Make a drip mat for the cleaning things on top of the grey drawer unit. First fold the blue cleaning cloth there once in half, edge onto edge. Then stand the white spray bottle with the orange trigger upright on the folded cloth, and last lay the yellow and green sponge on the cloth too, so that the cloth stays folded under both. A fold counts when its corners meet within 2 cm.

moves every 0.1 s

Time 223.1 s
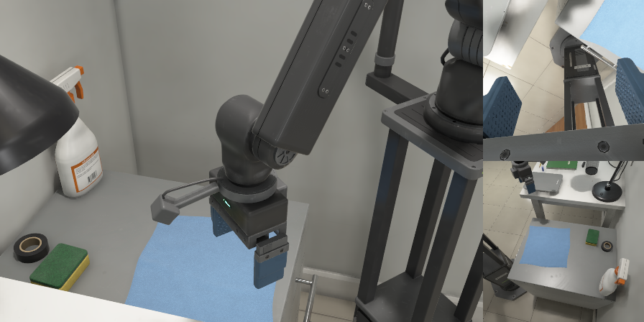C536 R501627373500600500450500587094

R500500500500500500460
R499506505500497500460
R498515511500494500460
R498526520500489500500
R498534527500485500500
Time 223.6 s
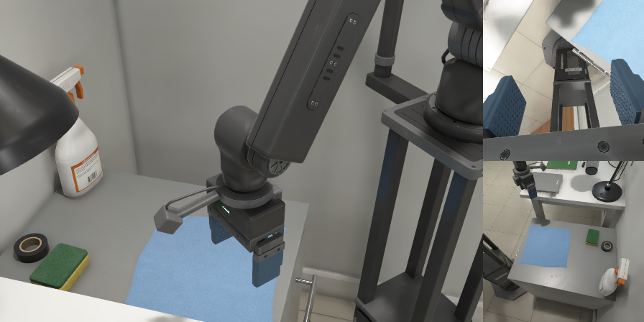C536 R500633377500600500442500582084

R500539534500482500460
R502541537500481500460
R506541538500480501460
R510540539500479501465
R514539540500479500500
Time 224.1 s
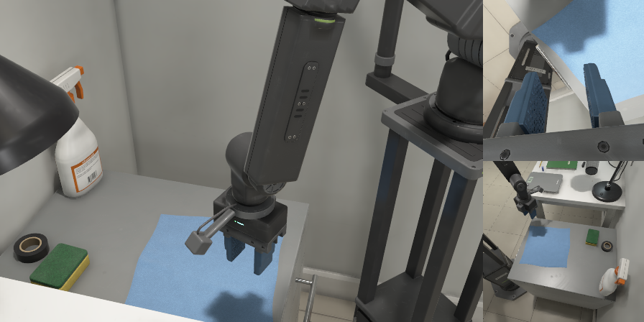C536 R503656399500600500416500554035

R516537540500479500500
R519534538500479500500
R522531536501479500500
R521526531500481501500
R519520524500485500500
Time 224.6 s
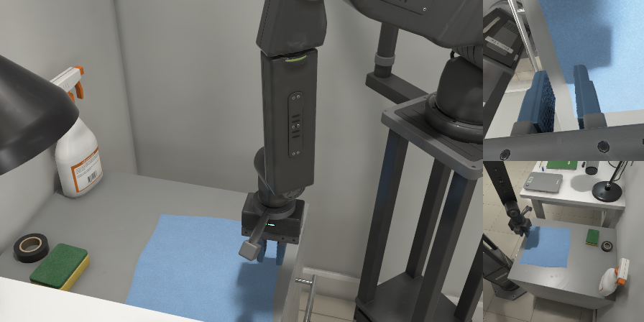C536 R514673417500600500402500520022

R513512514500491500500
R505505506
hold
hold
R499501500
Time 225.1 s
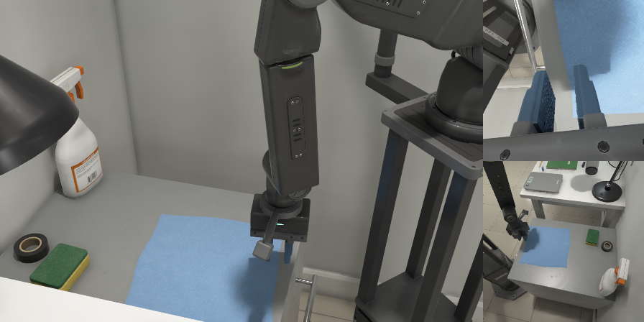C536 R516675419500600500401500515022

R498508500
R498516501
R497522501
R497525501501500500500
R497522500
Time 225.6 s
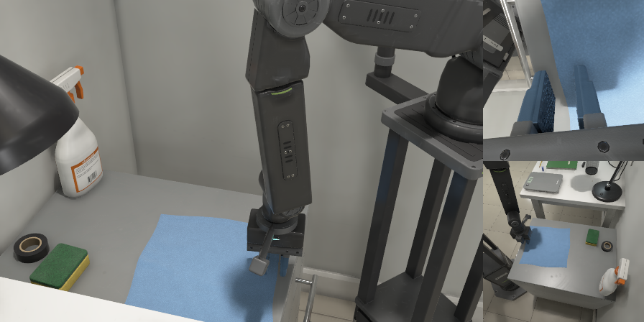C536 R515685420500600501401500515022

R498517500
R499511500
R500508500
hold
hold
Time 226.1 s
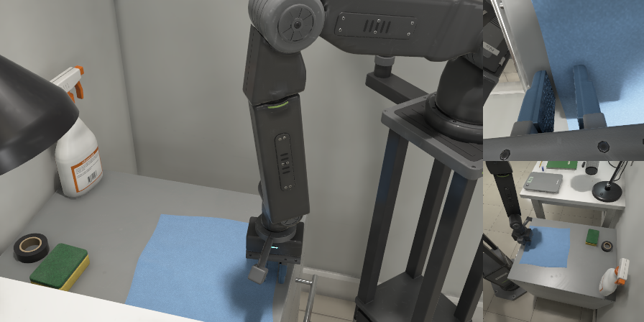C536 R514688420499600500401499515022

R499503500500500499478
R498502500
R496502501
R495502501
R496501501
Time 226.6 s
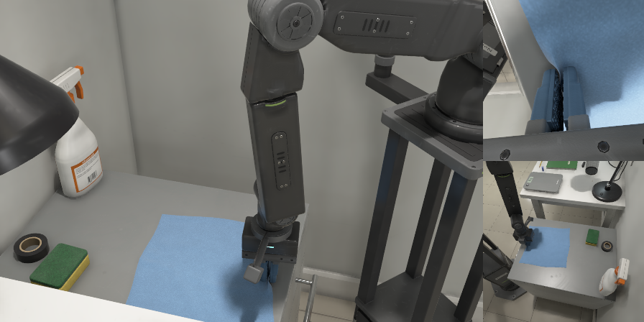C536 R512688420500600500401500515005

R497502501
R498502501500500500500
hold
hold
R499501500
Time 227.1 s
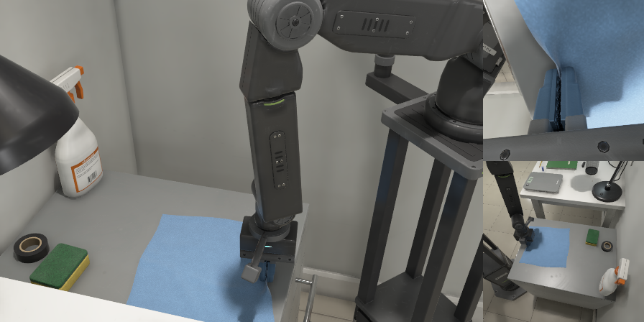C536 R512688420500600500401500515002

R498496501
R495490501
R492482501
R488476501
R484472502
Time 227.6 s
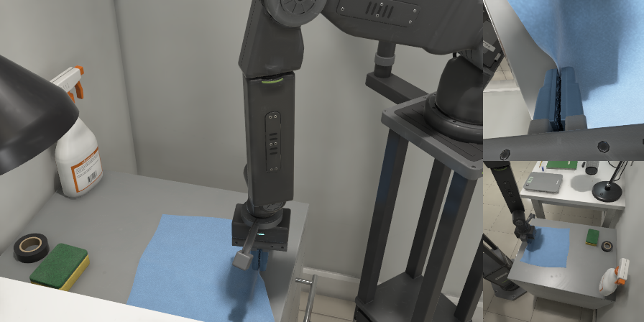C536 R507680421500600500401500515002

R482472503
R483475503
R486481503
R492489502
hold
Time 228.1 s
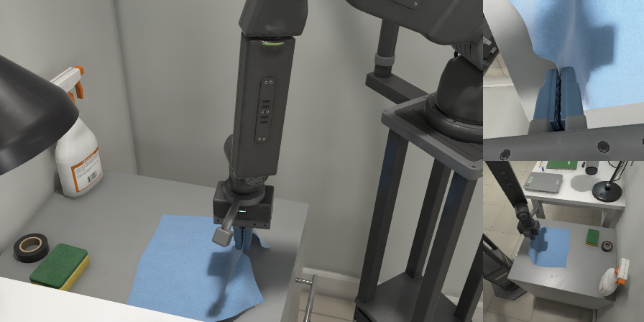C536 R501670422500600500401500515002

hold
hold
hold
hold
R490496501
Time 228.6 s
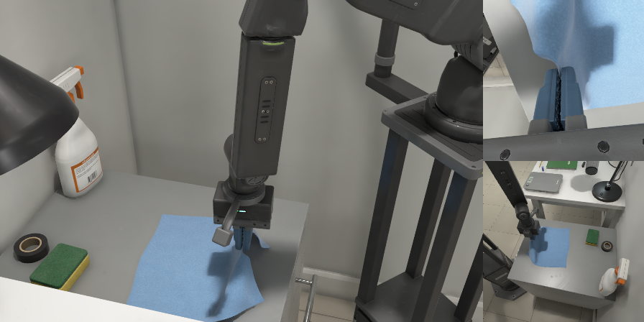C536 R501670422500600500401500515002

R480492503
R469493505
R463499505
R461511506
R461522506
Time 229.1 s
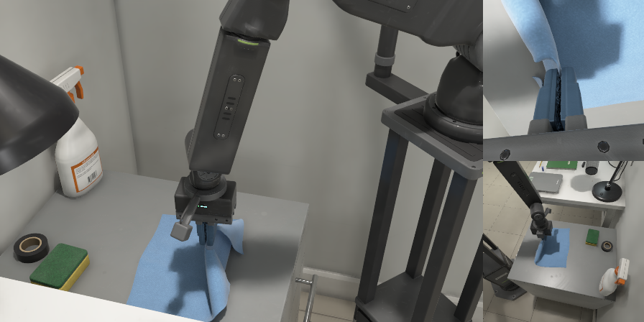C536 R485669425500600500401500515002

R463529506
R465530506
R470527505
R474523504
R481517503
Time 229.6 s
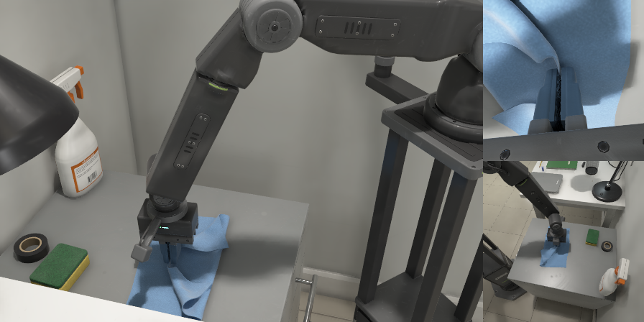C536 R467685428500600500401500515002

R488511502500500500526
R494505501
hold
hold
hold
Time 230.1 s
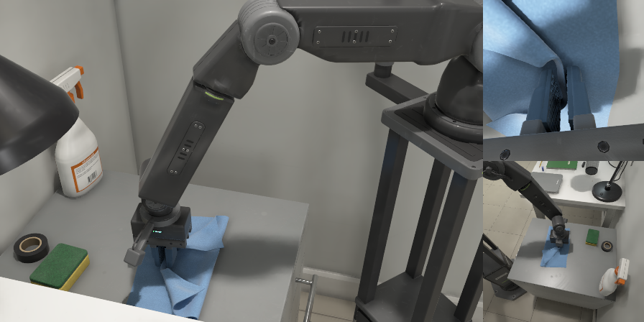C536 R464687428501600500401500515011

hold
hold
hold
hold
hold
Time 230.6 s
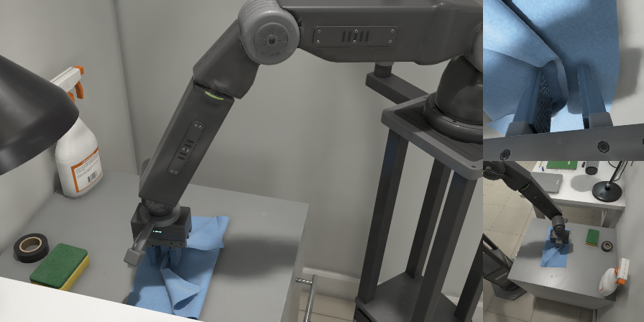C536 R464687428500600500401500515028

R500492499500498500500
R501484497500495500500
R505481493500489500500
R509482489500481500497
R514486484500471500500
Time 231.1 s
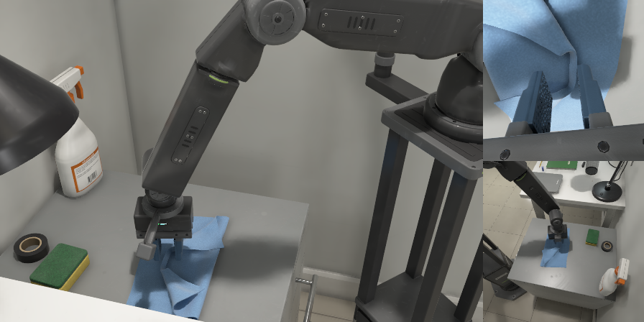C536 R467679425500600500400500494028

R517491480500464500500
R519494478500460500496
R519495478500459500500
R518496478500460500500
R517497479500462500500
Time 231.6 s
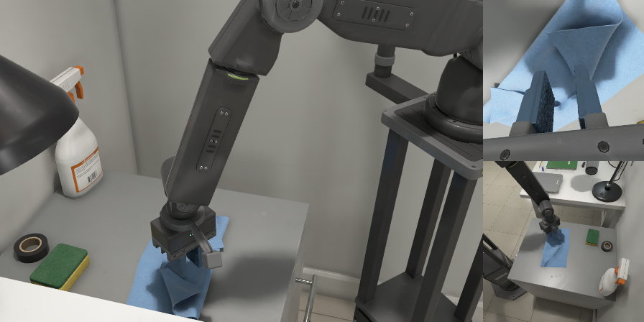C536 R476676413499600500429500429024

R514497482500469500500
R512497487500476499500
R506498493500487500500
hold
hold
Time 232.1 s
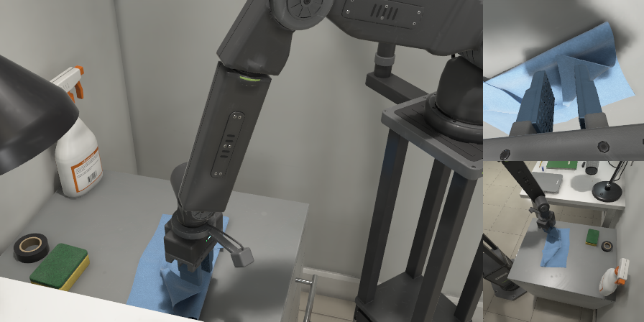C536 R480675408499600500452500412024

hold
R499512501500502499500
R498523501499503499500
R498528502499503499500
R498525502
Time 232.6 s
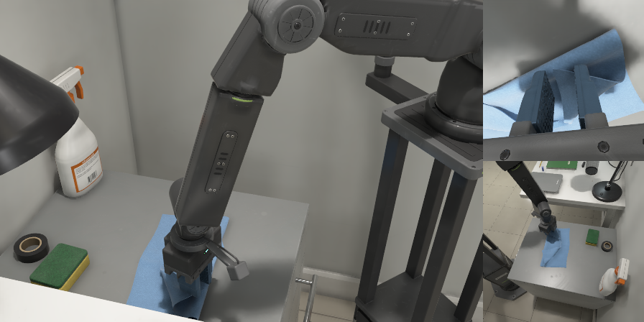C536 R480684409501600500449500414024

R499519501500501500500
R499513500500501500500
R500506500500501500497
hold
R501503500
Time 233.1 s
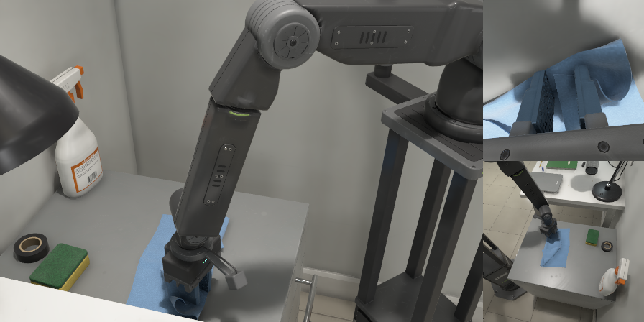C536 R479688409500600499448500414023

R501503500500500500496
hold
hold
hold
R501503500501500499490
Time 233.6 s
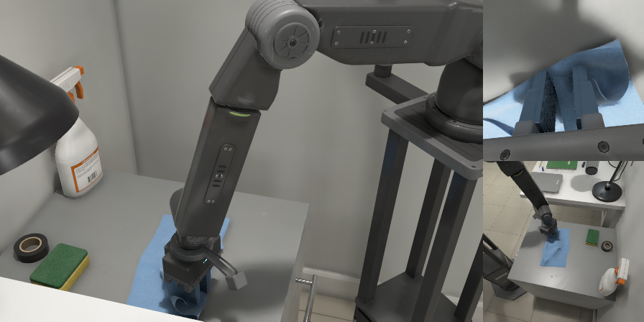C536 R479688409500600499448499414015

R500502499501500499490
R500502497500500499494
R499502496500500499495
R499502496
R498502496
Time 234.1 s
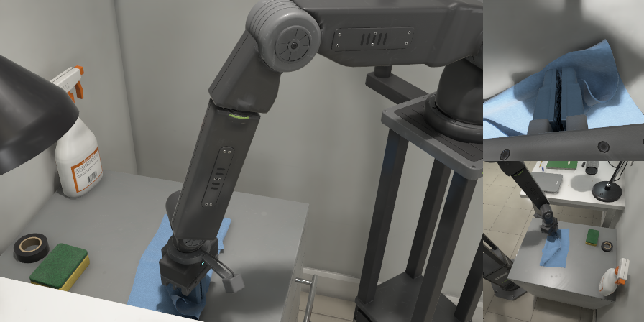C536 R478688407501600500448500414003

R499502497
hold
hold
R500501499500500500500
R496494499500502500500
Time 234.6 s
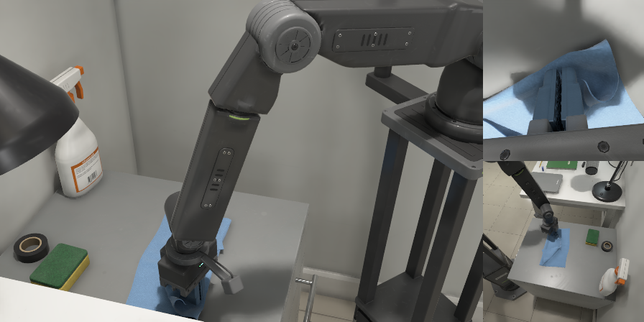C536 R478688407501600500448500414003

R492486498500505500500
R487479497500512500500
R485478497500517500500
R489485498500513500500
hold
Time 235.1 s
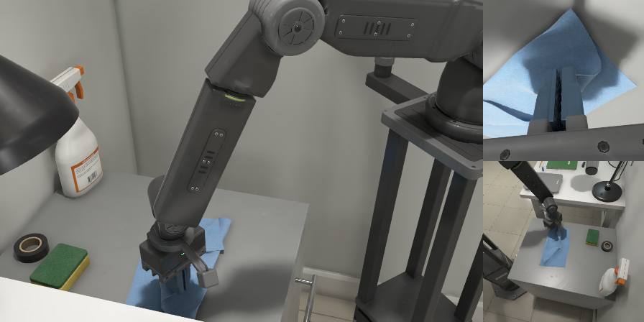C536 R472679406501600499432500426003

R500499500
hold
hold
R494497499500509500500
R487495497500520500500
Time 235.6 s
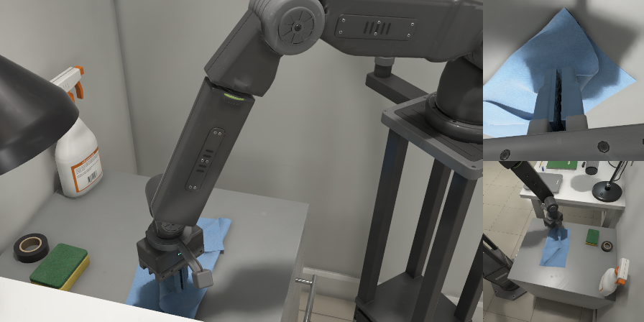C536 R470678405501600499426500433003

R480496496500531500500
R476501496500538500500
R474508495501540500500
R474515495501539499500
R476518495500534500500
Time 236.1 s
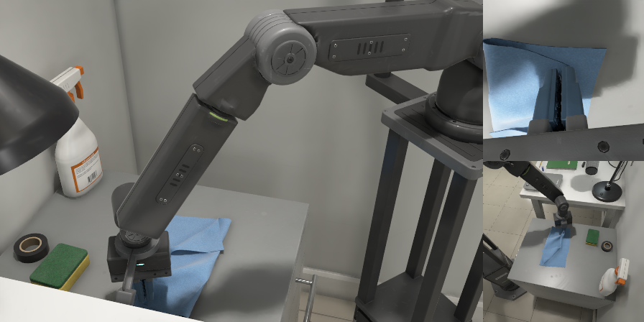C536 R458682403501600500400501493003

R479517496500528500500
R484514497500519500500
R489510498500512501510
R494505499
hold
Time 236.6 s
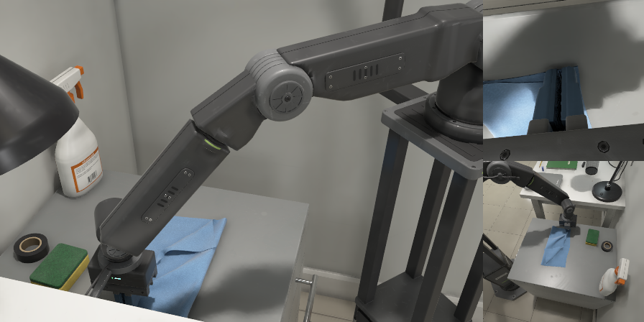C536 R451687402501600500402501519003

R499500500500500500500
hold
hold
hold
hold
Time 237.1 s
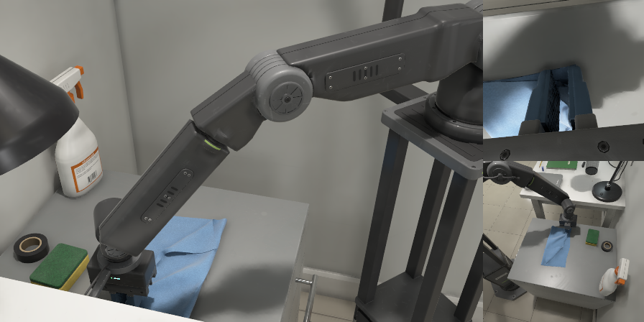C536 R451687402501600500402501519013

R497500500
R494500501
R491499502
R489496502
R491490504500502500500
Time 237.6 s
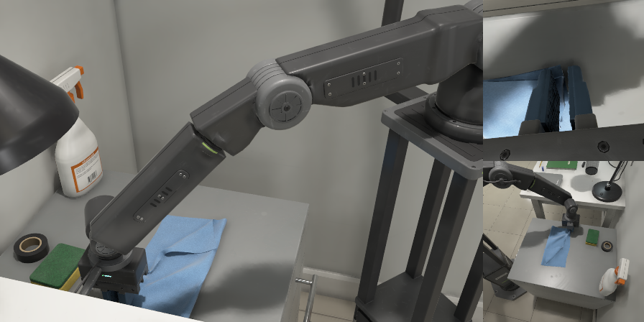C536 R447686402501600500402501519013

R497484507500505500503
R507479512500512500500
R519477519500520500507
R532480528500529500500
R540484534500536500500
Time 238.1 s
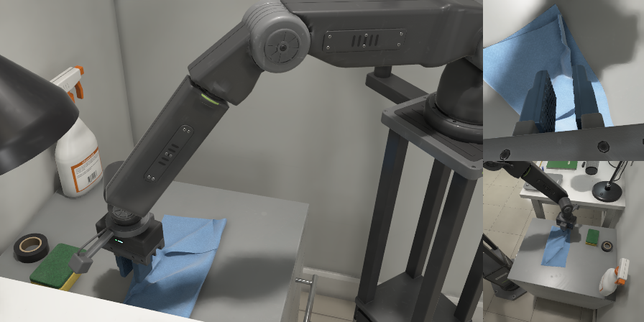C536 R457676412500600499414500552020

R545490537500539500500
R546495538500540499500
R545500537500539499500
R542503535501537499503
R535504529501531499500
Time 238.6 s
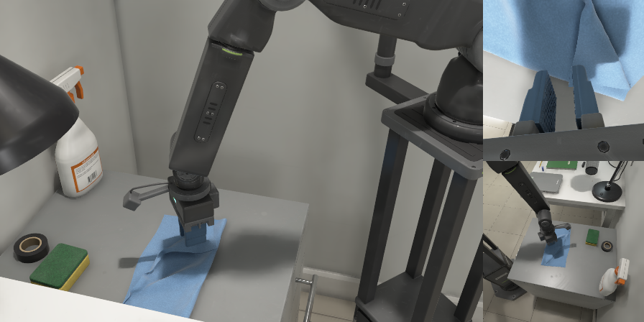C536 R479674431500600500468500595020

R527503522500524500500
R515502512500513500500
R505501504
hold
hold
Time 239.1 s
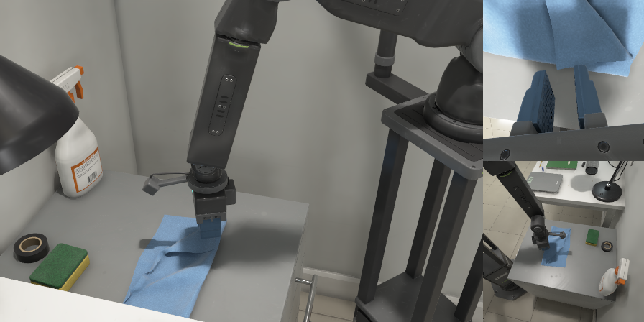C536 R485675436500600500484500599023

hold
hold
R498511499500504500500
R497523498500508500500
R497528498501508500500
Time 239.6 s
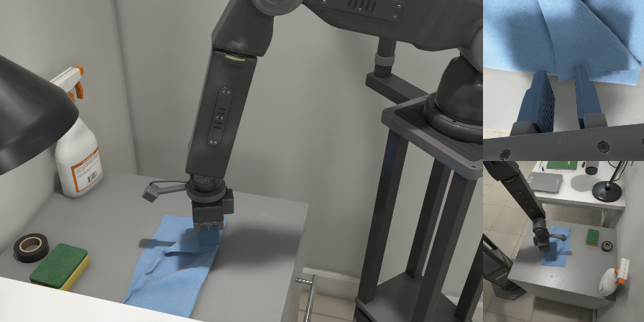C536 R484681435500600500490500600023

R497525499501506500500
R499519499
R500512500
R500506500500500500497
hold
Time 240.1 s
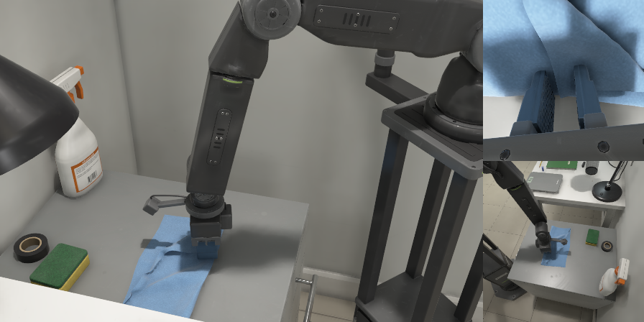C536 R483688435500600501494499600023

hold
R500502500499500500496
R500502500499500500509
hold
R501502500500500500500
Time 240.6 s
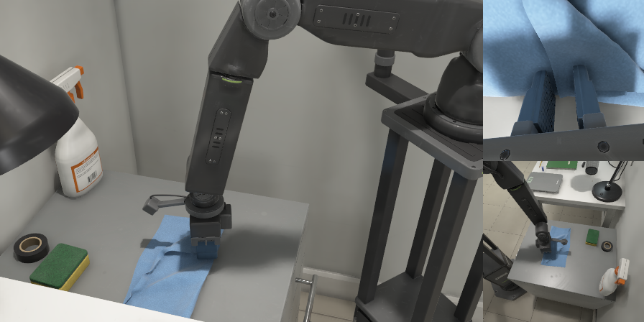C536 R483688435500600500494500600022

hold
hold
R500502501500500500490
R500502502500500500490
R500502504500500500490
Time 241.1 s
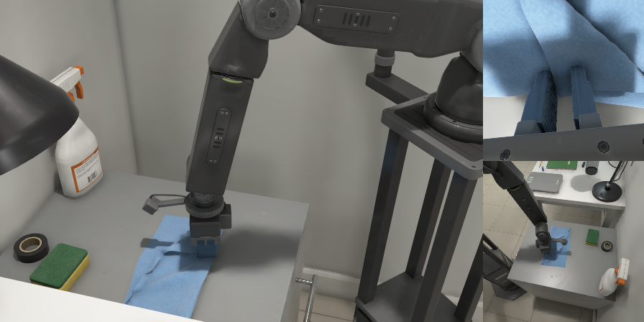C536 R483688435500600501495499600013

R501502506500500500491
R501502506499500500494
R501502505499500500494
R501502503500500500494
hold
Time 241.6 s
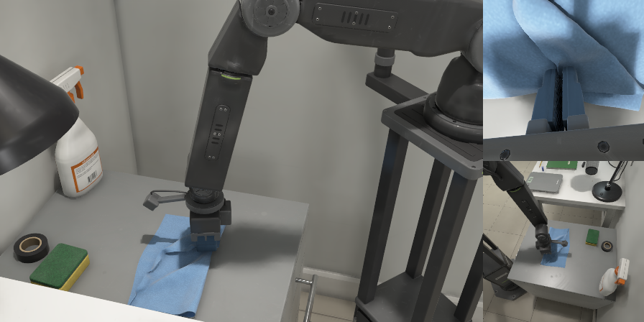C536 R483688437499600500495500600004

hold
R501501501
R498494503500498499500
R494485506500495499500
R489478509500487500500
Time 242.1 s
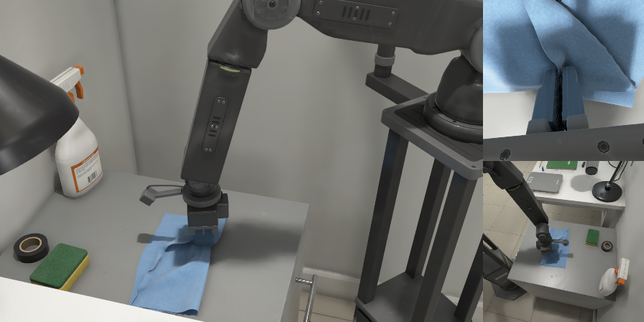C536 R481684439500600500489500599004

R489476511500482500500
R492484508500487500500
R497494503500495500500
hold
hold
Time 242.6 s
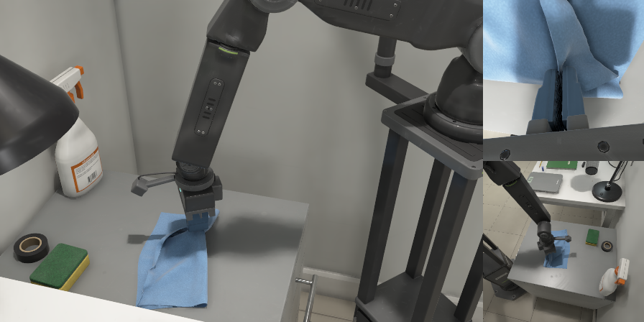C536 R479678442500600500474500597004

hold
hold
R504506499500503500500
R508511499500507500500
R510515499500509500500
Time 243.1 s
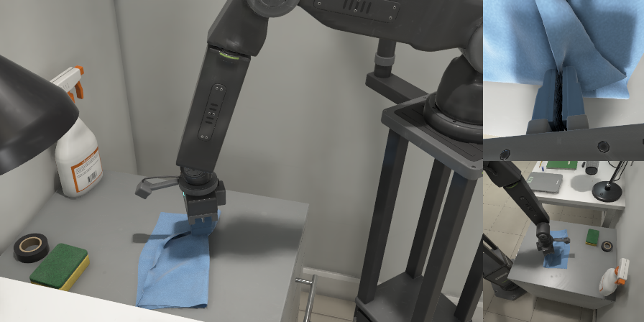C536 R481681441500600500481500598004

R509516499500508500500
R507515499500505500500
R505511500500503500518
R502506500
R501502499
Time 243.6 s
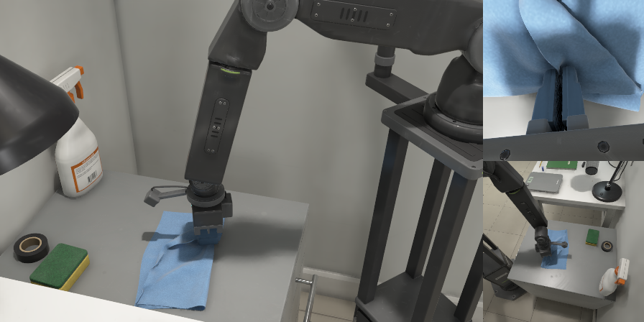C536 R483687441500600500488500599004

R500500496
R501500495
R501500494
R501499495
R500493497
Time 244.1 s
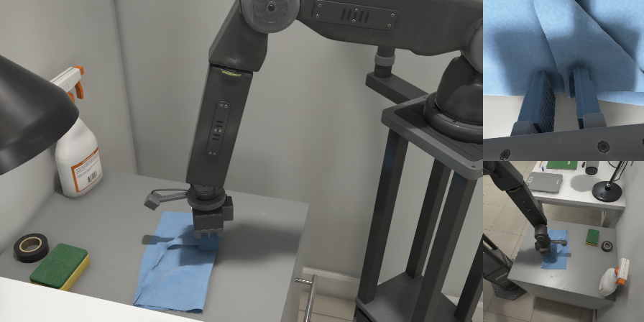C536 R484686439500600500488500599022

R500487499
R500483500
R500484500
R499490500
R500497500
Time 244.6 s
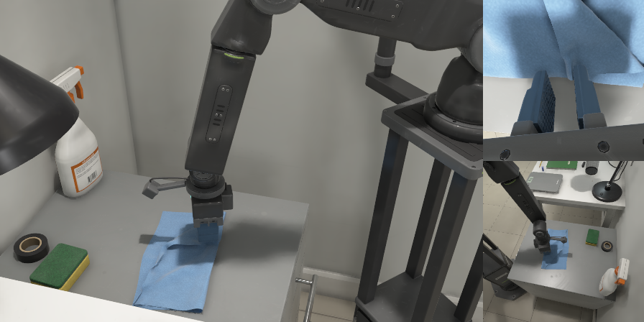C536 R484680438500600500488500599022

hold
hold
R496507501500499500500
R493514503500498500500
R494517503500498500500
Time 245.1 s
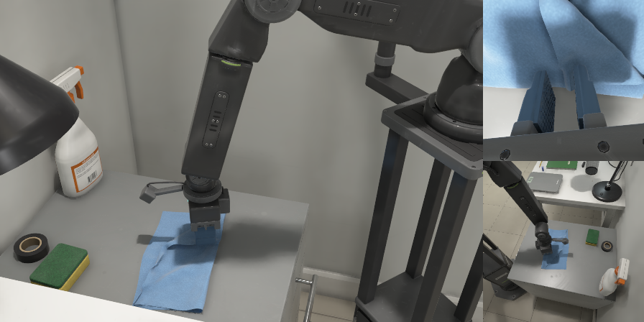C536 R482684439500600500486500599022

R496515502500498500500
R498512501
R499509500
R500505500
hold
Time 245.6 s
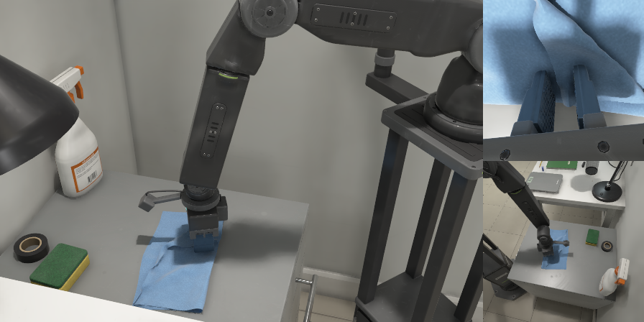C536 R481688440500600500484500599022

hold
R500502501500500500490
R500502502500500500490
R500502504499500500490
R500502505499500500490
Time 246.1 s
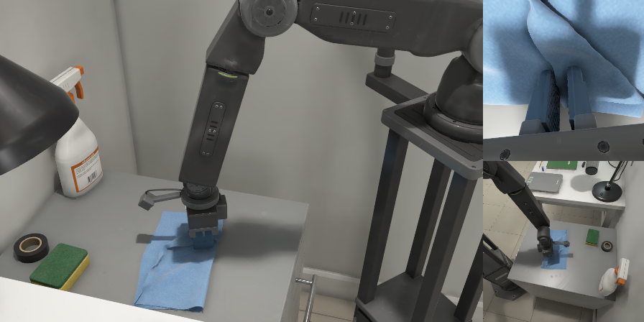C536 R481688440500600500484500599012

R500502505500500500494
R500502505500500500494
hold
hold
hold
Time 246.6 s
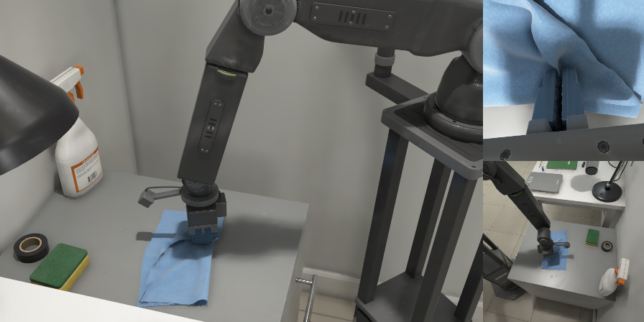C536 R480688442500600500484500599004

R501501501
R498495503500498500500
R494487505500494500500
R490480507500487500500
R489479508500481499500
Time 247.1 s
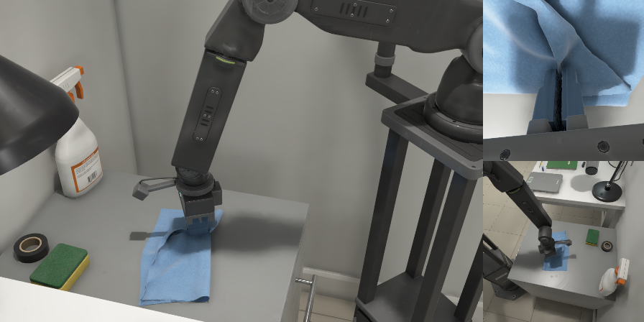C536 R478683444500600500475500597003

R492487505501485500500
R497495502
R500499500500499500500
hold
hold
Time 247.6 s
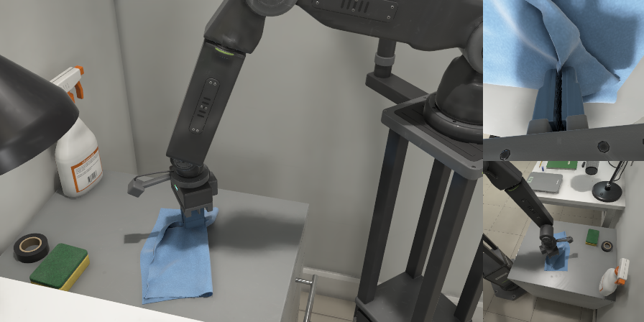C536 R476679445500600500462500593003

hold
R506509499500508500500
R512516498500515500500
R513518499500514500500
R508515500500508500519
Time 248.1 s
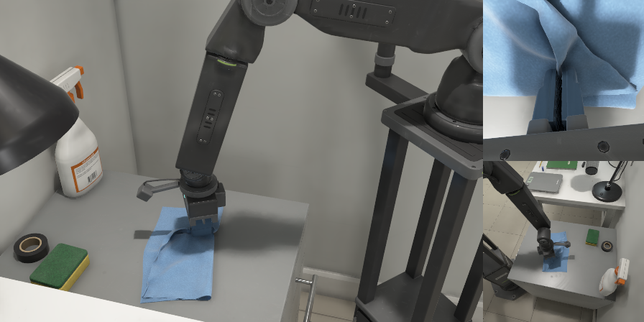C536 R480685445500600500477500597003

R504510500500504500500
R501504498
R500500496500500500500
R501499495
R502500495
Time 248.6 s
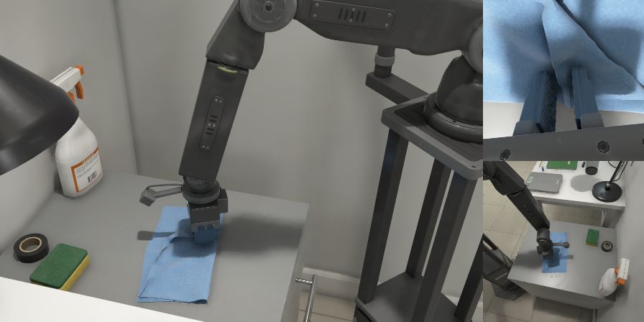C536 R481687444500600500480500598019

R501498495
R500488497
R500479499
R500484500
hold
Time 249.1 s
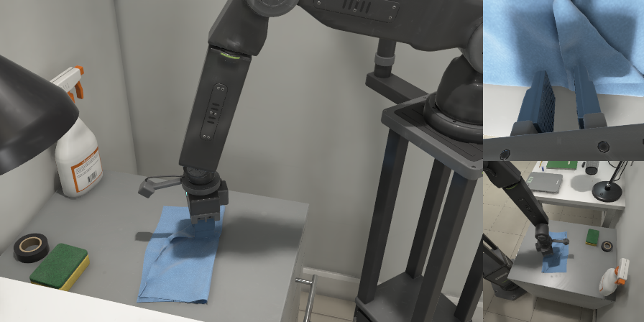C536 R481681442500600500480500598022

hold
hold
R499505502496502499500
R497509504492503498500
R497512504492503499500
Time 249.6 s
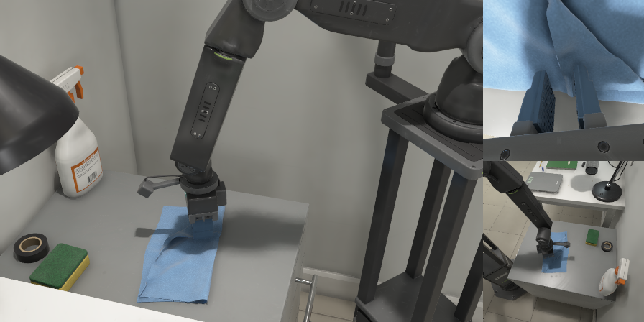C536 R480683443501600493483507598022

R498513503495502499500
R499511502
R500509501499501500500
hold
R501503500500500500500
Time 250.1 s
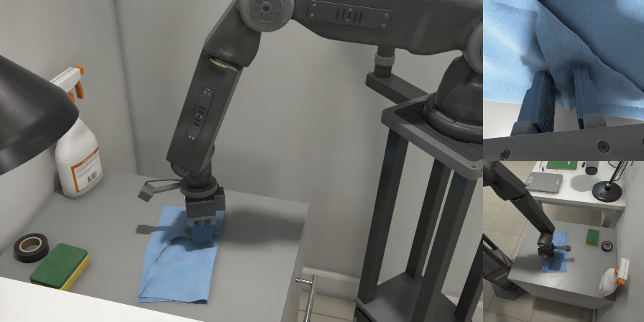C536 R480687444502599490485510598022

hold
hold
R501502501500500500490
R500502502500500500490
R500502504500500500490
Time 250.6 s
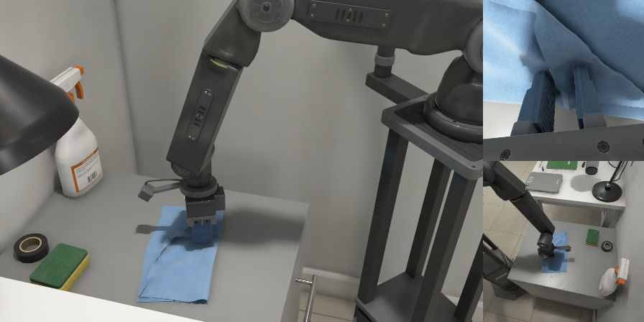C536 R480687444502600490485510598022

R500502505
R500503505499500500480
R500502504
hold
hold
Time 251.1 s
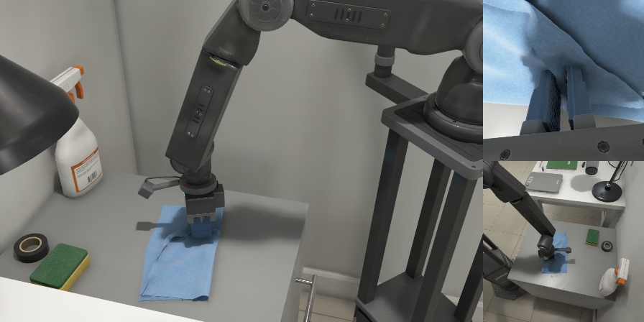C536 R480687446501599489485511598008

hold
R500501501
R499496502501500500500
R497490503503501500500
R494485503507503500500
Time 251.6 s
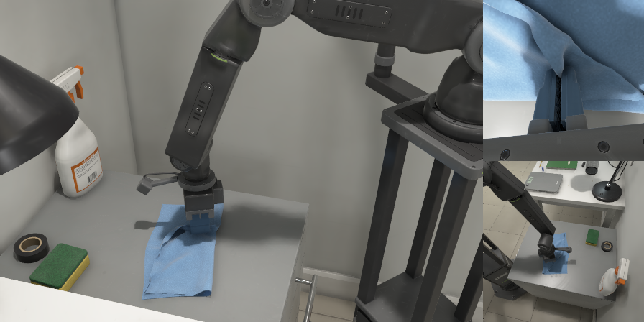C536 R479686447501600491485509598002

R493484504509505501500
R496489502507504501500
hold
R500500500
hold
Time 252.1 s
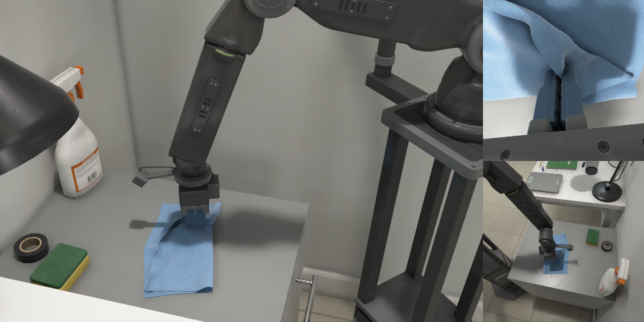C536 R477681448500600500490500599002

hold
R504507500500495501500
R507514500500491501500
R507516501500493500500
R504512501500497500519
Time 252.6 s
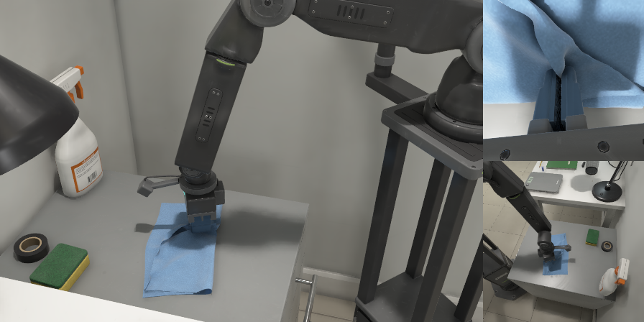C536 R480686448500600500481500598002

R502507500
R501502498
R501500496
R501500495
R501500495
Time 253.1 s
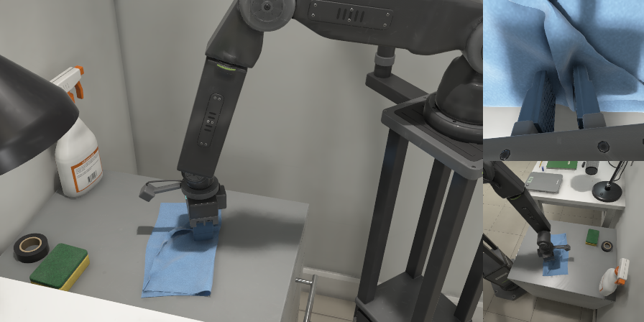C536 R480687447500600500481500598021

R501499495
R500491496
R498483498
R493481498
R490484498
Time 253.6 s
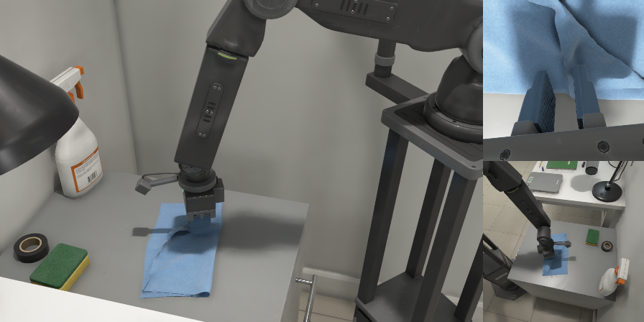C536 R479681445500600500481500598021

R492491498
R496496500
hold
hold
hold
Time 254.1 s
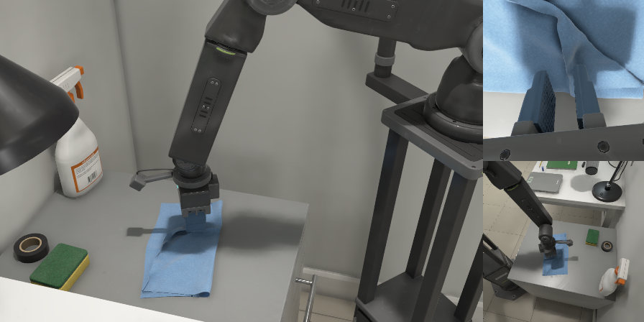C536 R477679445500600500481500598021

R494503502499500500503
R489507505499501500504
R488510506
R490513505
R493513503
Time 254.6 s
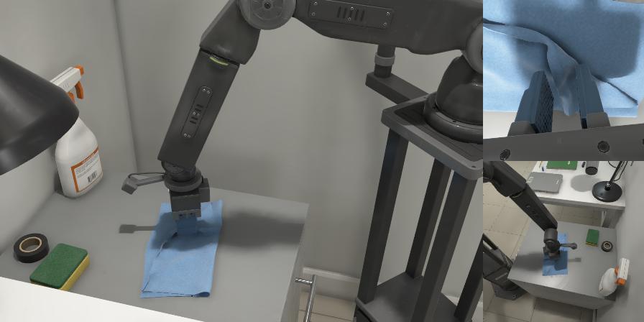C536 R472684447500600499482501598025

R497511501500501500500
R500507500
hold
hold
hold
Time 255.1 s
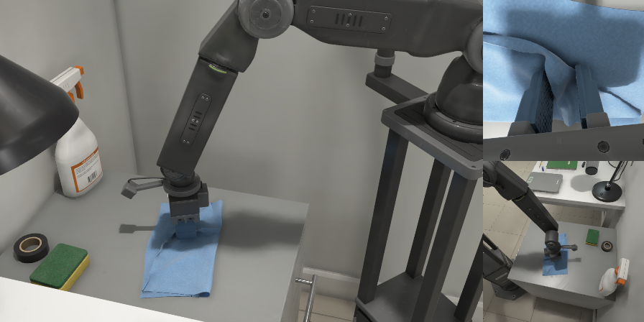C536 R472686447500600499483501598025

R500500499500500500490
R500500498500500500490
R501500497500500500490
R501500496
R500500496500500500491
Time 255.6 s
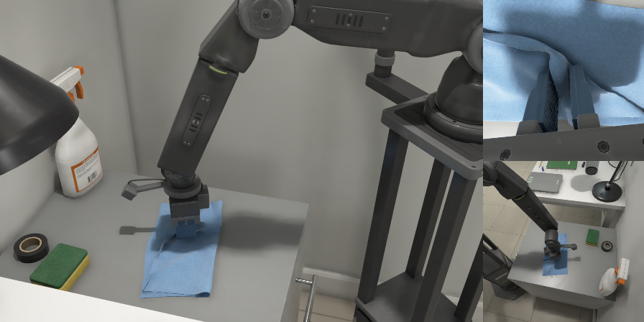C536 R472686446500600499483501598015

R500500497500500500492
R500500498500500500492
R500500499500500500492
R500500500500500500495
R500499500
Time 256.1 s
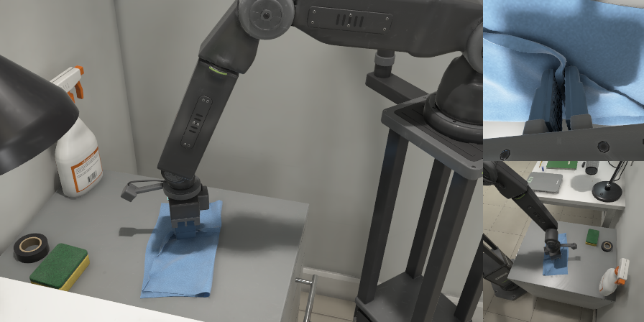C536 R472686445500600499483501598008

R499493501500503500500
R497487502500507500500
R495485504500513500500
R495487504500516500500
R496492502500512500500
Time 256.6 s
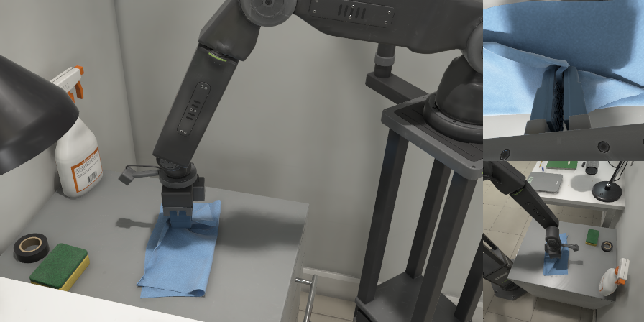C536 R470680447500600499501501600006

hold
hold
hold
hold
R500501500501499499500
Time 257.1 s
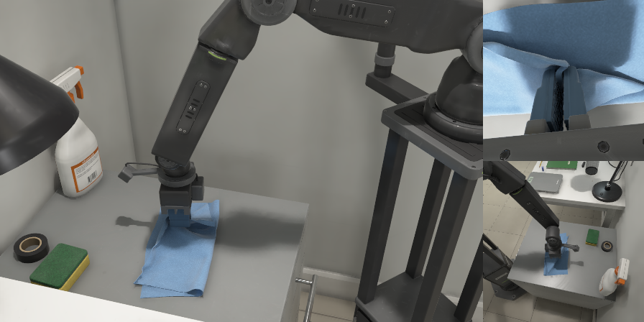C536 R470680447500600499503501600006

R500501501501493495500
R499501501502486491500
R497501502503479488500
R495501502504473485500
R495501503505469485500
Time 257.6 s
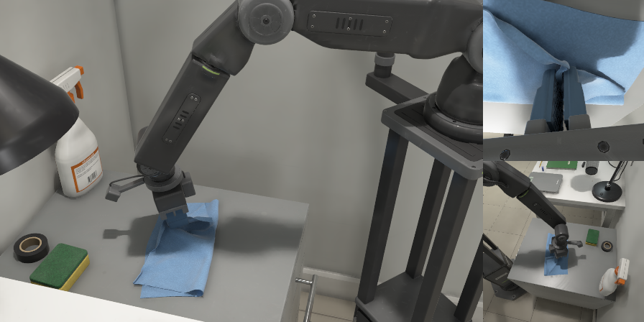C536 R469681448519598508469498595006

R494501503505467487500
R494501502505466490500
R493502502505465492500
R492502502505464495500
R491502501503464497500
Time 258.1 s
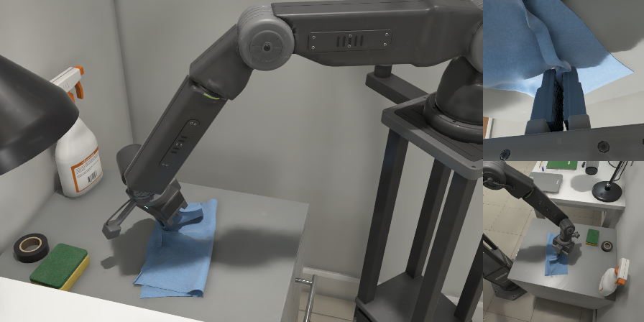C536 R465682449521593531418500557006

R491502500500464499500
R491502499498464500500
R491503499494465501500
R491504499491468501500
R493504500490475501500
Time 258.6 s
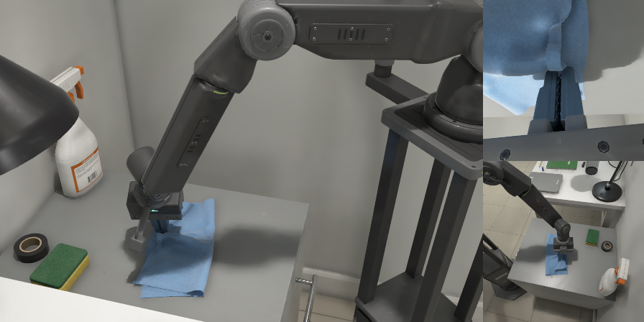C536 R460683448501596529400502498002

R495503499492481501500
R497501500495489501500
hold
R500500500
hold
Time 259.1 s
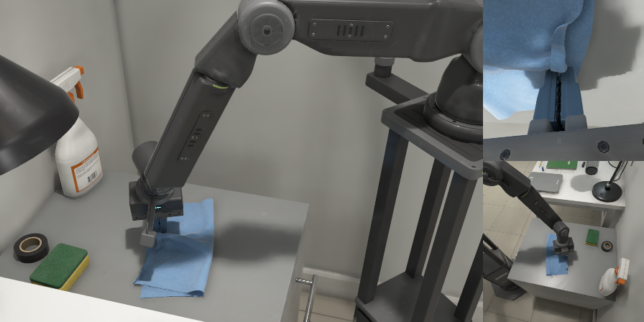C536 R459684448497597523401500485002

hold
R500502504495503499500
R500504507491505498500
R500505510488506498500
R501506510487506499500
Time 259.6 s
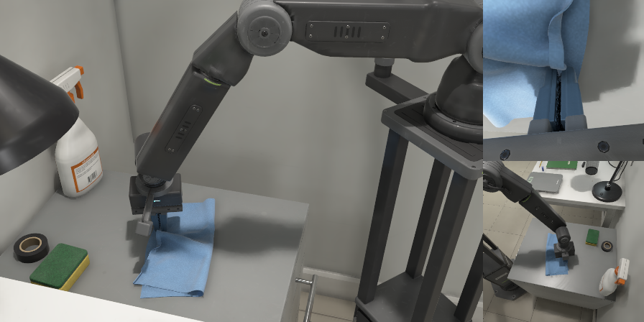C536 R459685451500599512400501491002

R501506509489505499500
R500504507492503500500
R500502504496502500500
hold
hold
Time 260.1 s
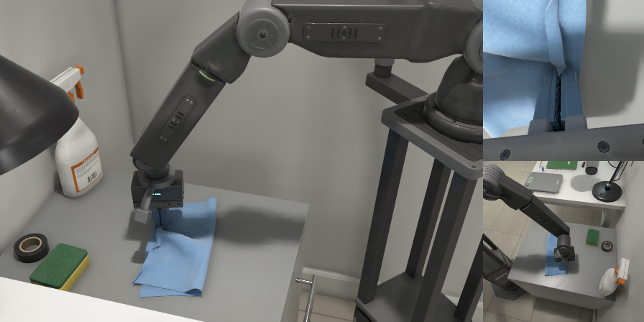C536 R460687454500600500400500497002

R500500500500500500513
hold
hold
hold
hold
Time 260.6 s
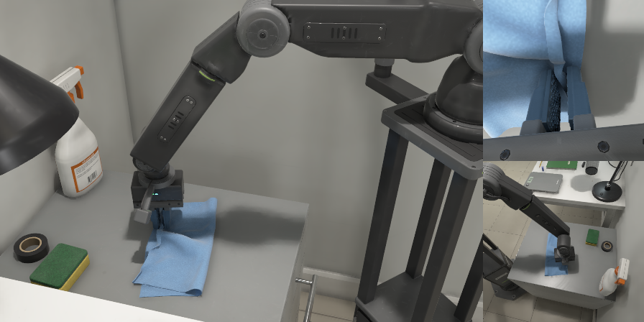C536 R460687454500600500400500497011

hold
R499499500
R499492497500501500500
R498484493500502500503
R496480483500505500500
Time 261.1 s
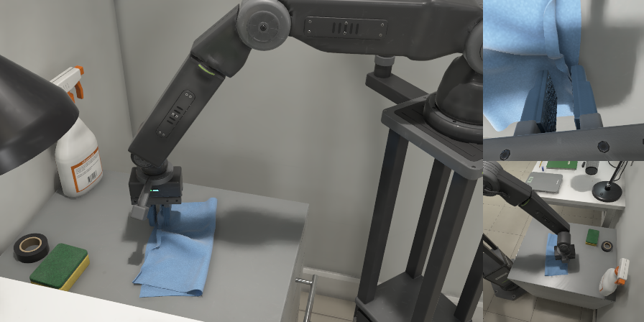C536 R459683452500600500400500498018

R493480472500508500500
R491485458500512500500
R491492449500514500500
R491498445500513500500
R492502447500512500500
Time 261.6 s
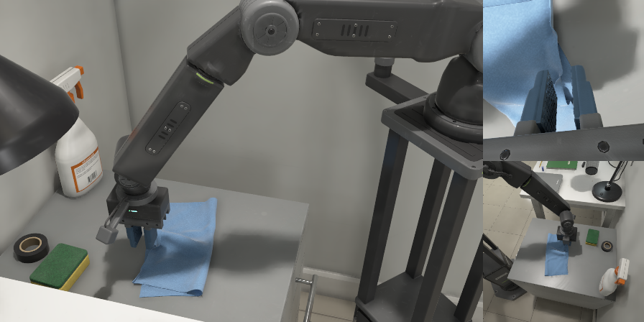C536 R455677431500600500402500518018

R494503456500510500500
R496503467499508500500
R498502482
hold
R500499499500500500500
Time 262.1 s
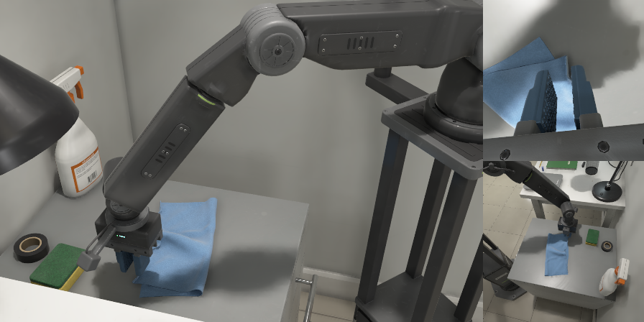C536 R453678416500600500404500530018

hold
R500500500
R498504501
R496511501
R496516501
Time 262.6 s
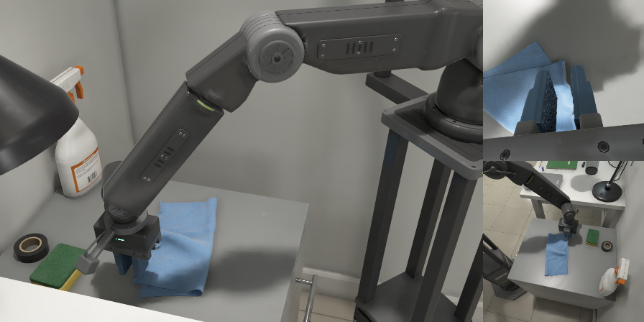C536 R452681416500600500404500530018

R496518500
R497516500
R499513500
R500508500
hold
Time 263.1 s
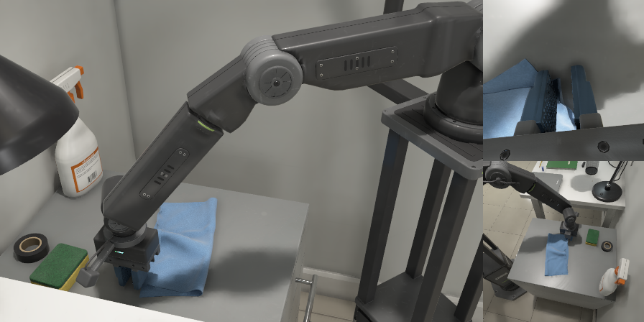C536 R451688416500600500404500530018

hold
R500500500500500500482
hold
R501500500
hold
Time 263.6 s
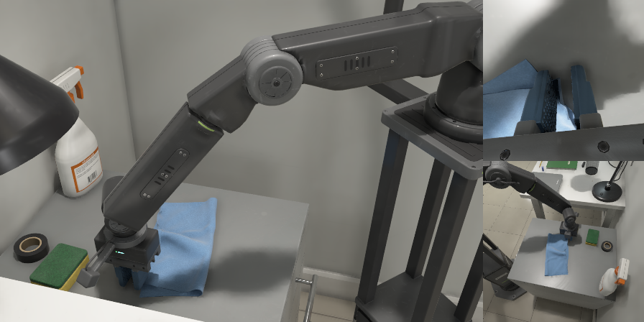C536 R451688416500600500404500530018

hold
hold
hold
hold
hold
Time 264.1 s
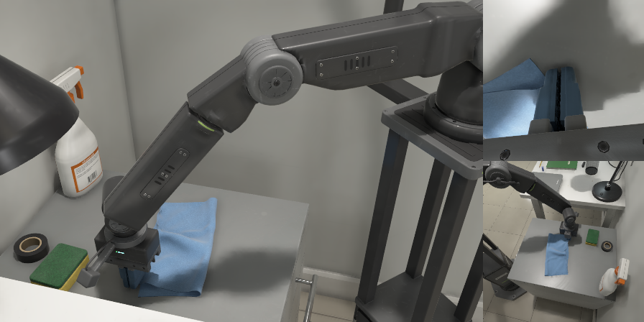C536 R451688416500600500404500530002

R501500500
R502500499
R502500499
R502500499
hold
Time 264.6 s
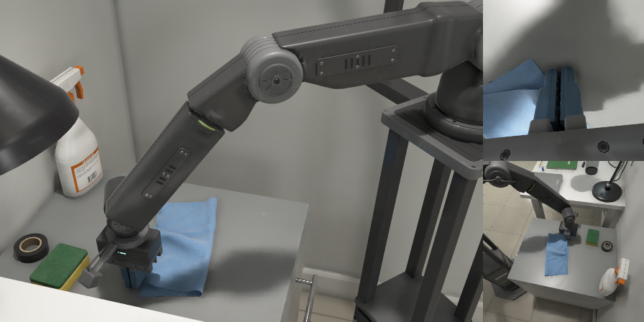C536 R452688416500600500404500530002

hold
hold
hold
R502498497500497500500
R504496493500493500500
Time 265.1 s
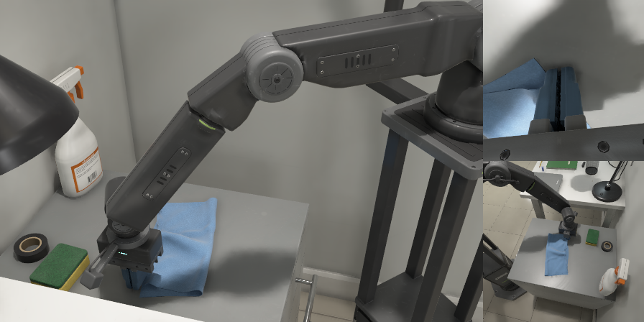C536 R453687415500600500404500527002

R505497490500488500500
R506499488500486500500
R506502489500487500500
R505502492500490500500
R503502496500494500500
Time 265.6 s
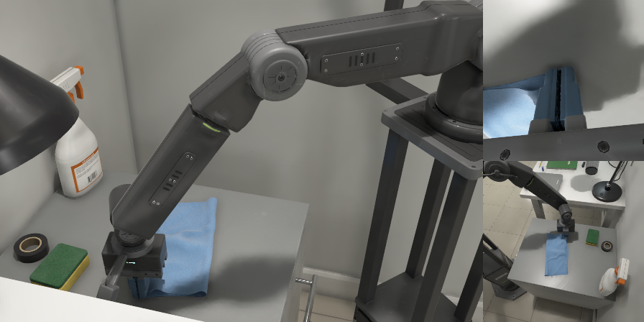C536 R455687410500600500400500506002

hold
hold
hold
R500500500500500500512
hold
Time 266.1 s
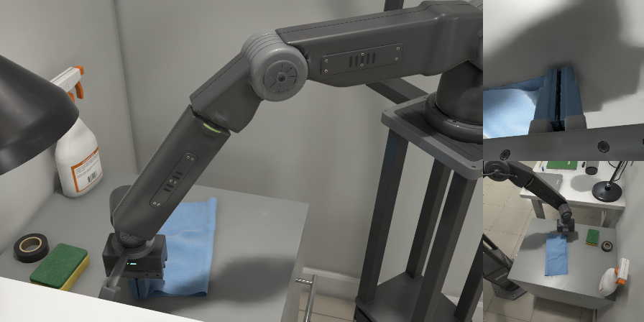C536 R455687410500600500400500506002

hold
hold
hold
hold
R499496501
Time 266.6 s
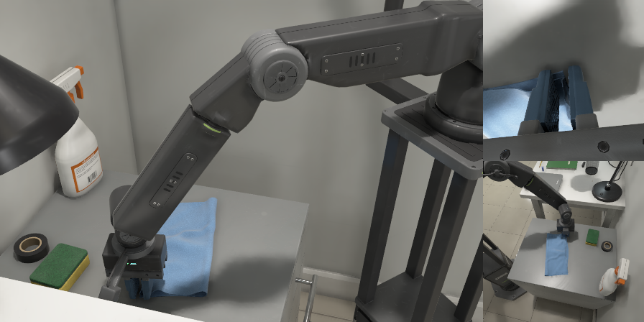C536 R455687410500600500400500506014

R498488501500501501500
R494482503499505504522
R488480506497510508500
R479483512494517513540
R471487519492523518540
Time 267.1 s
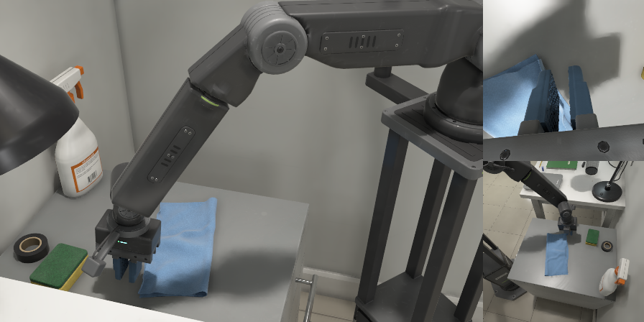C536 R449679414485599496404487524014

R466489525491528522540
R465488530489530523540
R466484533488530524539
R467481537488530525500
R471477540487529525500
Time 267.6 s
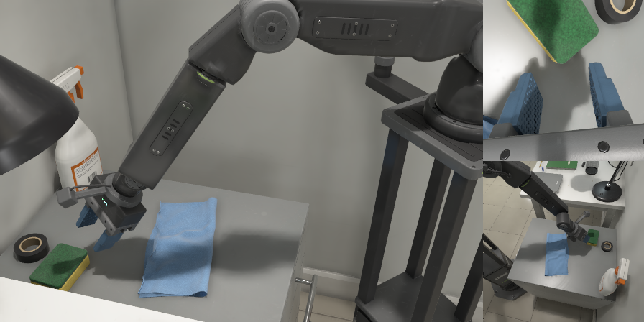C536 R431670431442582497443463573052

R475474545486528526500
R480471548486527527500
R484468550486527527500
R489465551486526528500
R494463553487524529500
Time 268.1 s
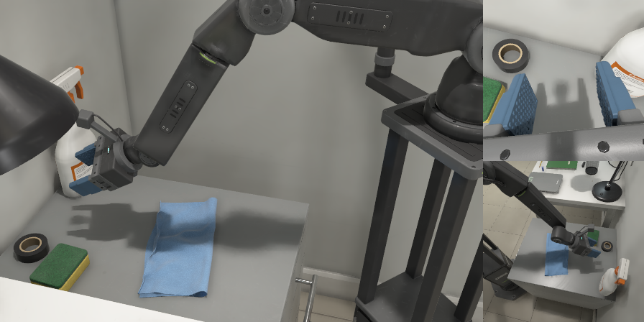C536 R423656454414550514498470595060

R501463552488521528500
R506463550489519528500
R509467543490516525500
R509474533493512520500
R507483521496508513500
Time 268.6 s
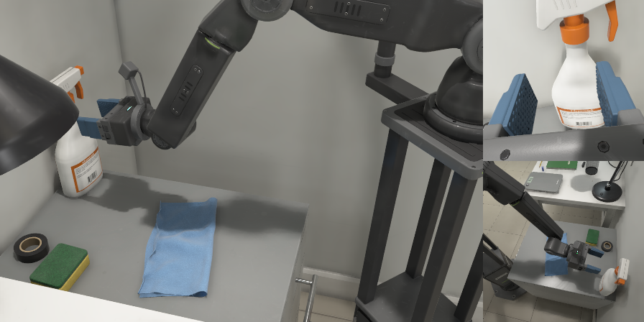C536 R426637479408511538538498593060

R504493510
R501498502500501502500
hold
hold
hold
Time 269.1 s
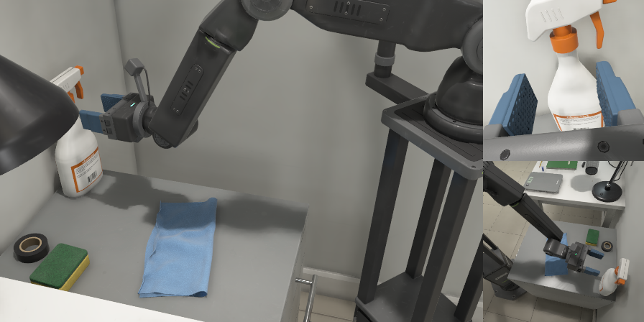C536 R427636480408508539540500592060

hold
R492501503500499499495
R484502506500499499490
R479503508
R477503509
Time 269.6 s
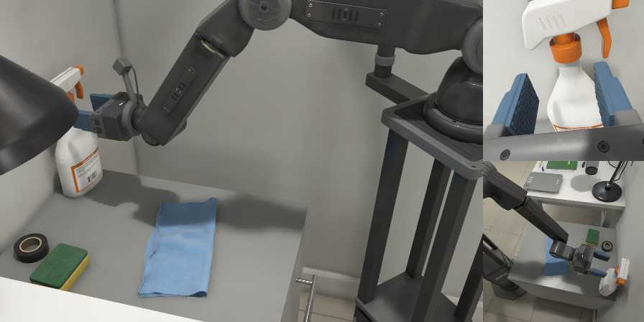C536 R421637482408509539539500592056

R476503510500499500500
R477502510
R479502509
R481502508
R484502506
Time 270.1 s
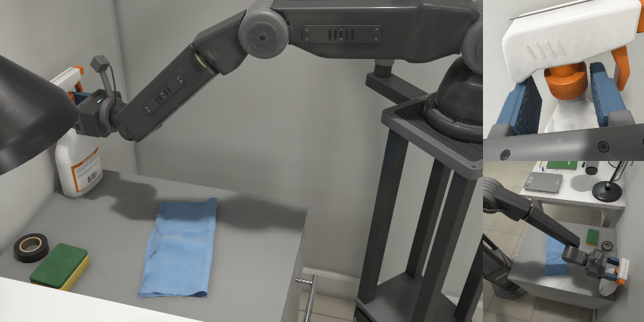C536 R409638487408509538538500592050

R488501504
R494500502
R498500501
hold
R500500500500500499460
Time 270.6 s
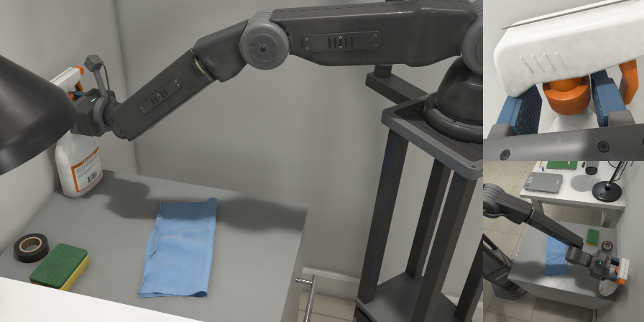C536 R406639488408509538538500592050

R500500500500500500460
R500500500500500500460
R500500500500500500460
R500500499500500500463
hold
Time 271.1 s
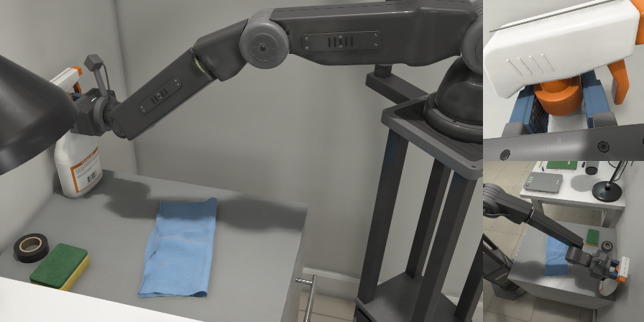C536 R406638488408509538538500592033

hold
hold
hold
hold
R502494499
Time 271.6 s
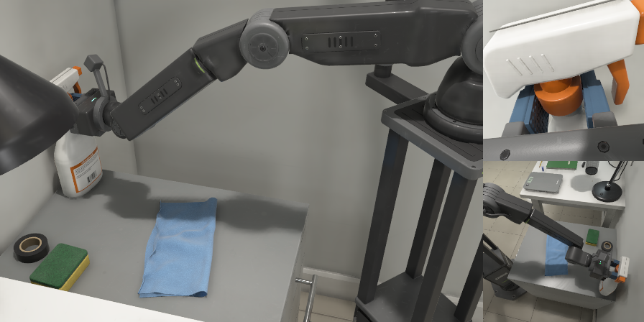C536 R406638488408509538538500592032

R504488499
R503481499
R502478500
R501485500
hold
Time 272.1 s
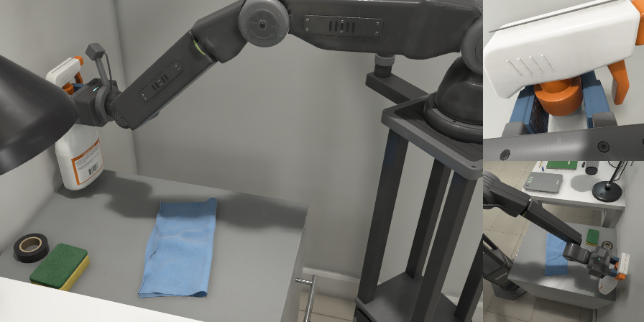C536 R408632488408509538538500592032

R500496500
R500497500
hold
hold
R509498495500498500500
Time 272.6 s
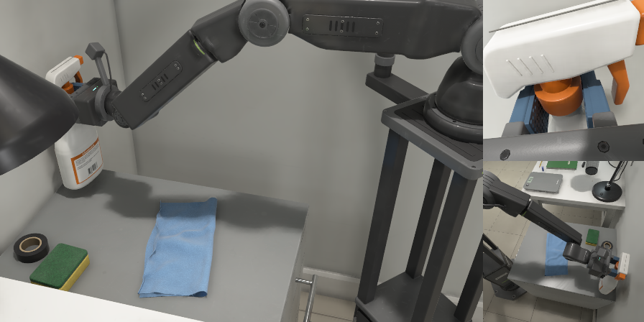C536 R408632488408509538538500593032

R519497489500497500500
R529496483500495500500
R535494479500494501500
R541495477500493500500
R542495476500492500500
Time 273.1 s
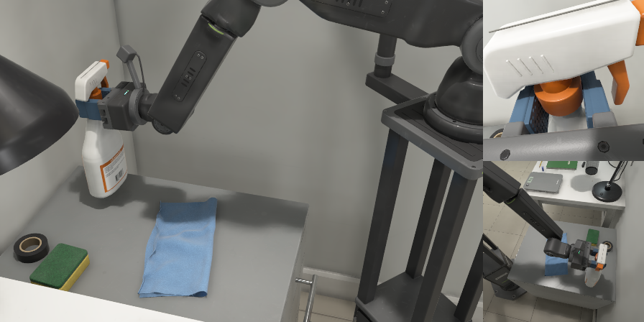C536 R426631477405510528528500596032

R543496476500492501500
R543497475500492501500
R543499475501492501500
R543500476501492501500
R543502476500492500500
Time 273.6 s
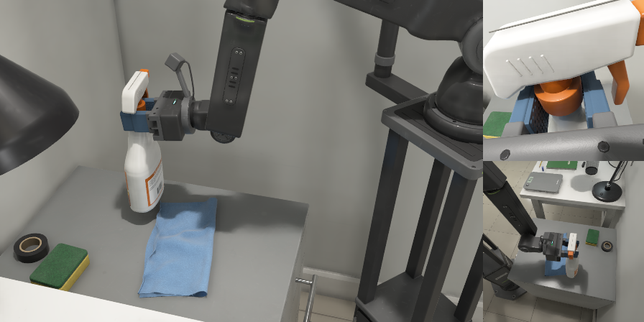C536 R448630464401509514514500599032

R541503476500492500500
R536506479500493501500
R530510483500495501500
R521513489501497500500
R513514493
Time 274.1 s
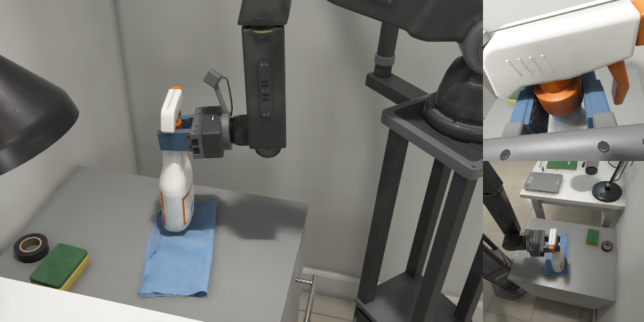C536 R464635456400509505505500600032

R507511497500499500500
R503508498500500500511
R501504500500500500500
hold
hold
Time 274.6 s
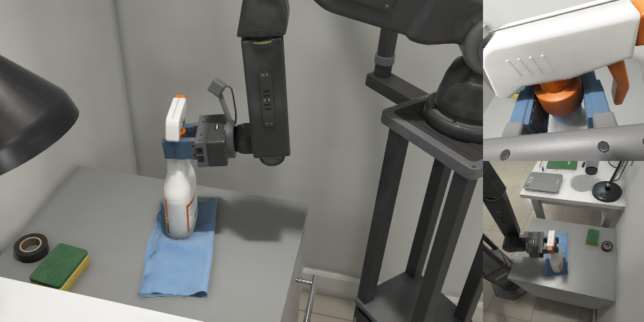C536 R465638455400508504504500600032

hold
hold
hold
hold
hold
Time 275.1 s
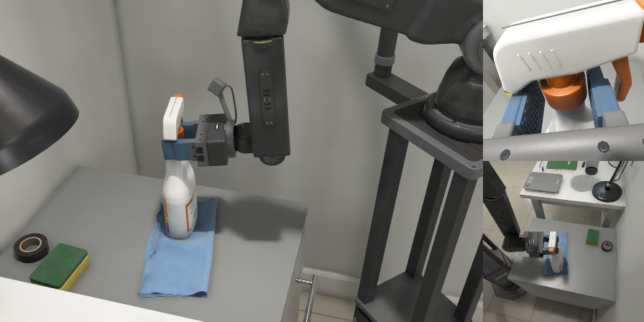C536 R465638455400508504504500600043

R500501500
R502501500
R508500500
R515500499
R521500499
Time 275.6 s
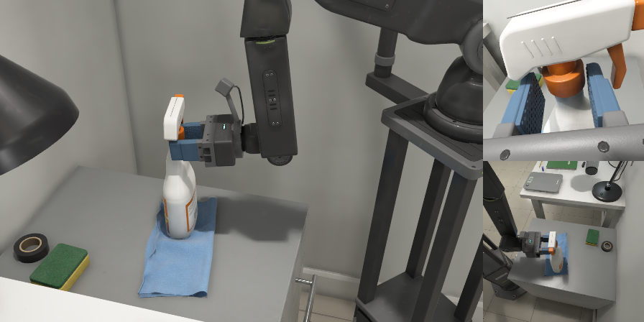C536 R469638455400509504504500600043

R525500499
R526500499
R525500499
R521500499
R515501496498499500472
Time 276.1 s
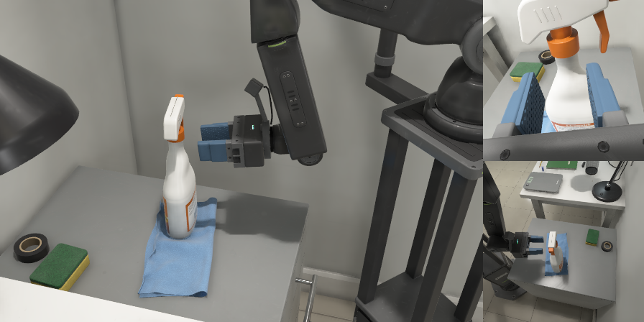C536 R481638454400509504504500600043

R508502484491497499500
R501504470484495496460
R494509457477493491461
R487516452473493486500
R478524453474495481500
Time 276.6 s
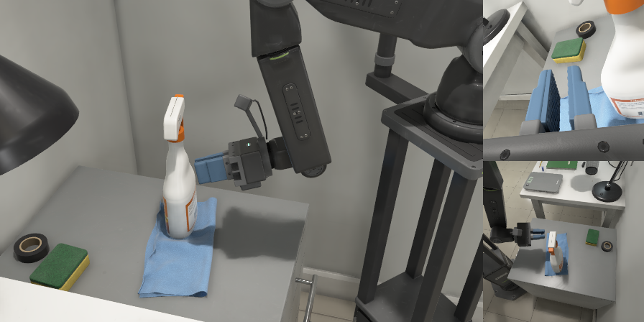C536 R479643435403523489498536593008

R470528458477498476500
R463529465481502472500
R457528472484506471500
R453524478486509471500
R452519483488513472500
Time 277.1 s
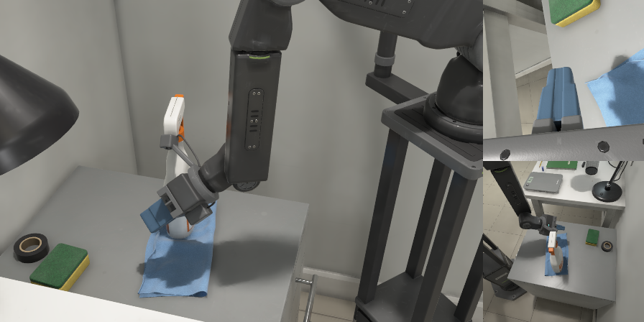C536 R457657419422561484530558576000

R449513488489516474500
R447511492488519477500
R445511496487522481500
R445513499486524487500
R448518503485524493500
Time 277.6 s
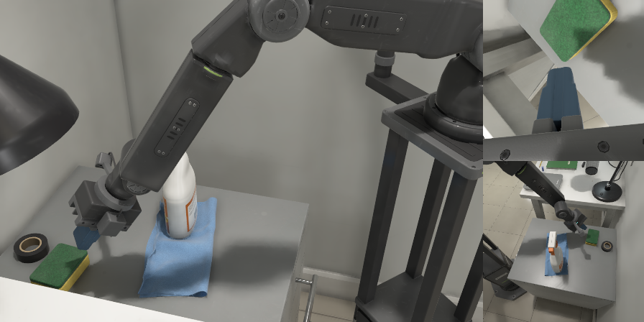C536 R428664416442581491572557541000

R454522505485523497500
R466522507487520500500
R477518507490515502500
R489511505494508502500
hold
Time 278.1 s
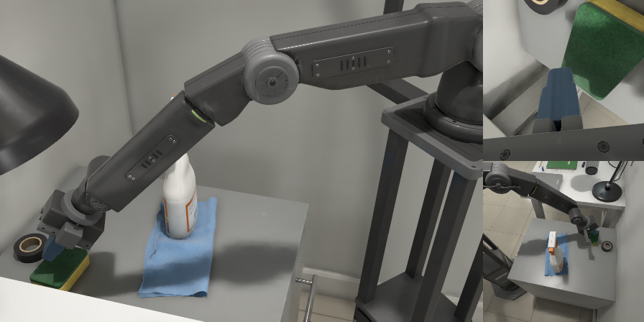C536 R415672419439579492579561510000

hold
R500501501500500500500
hold
R500502501
R500505500
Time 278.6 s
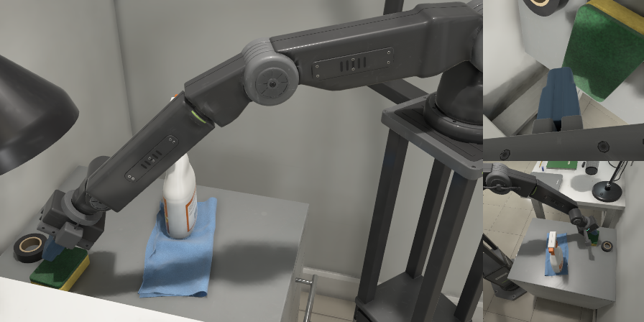C536 R414673419439579492578561510000

R500509500
R500513500
R500516500
R499514500
R500511500
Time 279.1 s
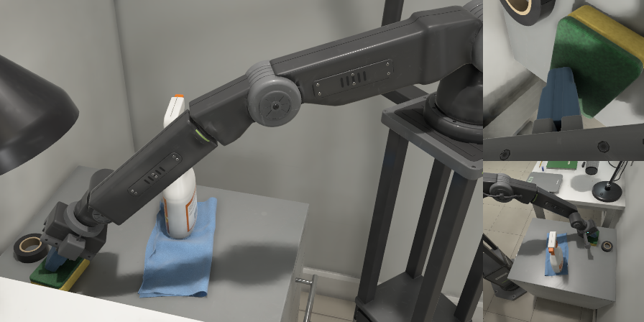C536 R414679419439579492579561510000

R504506501501500497500
R510504501501500493500
R516503501501500489500
R520503501502500487500
R521503501502500487500
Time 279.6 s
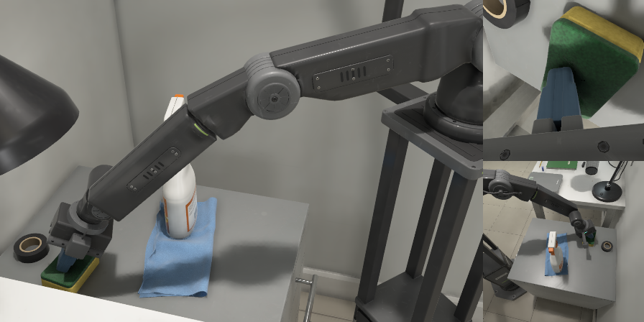C536 R419680419450586494585551511000

R520503501501500489500
R518503501501500491500
R514501501501500492500
R509495500
R505488500500500497540
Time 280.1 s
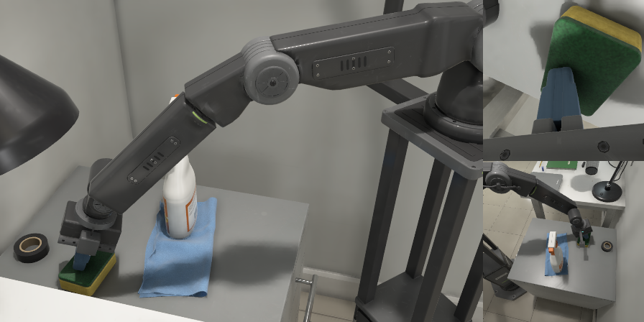C536 R427679420463593495592538512000

R504482500501499497540
R506481501501499496540
R507483500500500496540
R506487500500500497540
R503493500500500498540
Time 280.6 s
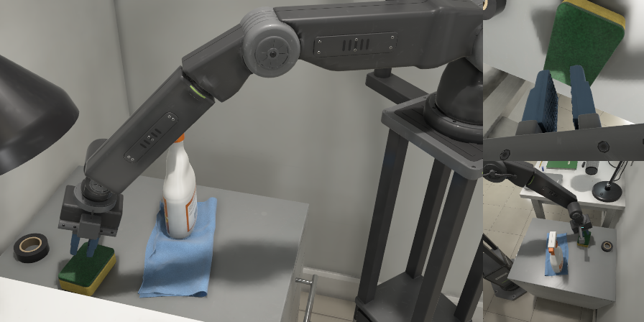C536 R429671420468594495594533513016

R501498500500500499540
R500500500500500500540
R500500500500500500540
R500500500500500500540
R500500500500500500540
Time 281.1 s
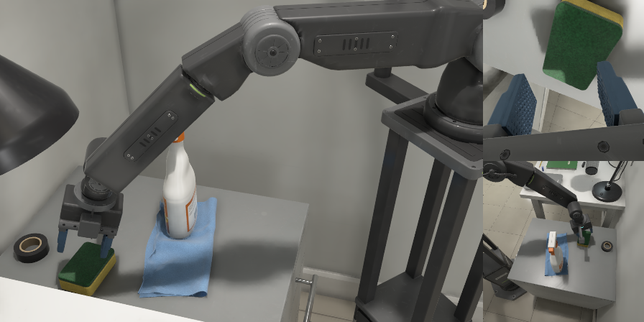C536 R430671420468595495594532513066

R500500500
hold
hold
hold
R500500500500505499500
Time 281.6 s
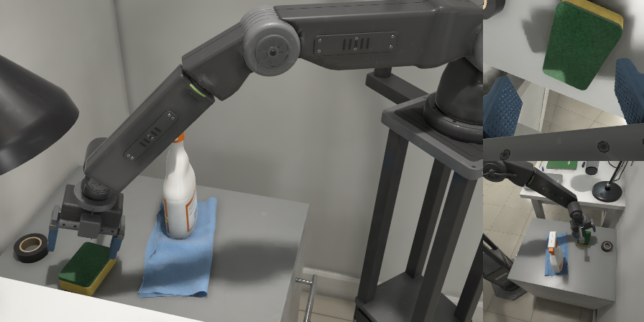C536 R430671420468595495594532513092

R500501500500511498500
R500502500500516497500
R501503500500518496500
R501506500500519495500
R500510500500518496500
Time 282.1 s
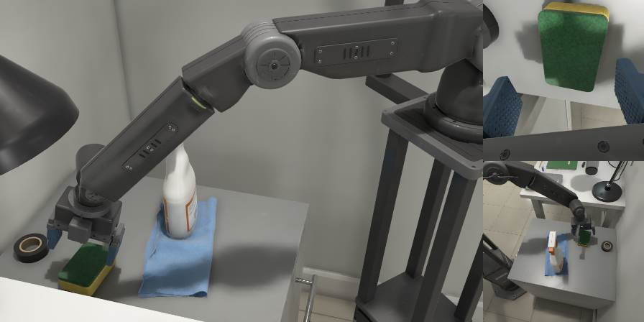C536 R430672420475597504595525483092

R500515500500515497500
R499518501500510498500
R499520501500505499500
R498521501
R498517500
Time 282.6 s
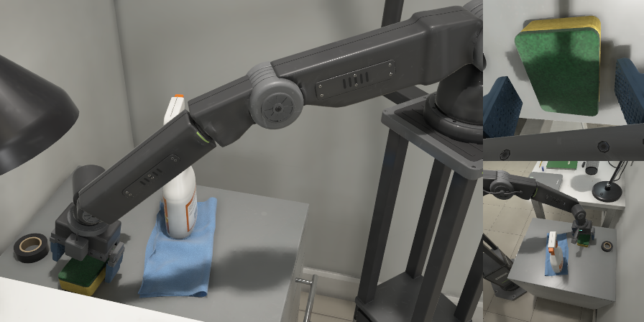C536 R429682420479597507593523471092

R499512500500500500460
R499506500500500500460
R500503500500500500460
R500500500
hold
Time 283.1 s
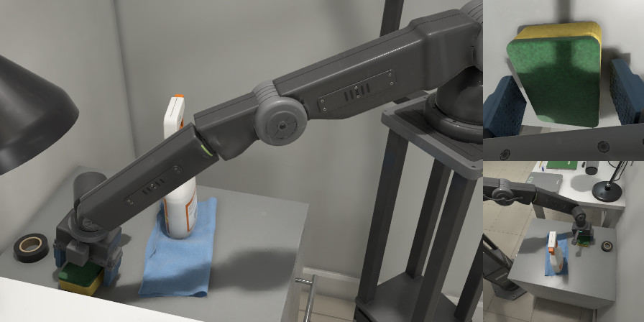C536 R429685420478597507593523471084

R500500500500500500466
R500500500
hold
hold
hold
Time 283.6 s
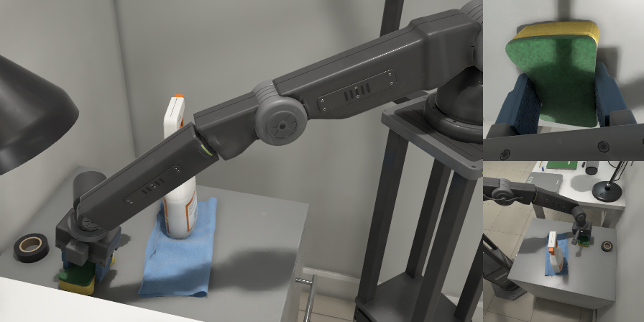C536 R429684420478597507593523471051

hold
hold
R502491500
R504481500
R504475500
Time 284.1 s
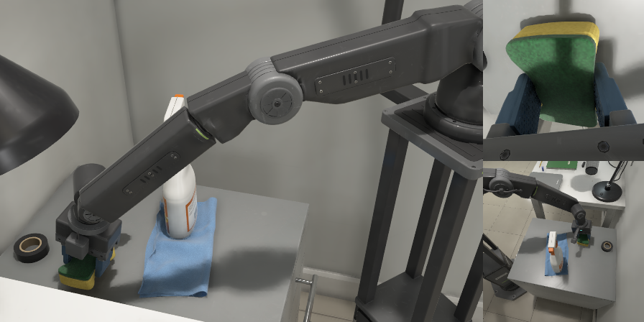C536 R430681420478597507593523471051

R505478500
R503486500
R501494500
hold
R500500500
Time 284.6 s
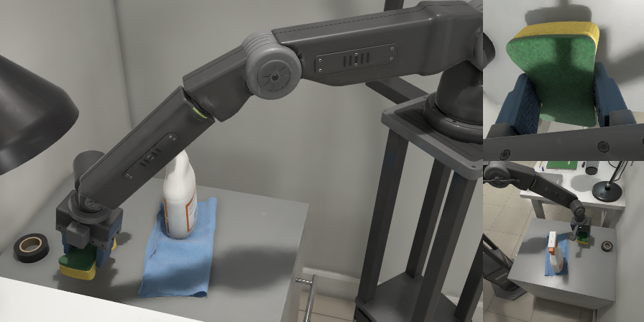C536 R431674420478597507593523471051

hold
R506500501500497500500
R516500502500492500500
R528500503500487500500
R540500503500482500500
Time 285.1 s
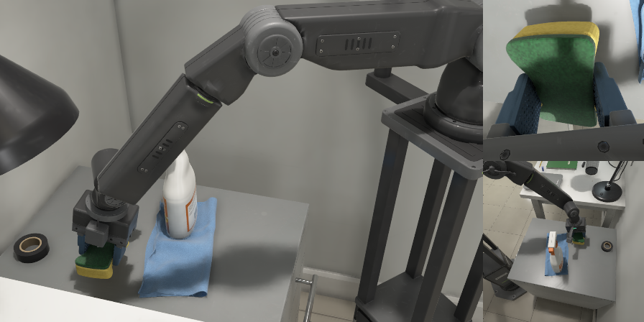C536 R440675421478597504596523484051

R547500503500479500500
R550501504500478499500
R547504504500480499500
R542509504500483499500
R533514503500488499500
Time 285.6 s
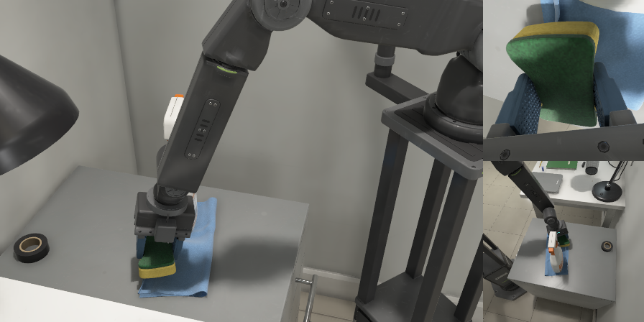C536 R463677423478597496596523518051

R522518502500494499500
R513517501
R506513500500499500500
R502508500500499500530
hold
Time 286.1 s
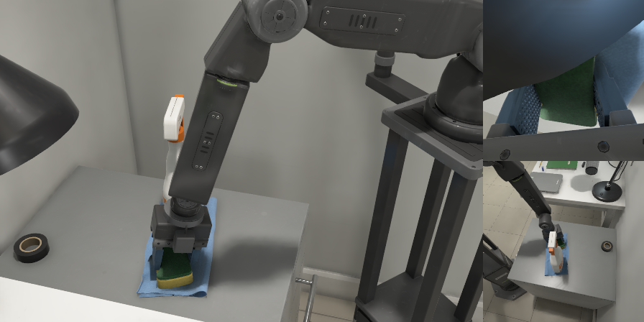C536 R468683423478597495595522522051

R500501500
hold
hold
hold
hold
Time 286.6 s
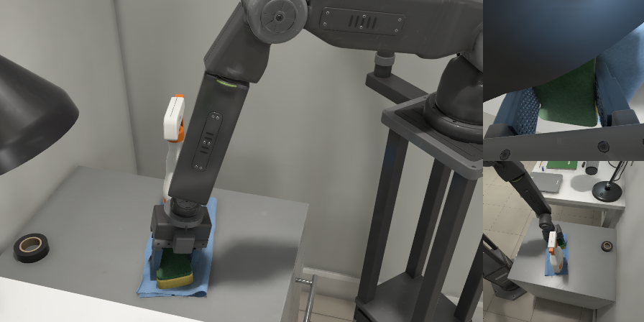C536 R468683423478597495595522522059

hold
hold
hold
hold
hold
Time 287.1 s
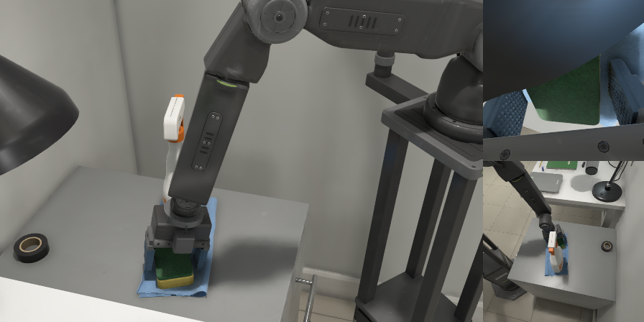C536 R468683423478597495595522522081

hold
hold
R501491500
R504481501
R508471501
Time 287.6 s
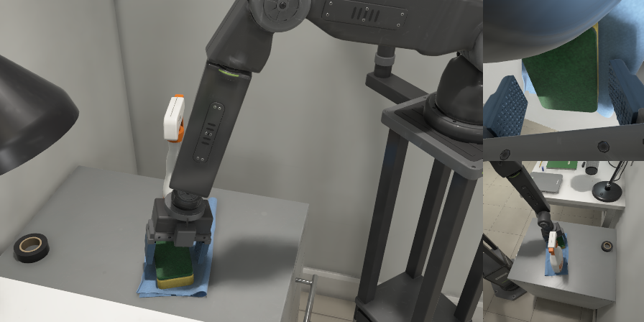C536 R469678423478597495595522522081

R514466501
R522462501
R529460502
R533461502
R534463502
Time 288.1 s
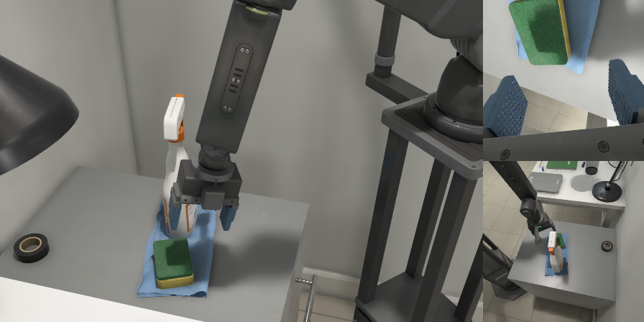C536 R483658424478597495595523522081

R529470501
R522477501
R513488501
hold
hold
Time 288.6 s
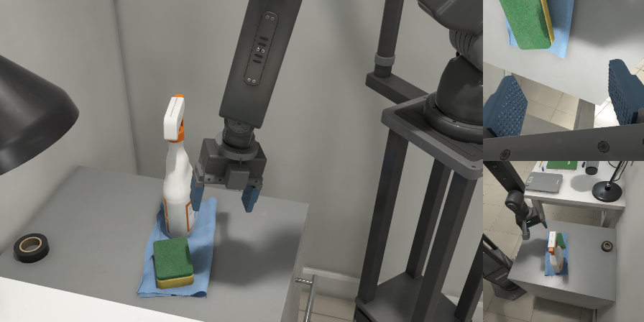C536 R491650424478597495595522522081

hold
hold
hold
hold
hold
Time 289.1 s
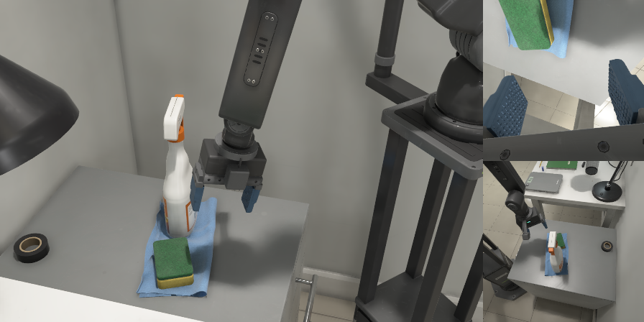C536 R491650424478597495595522522081

hold
hold
hold
hold
hold
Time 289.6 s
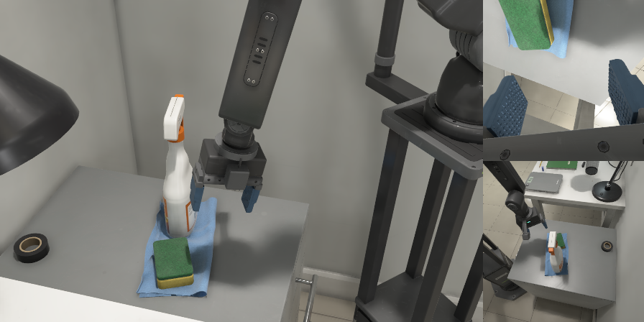C536 R491650424478597495595522522081

hold
hold
hold
hold
hold
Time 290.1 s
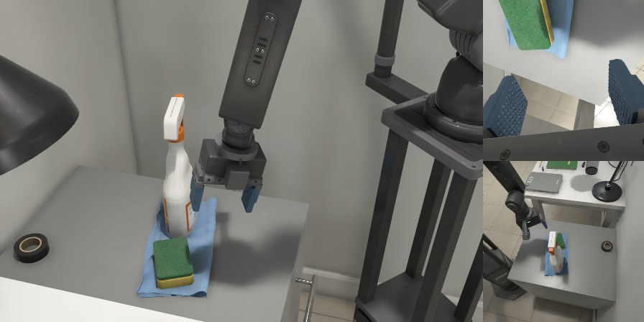C536 R491650424478597495595522522081

done
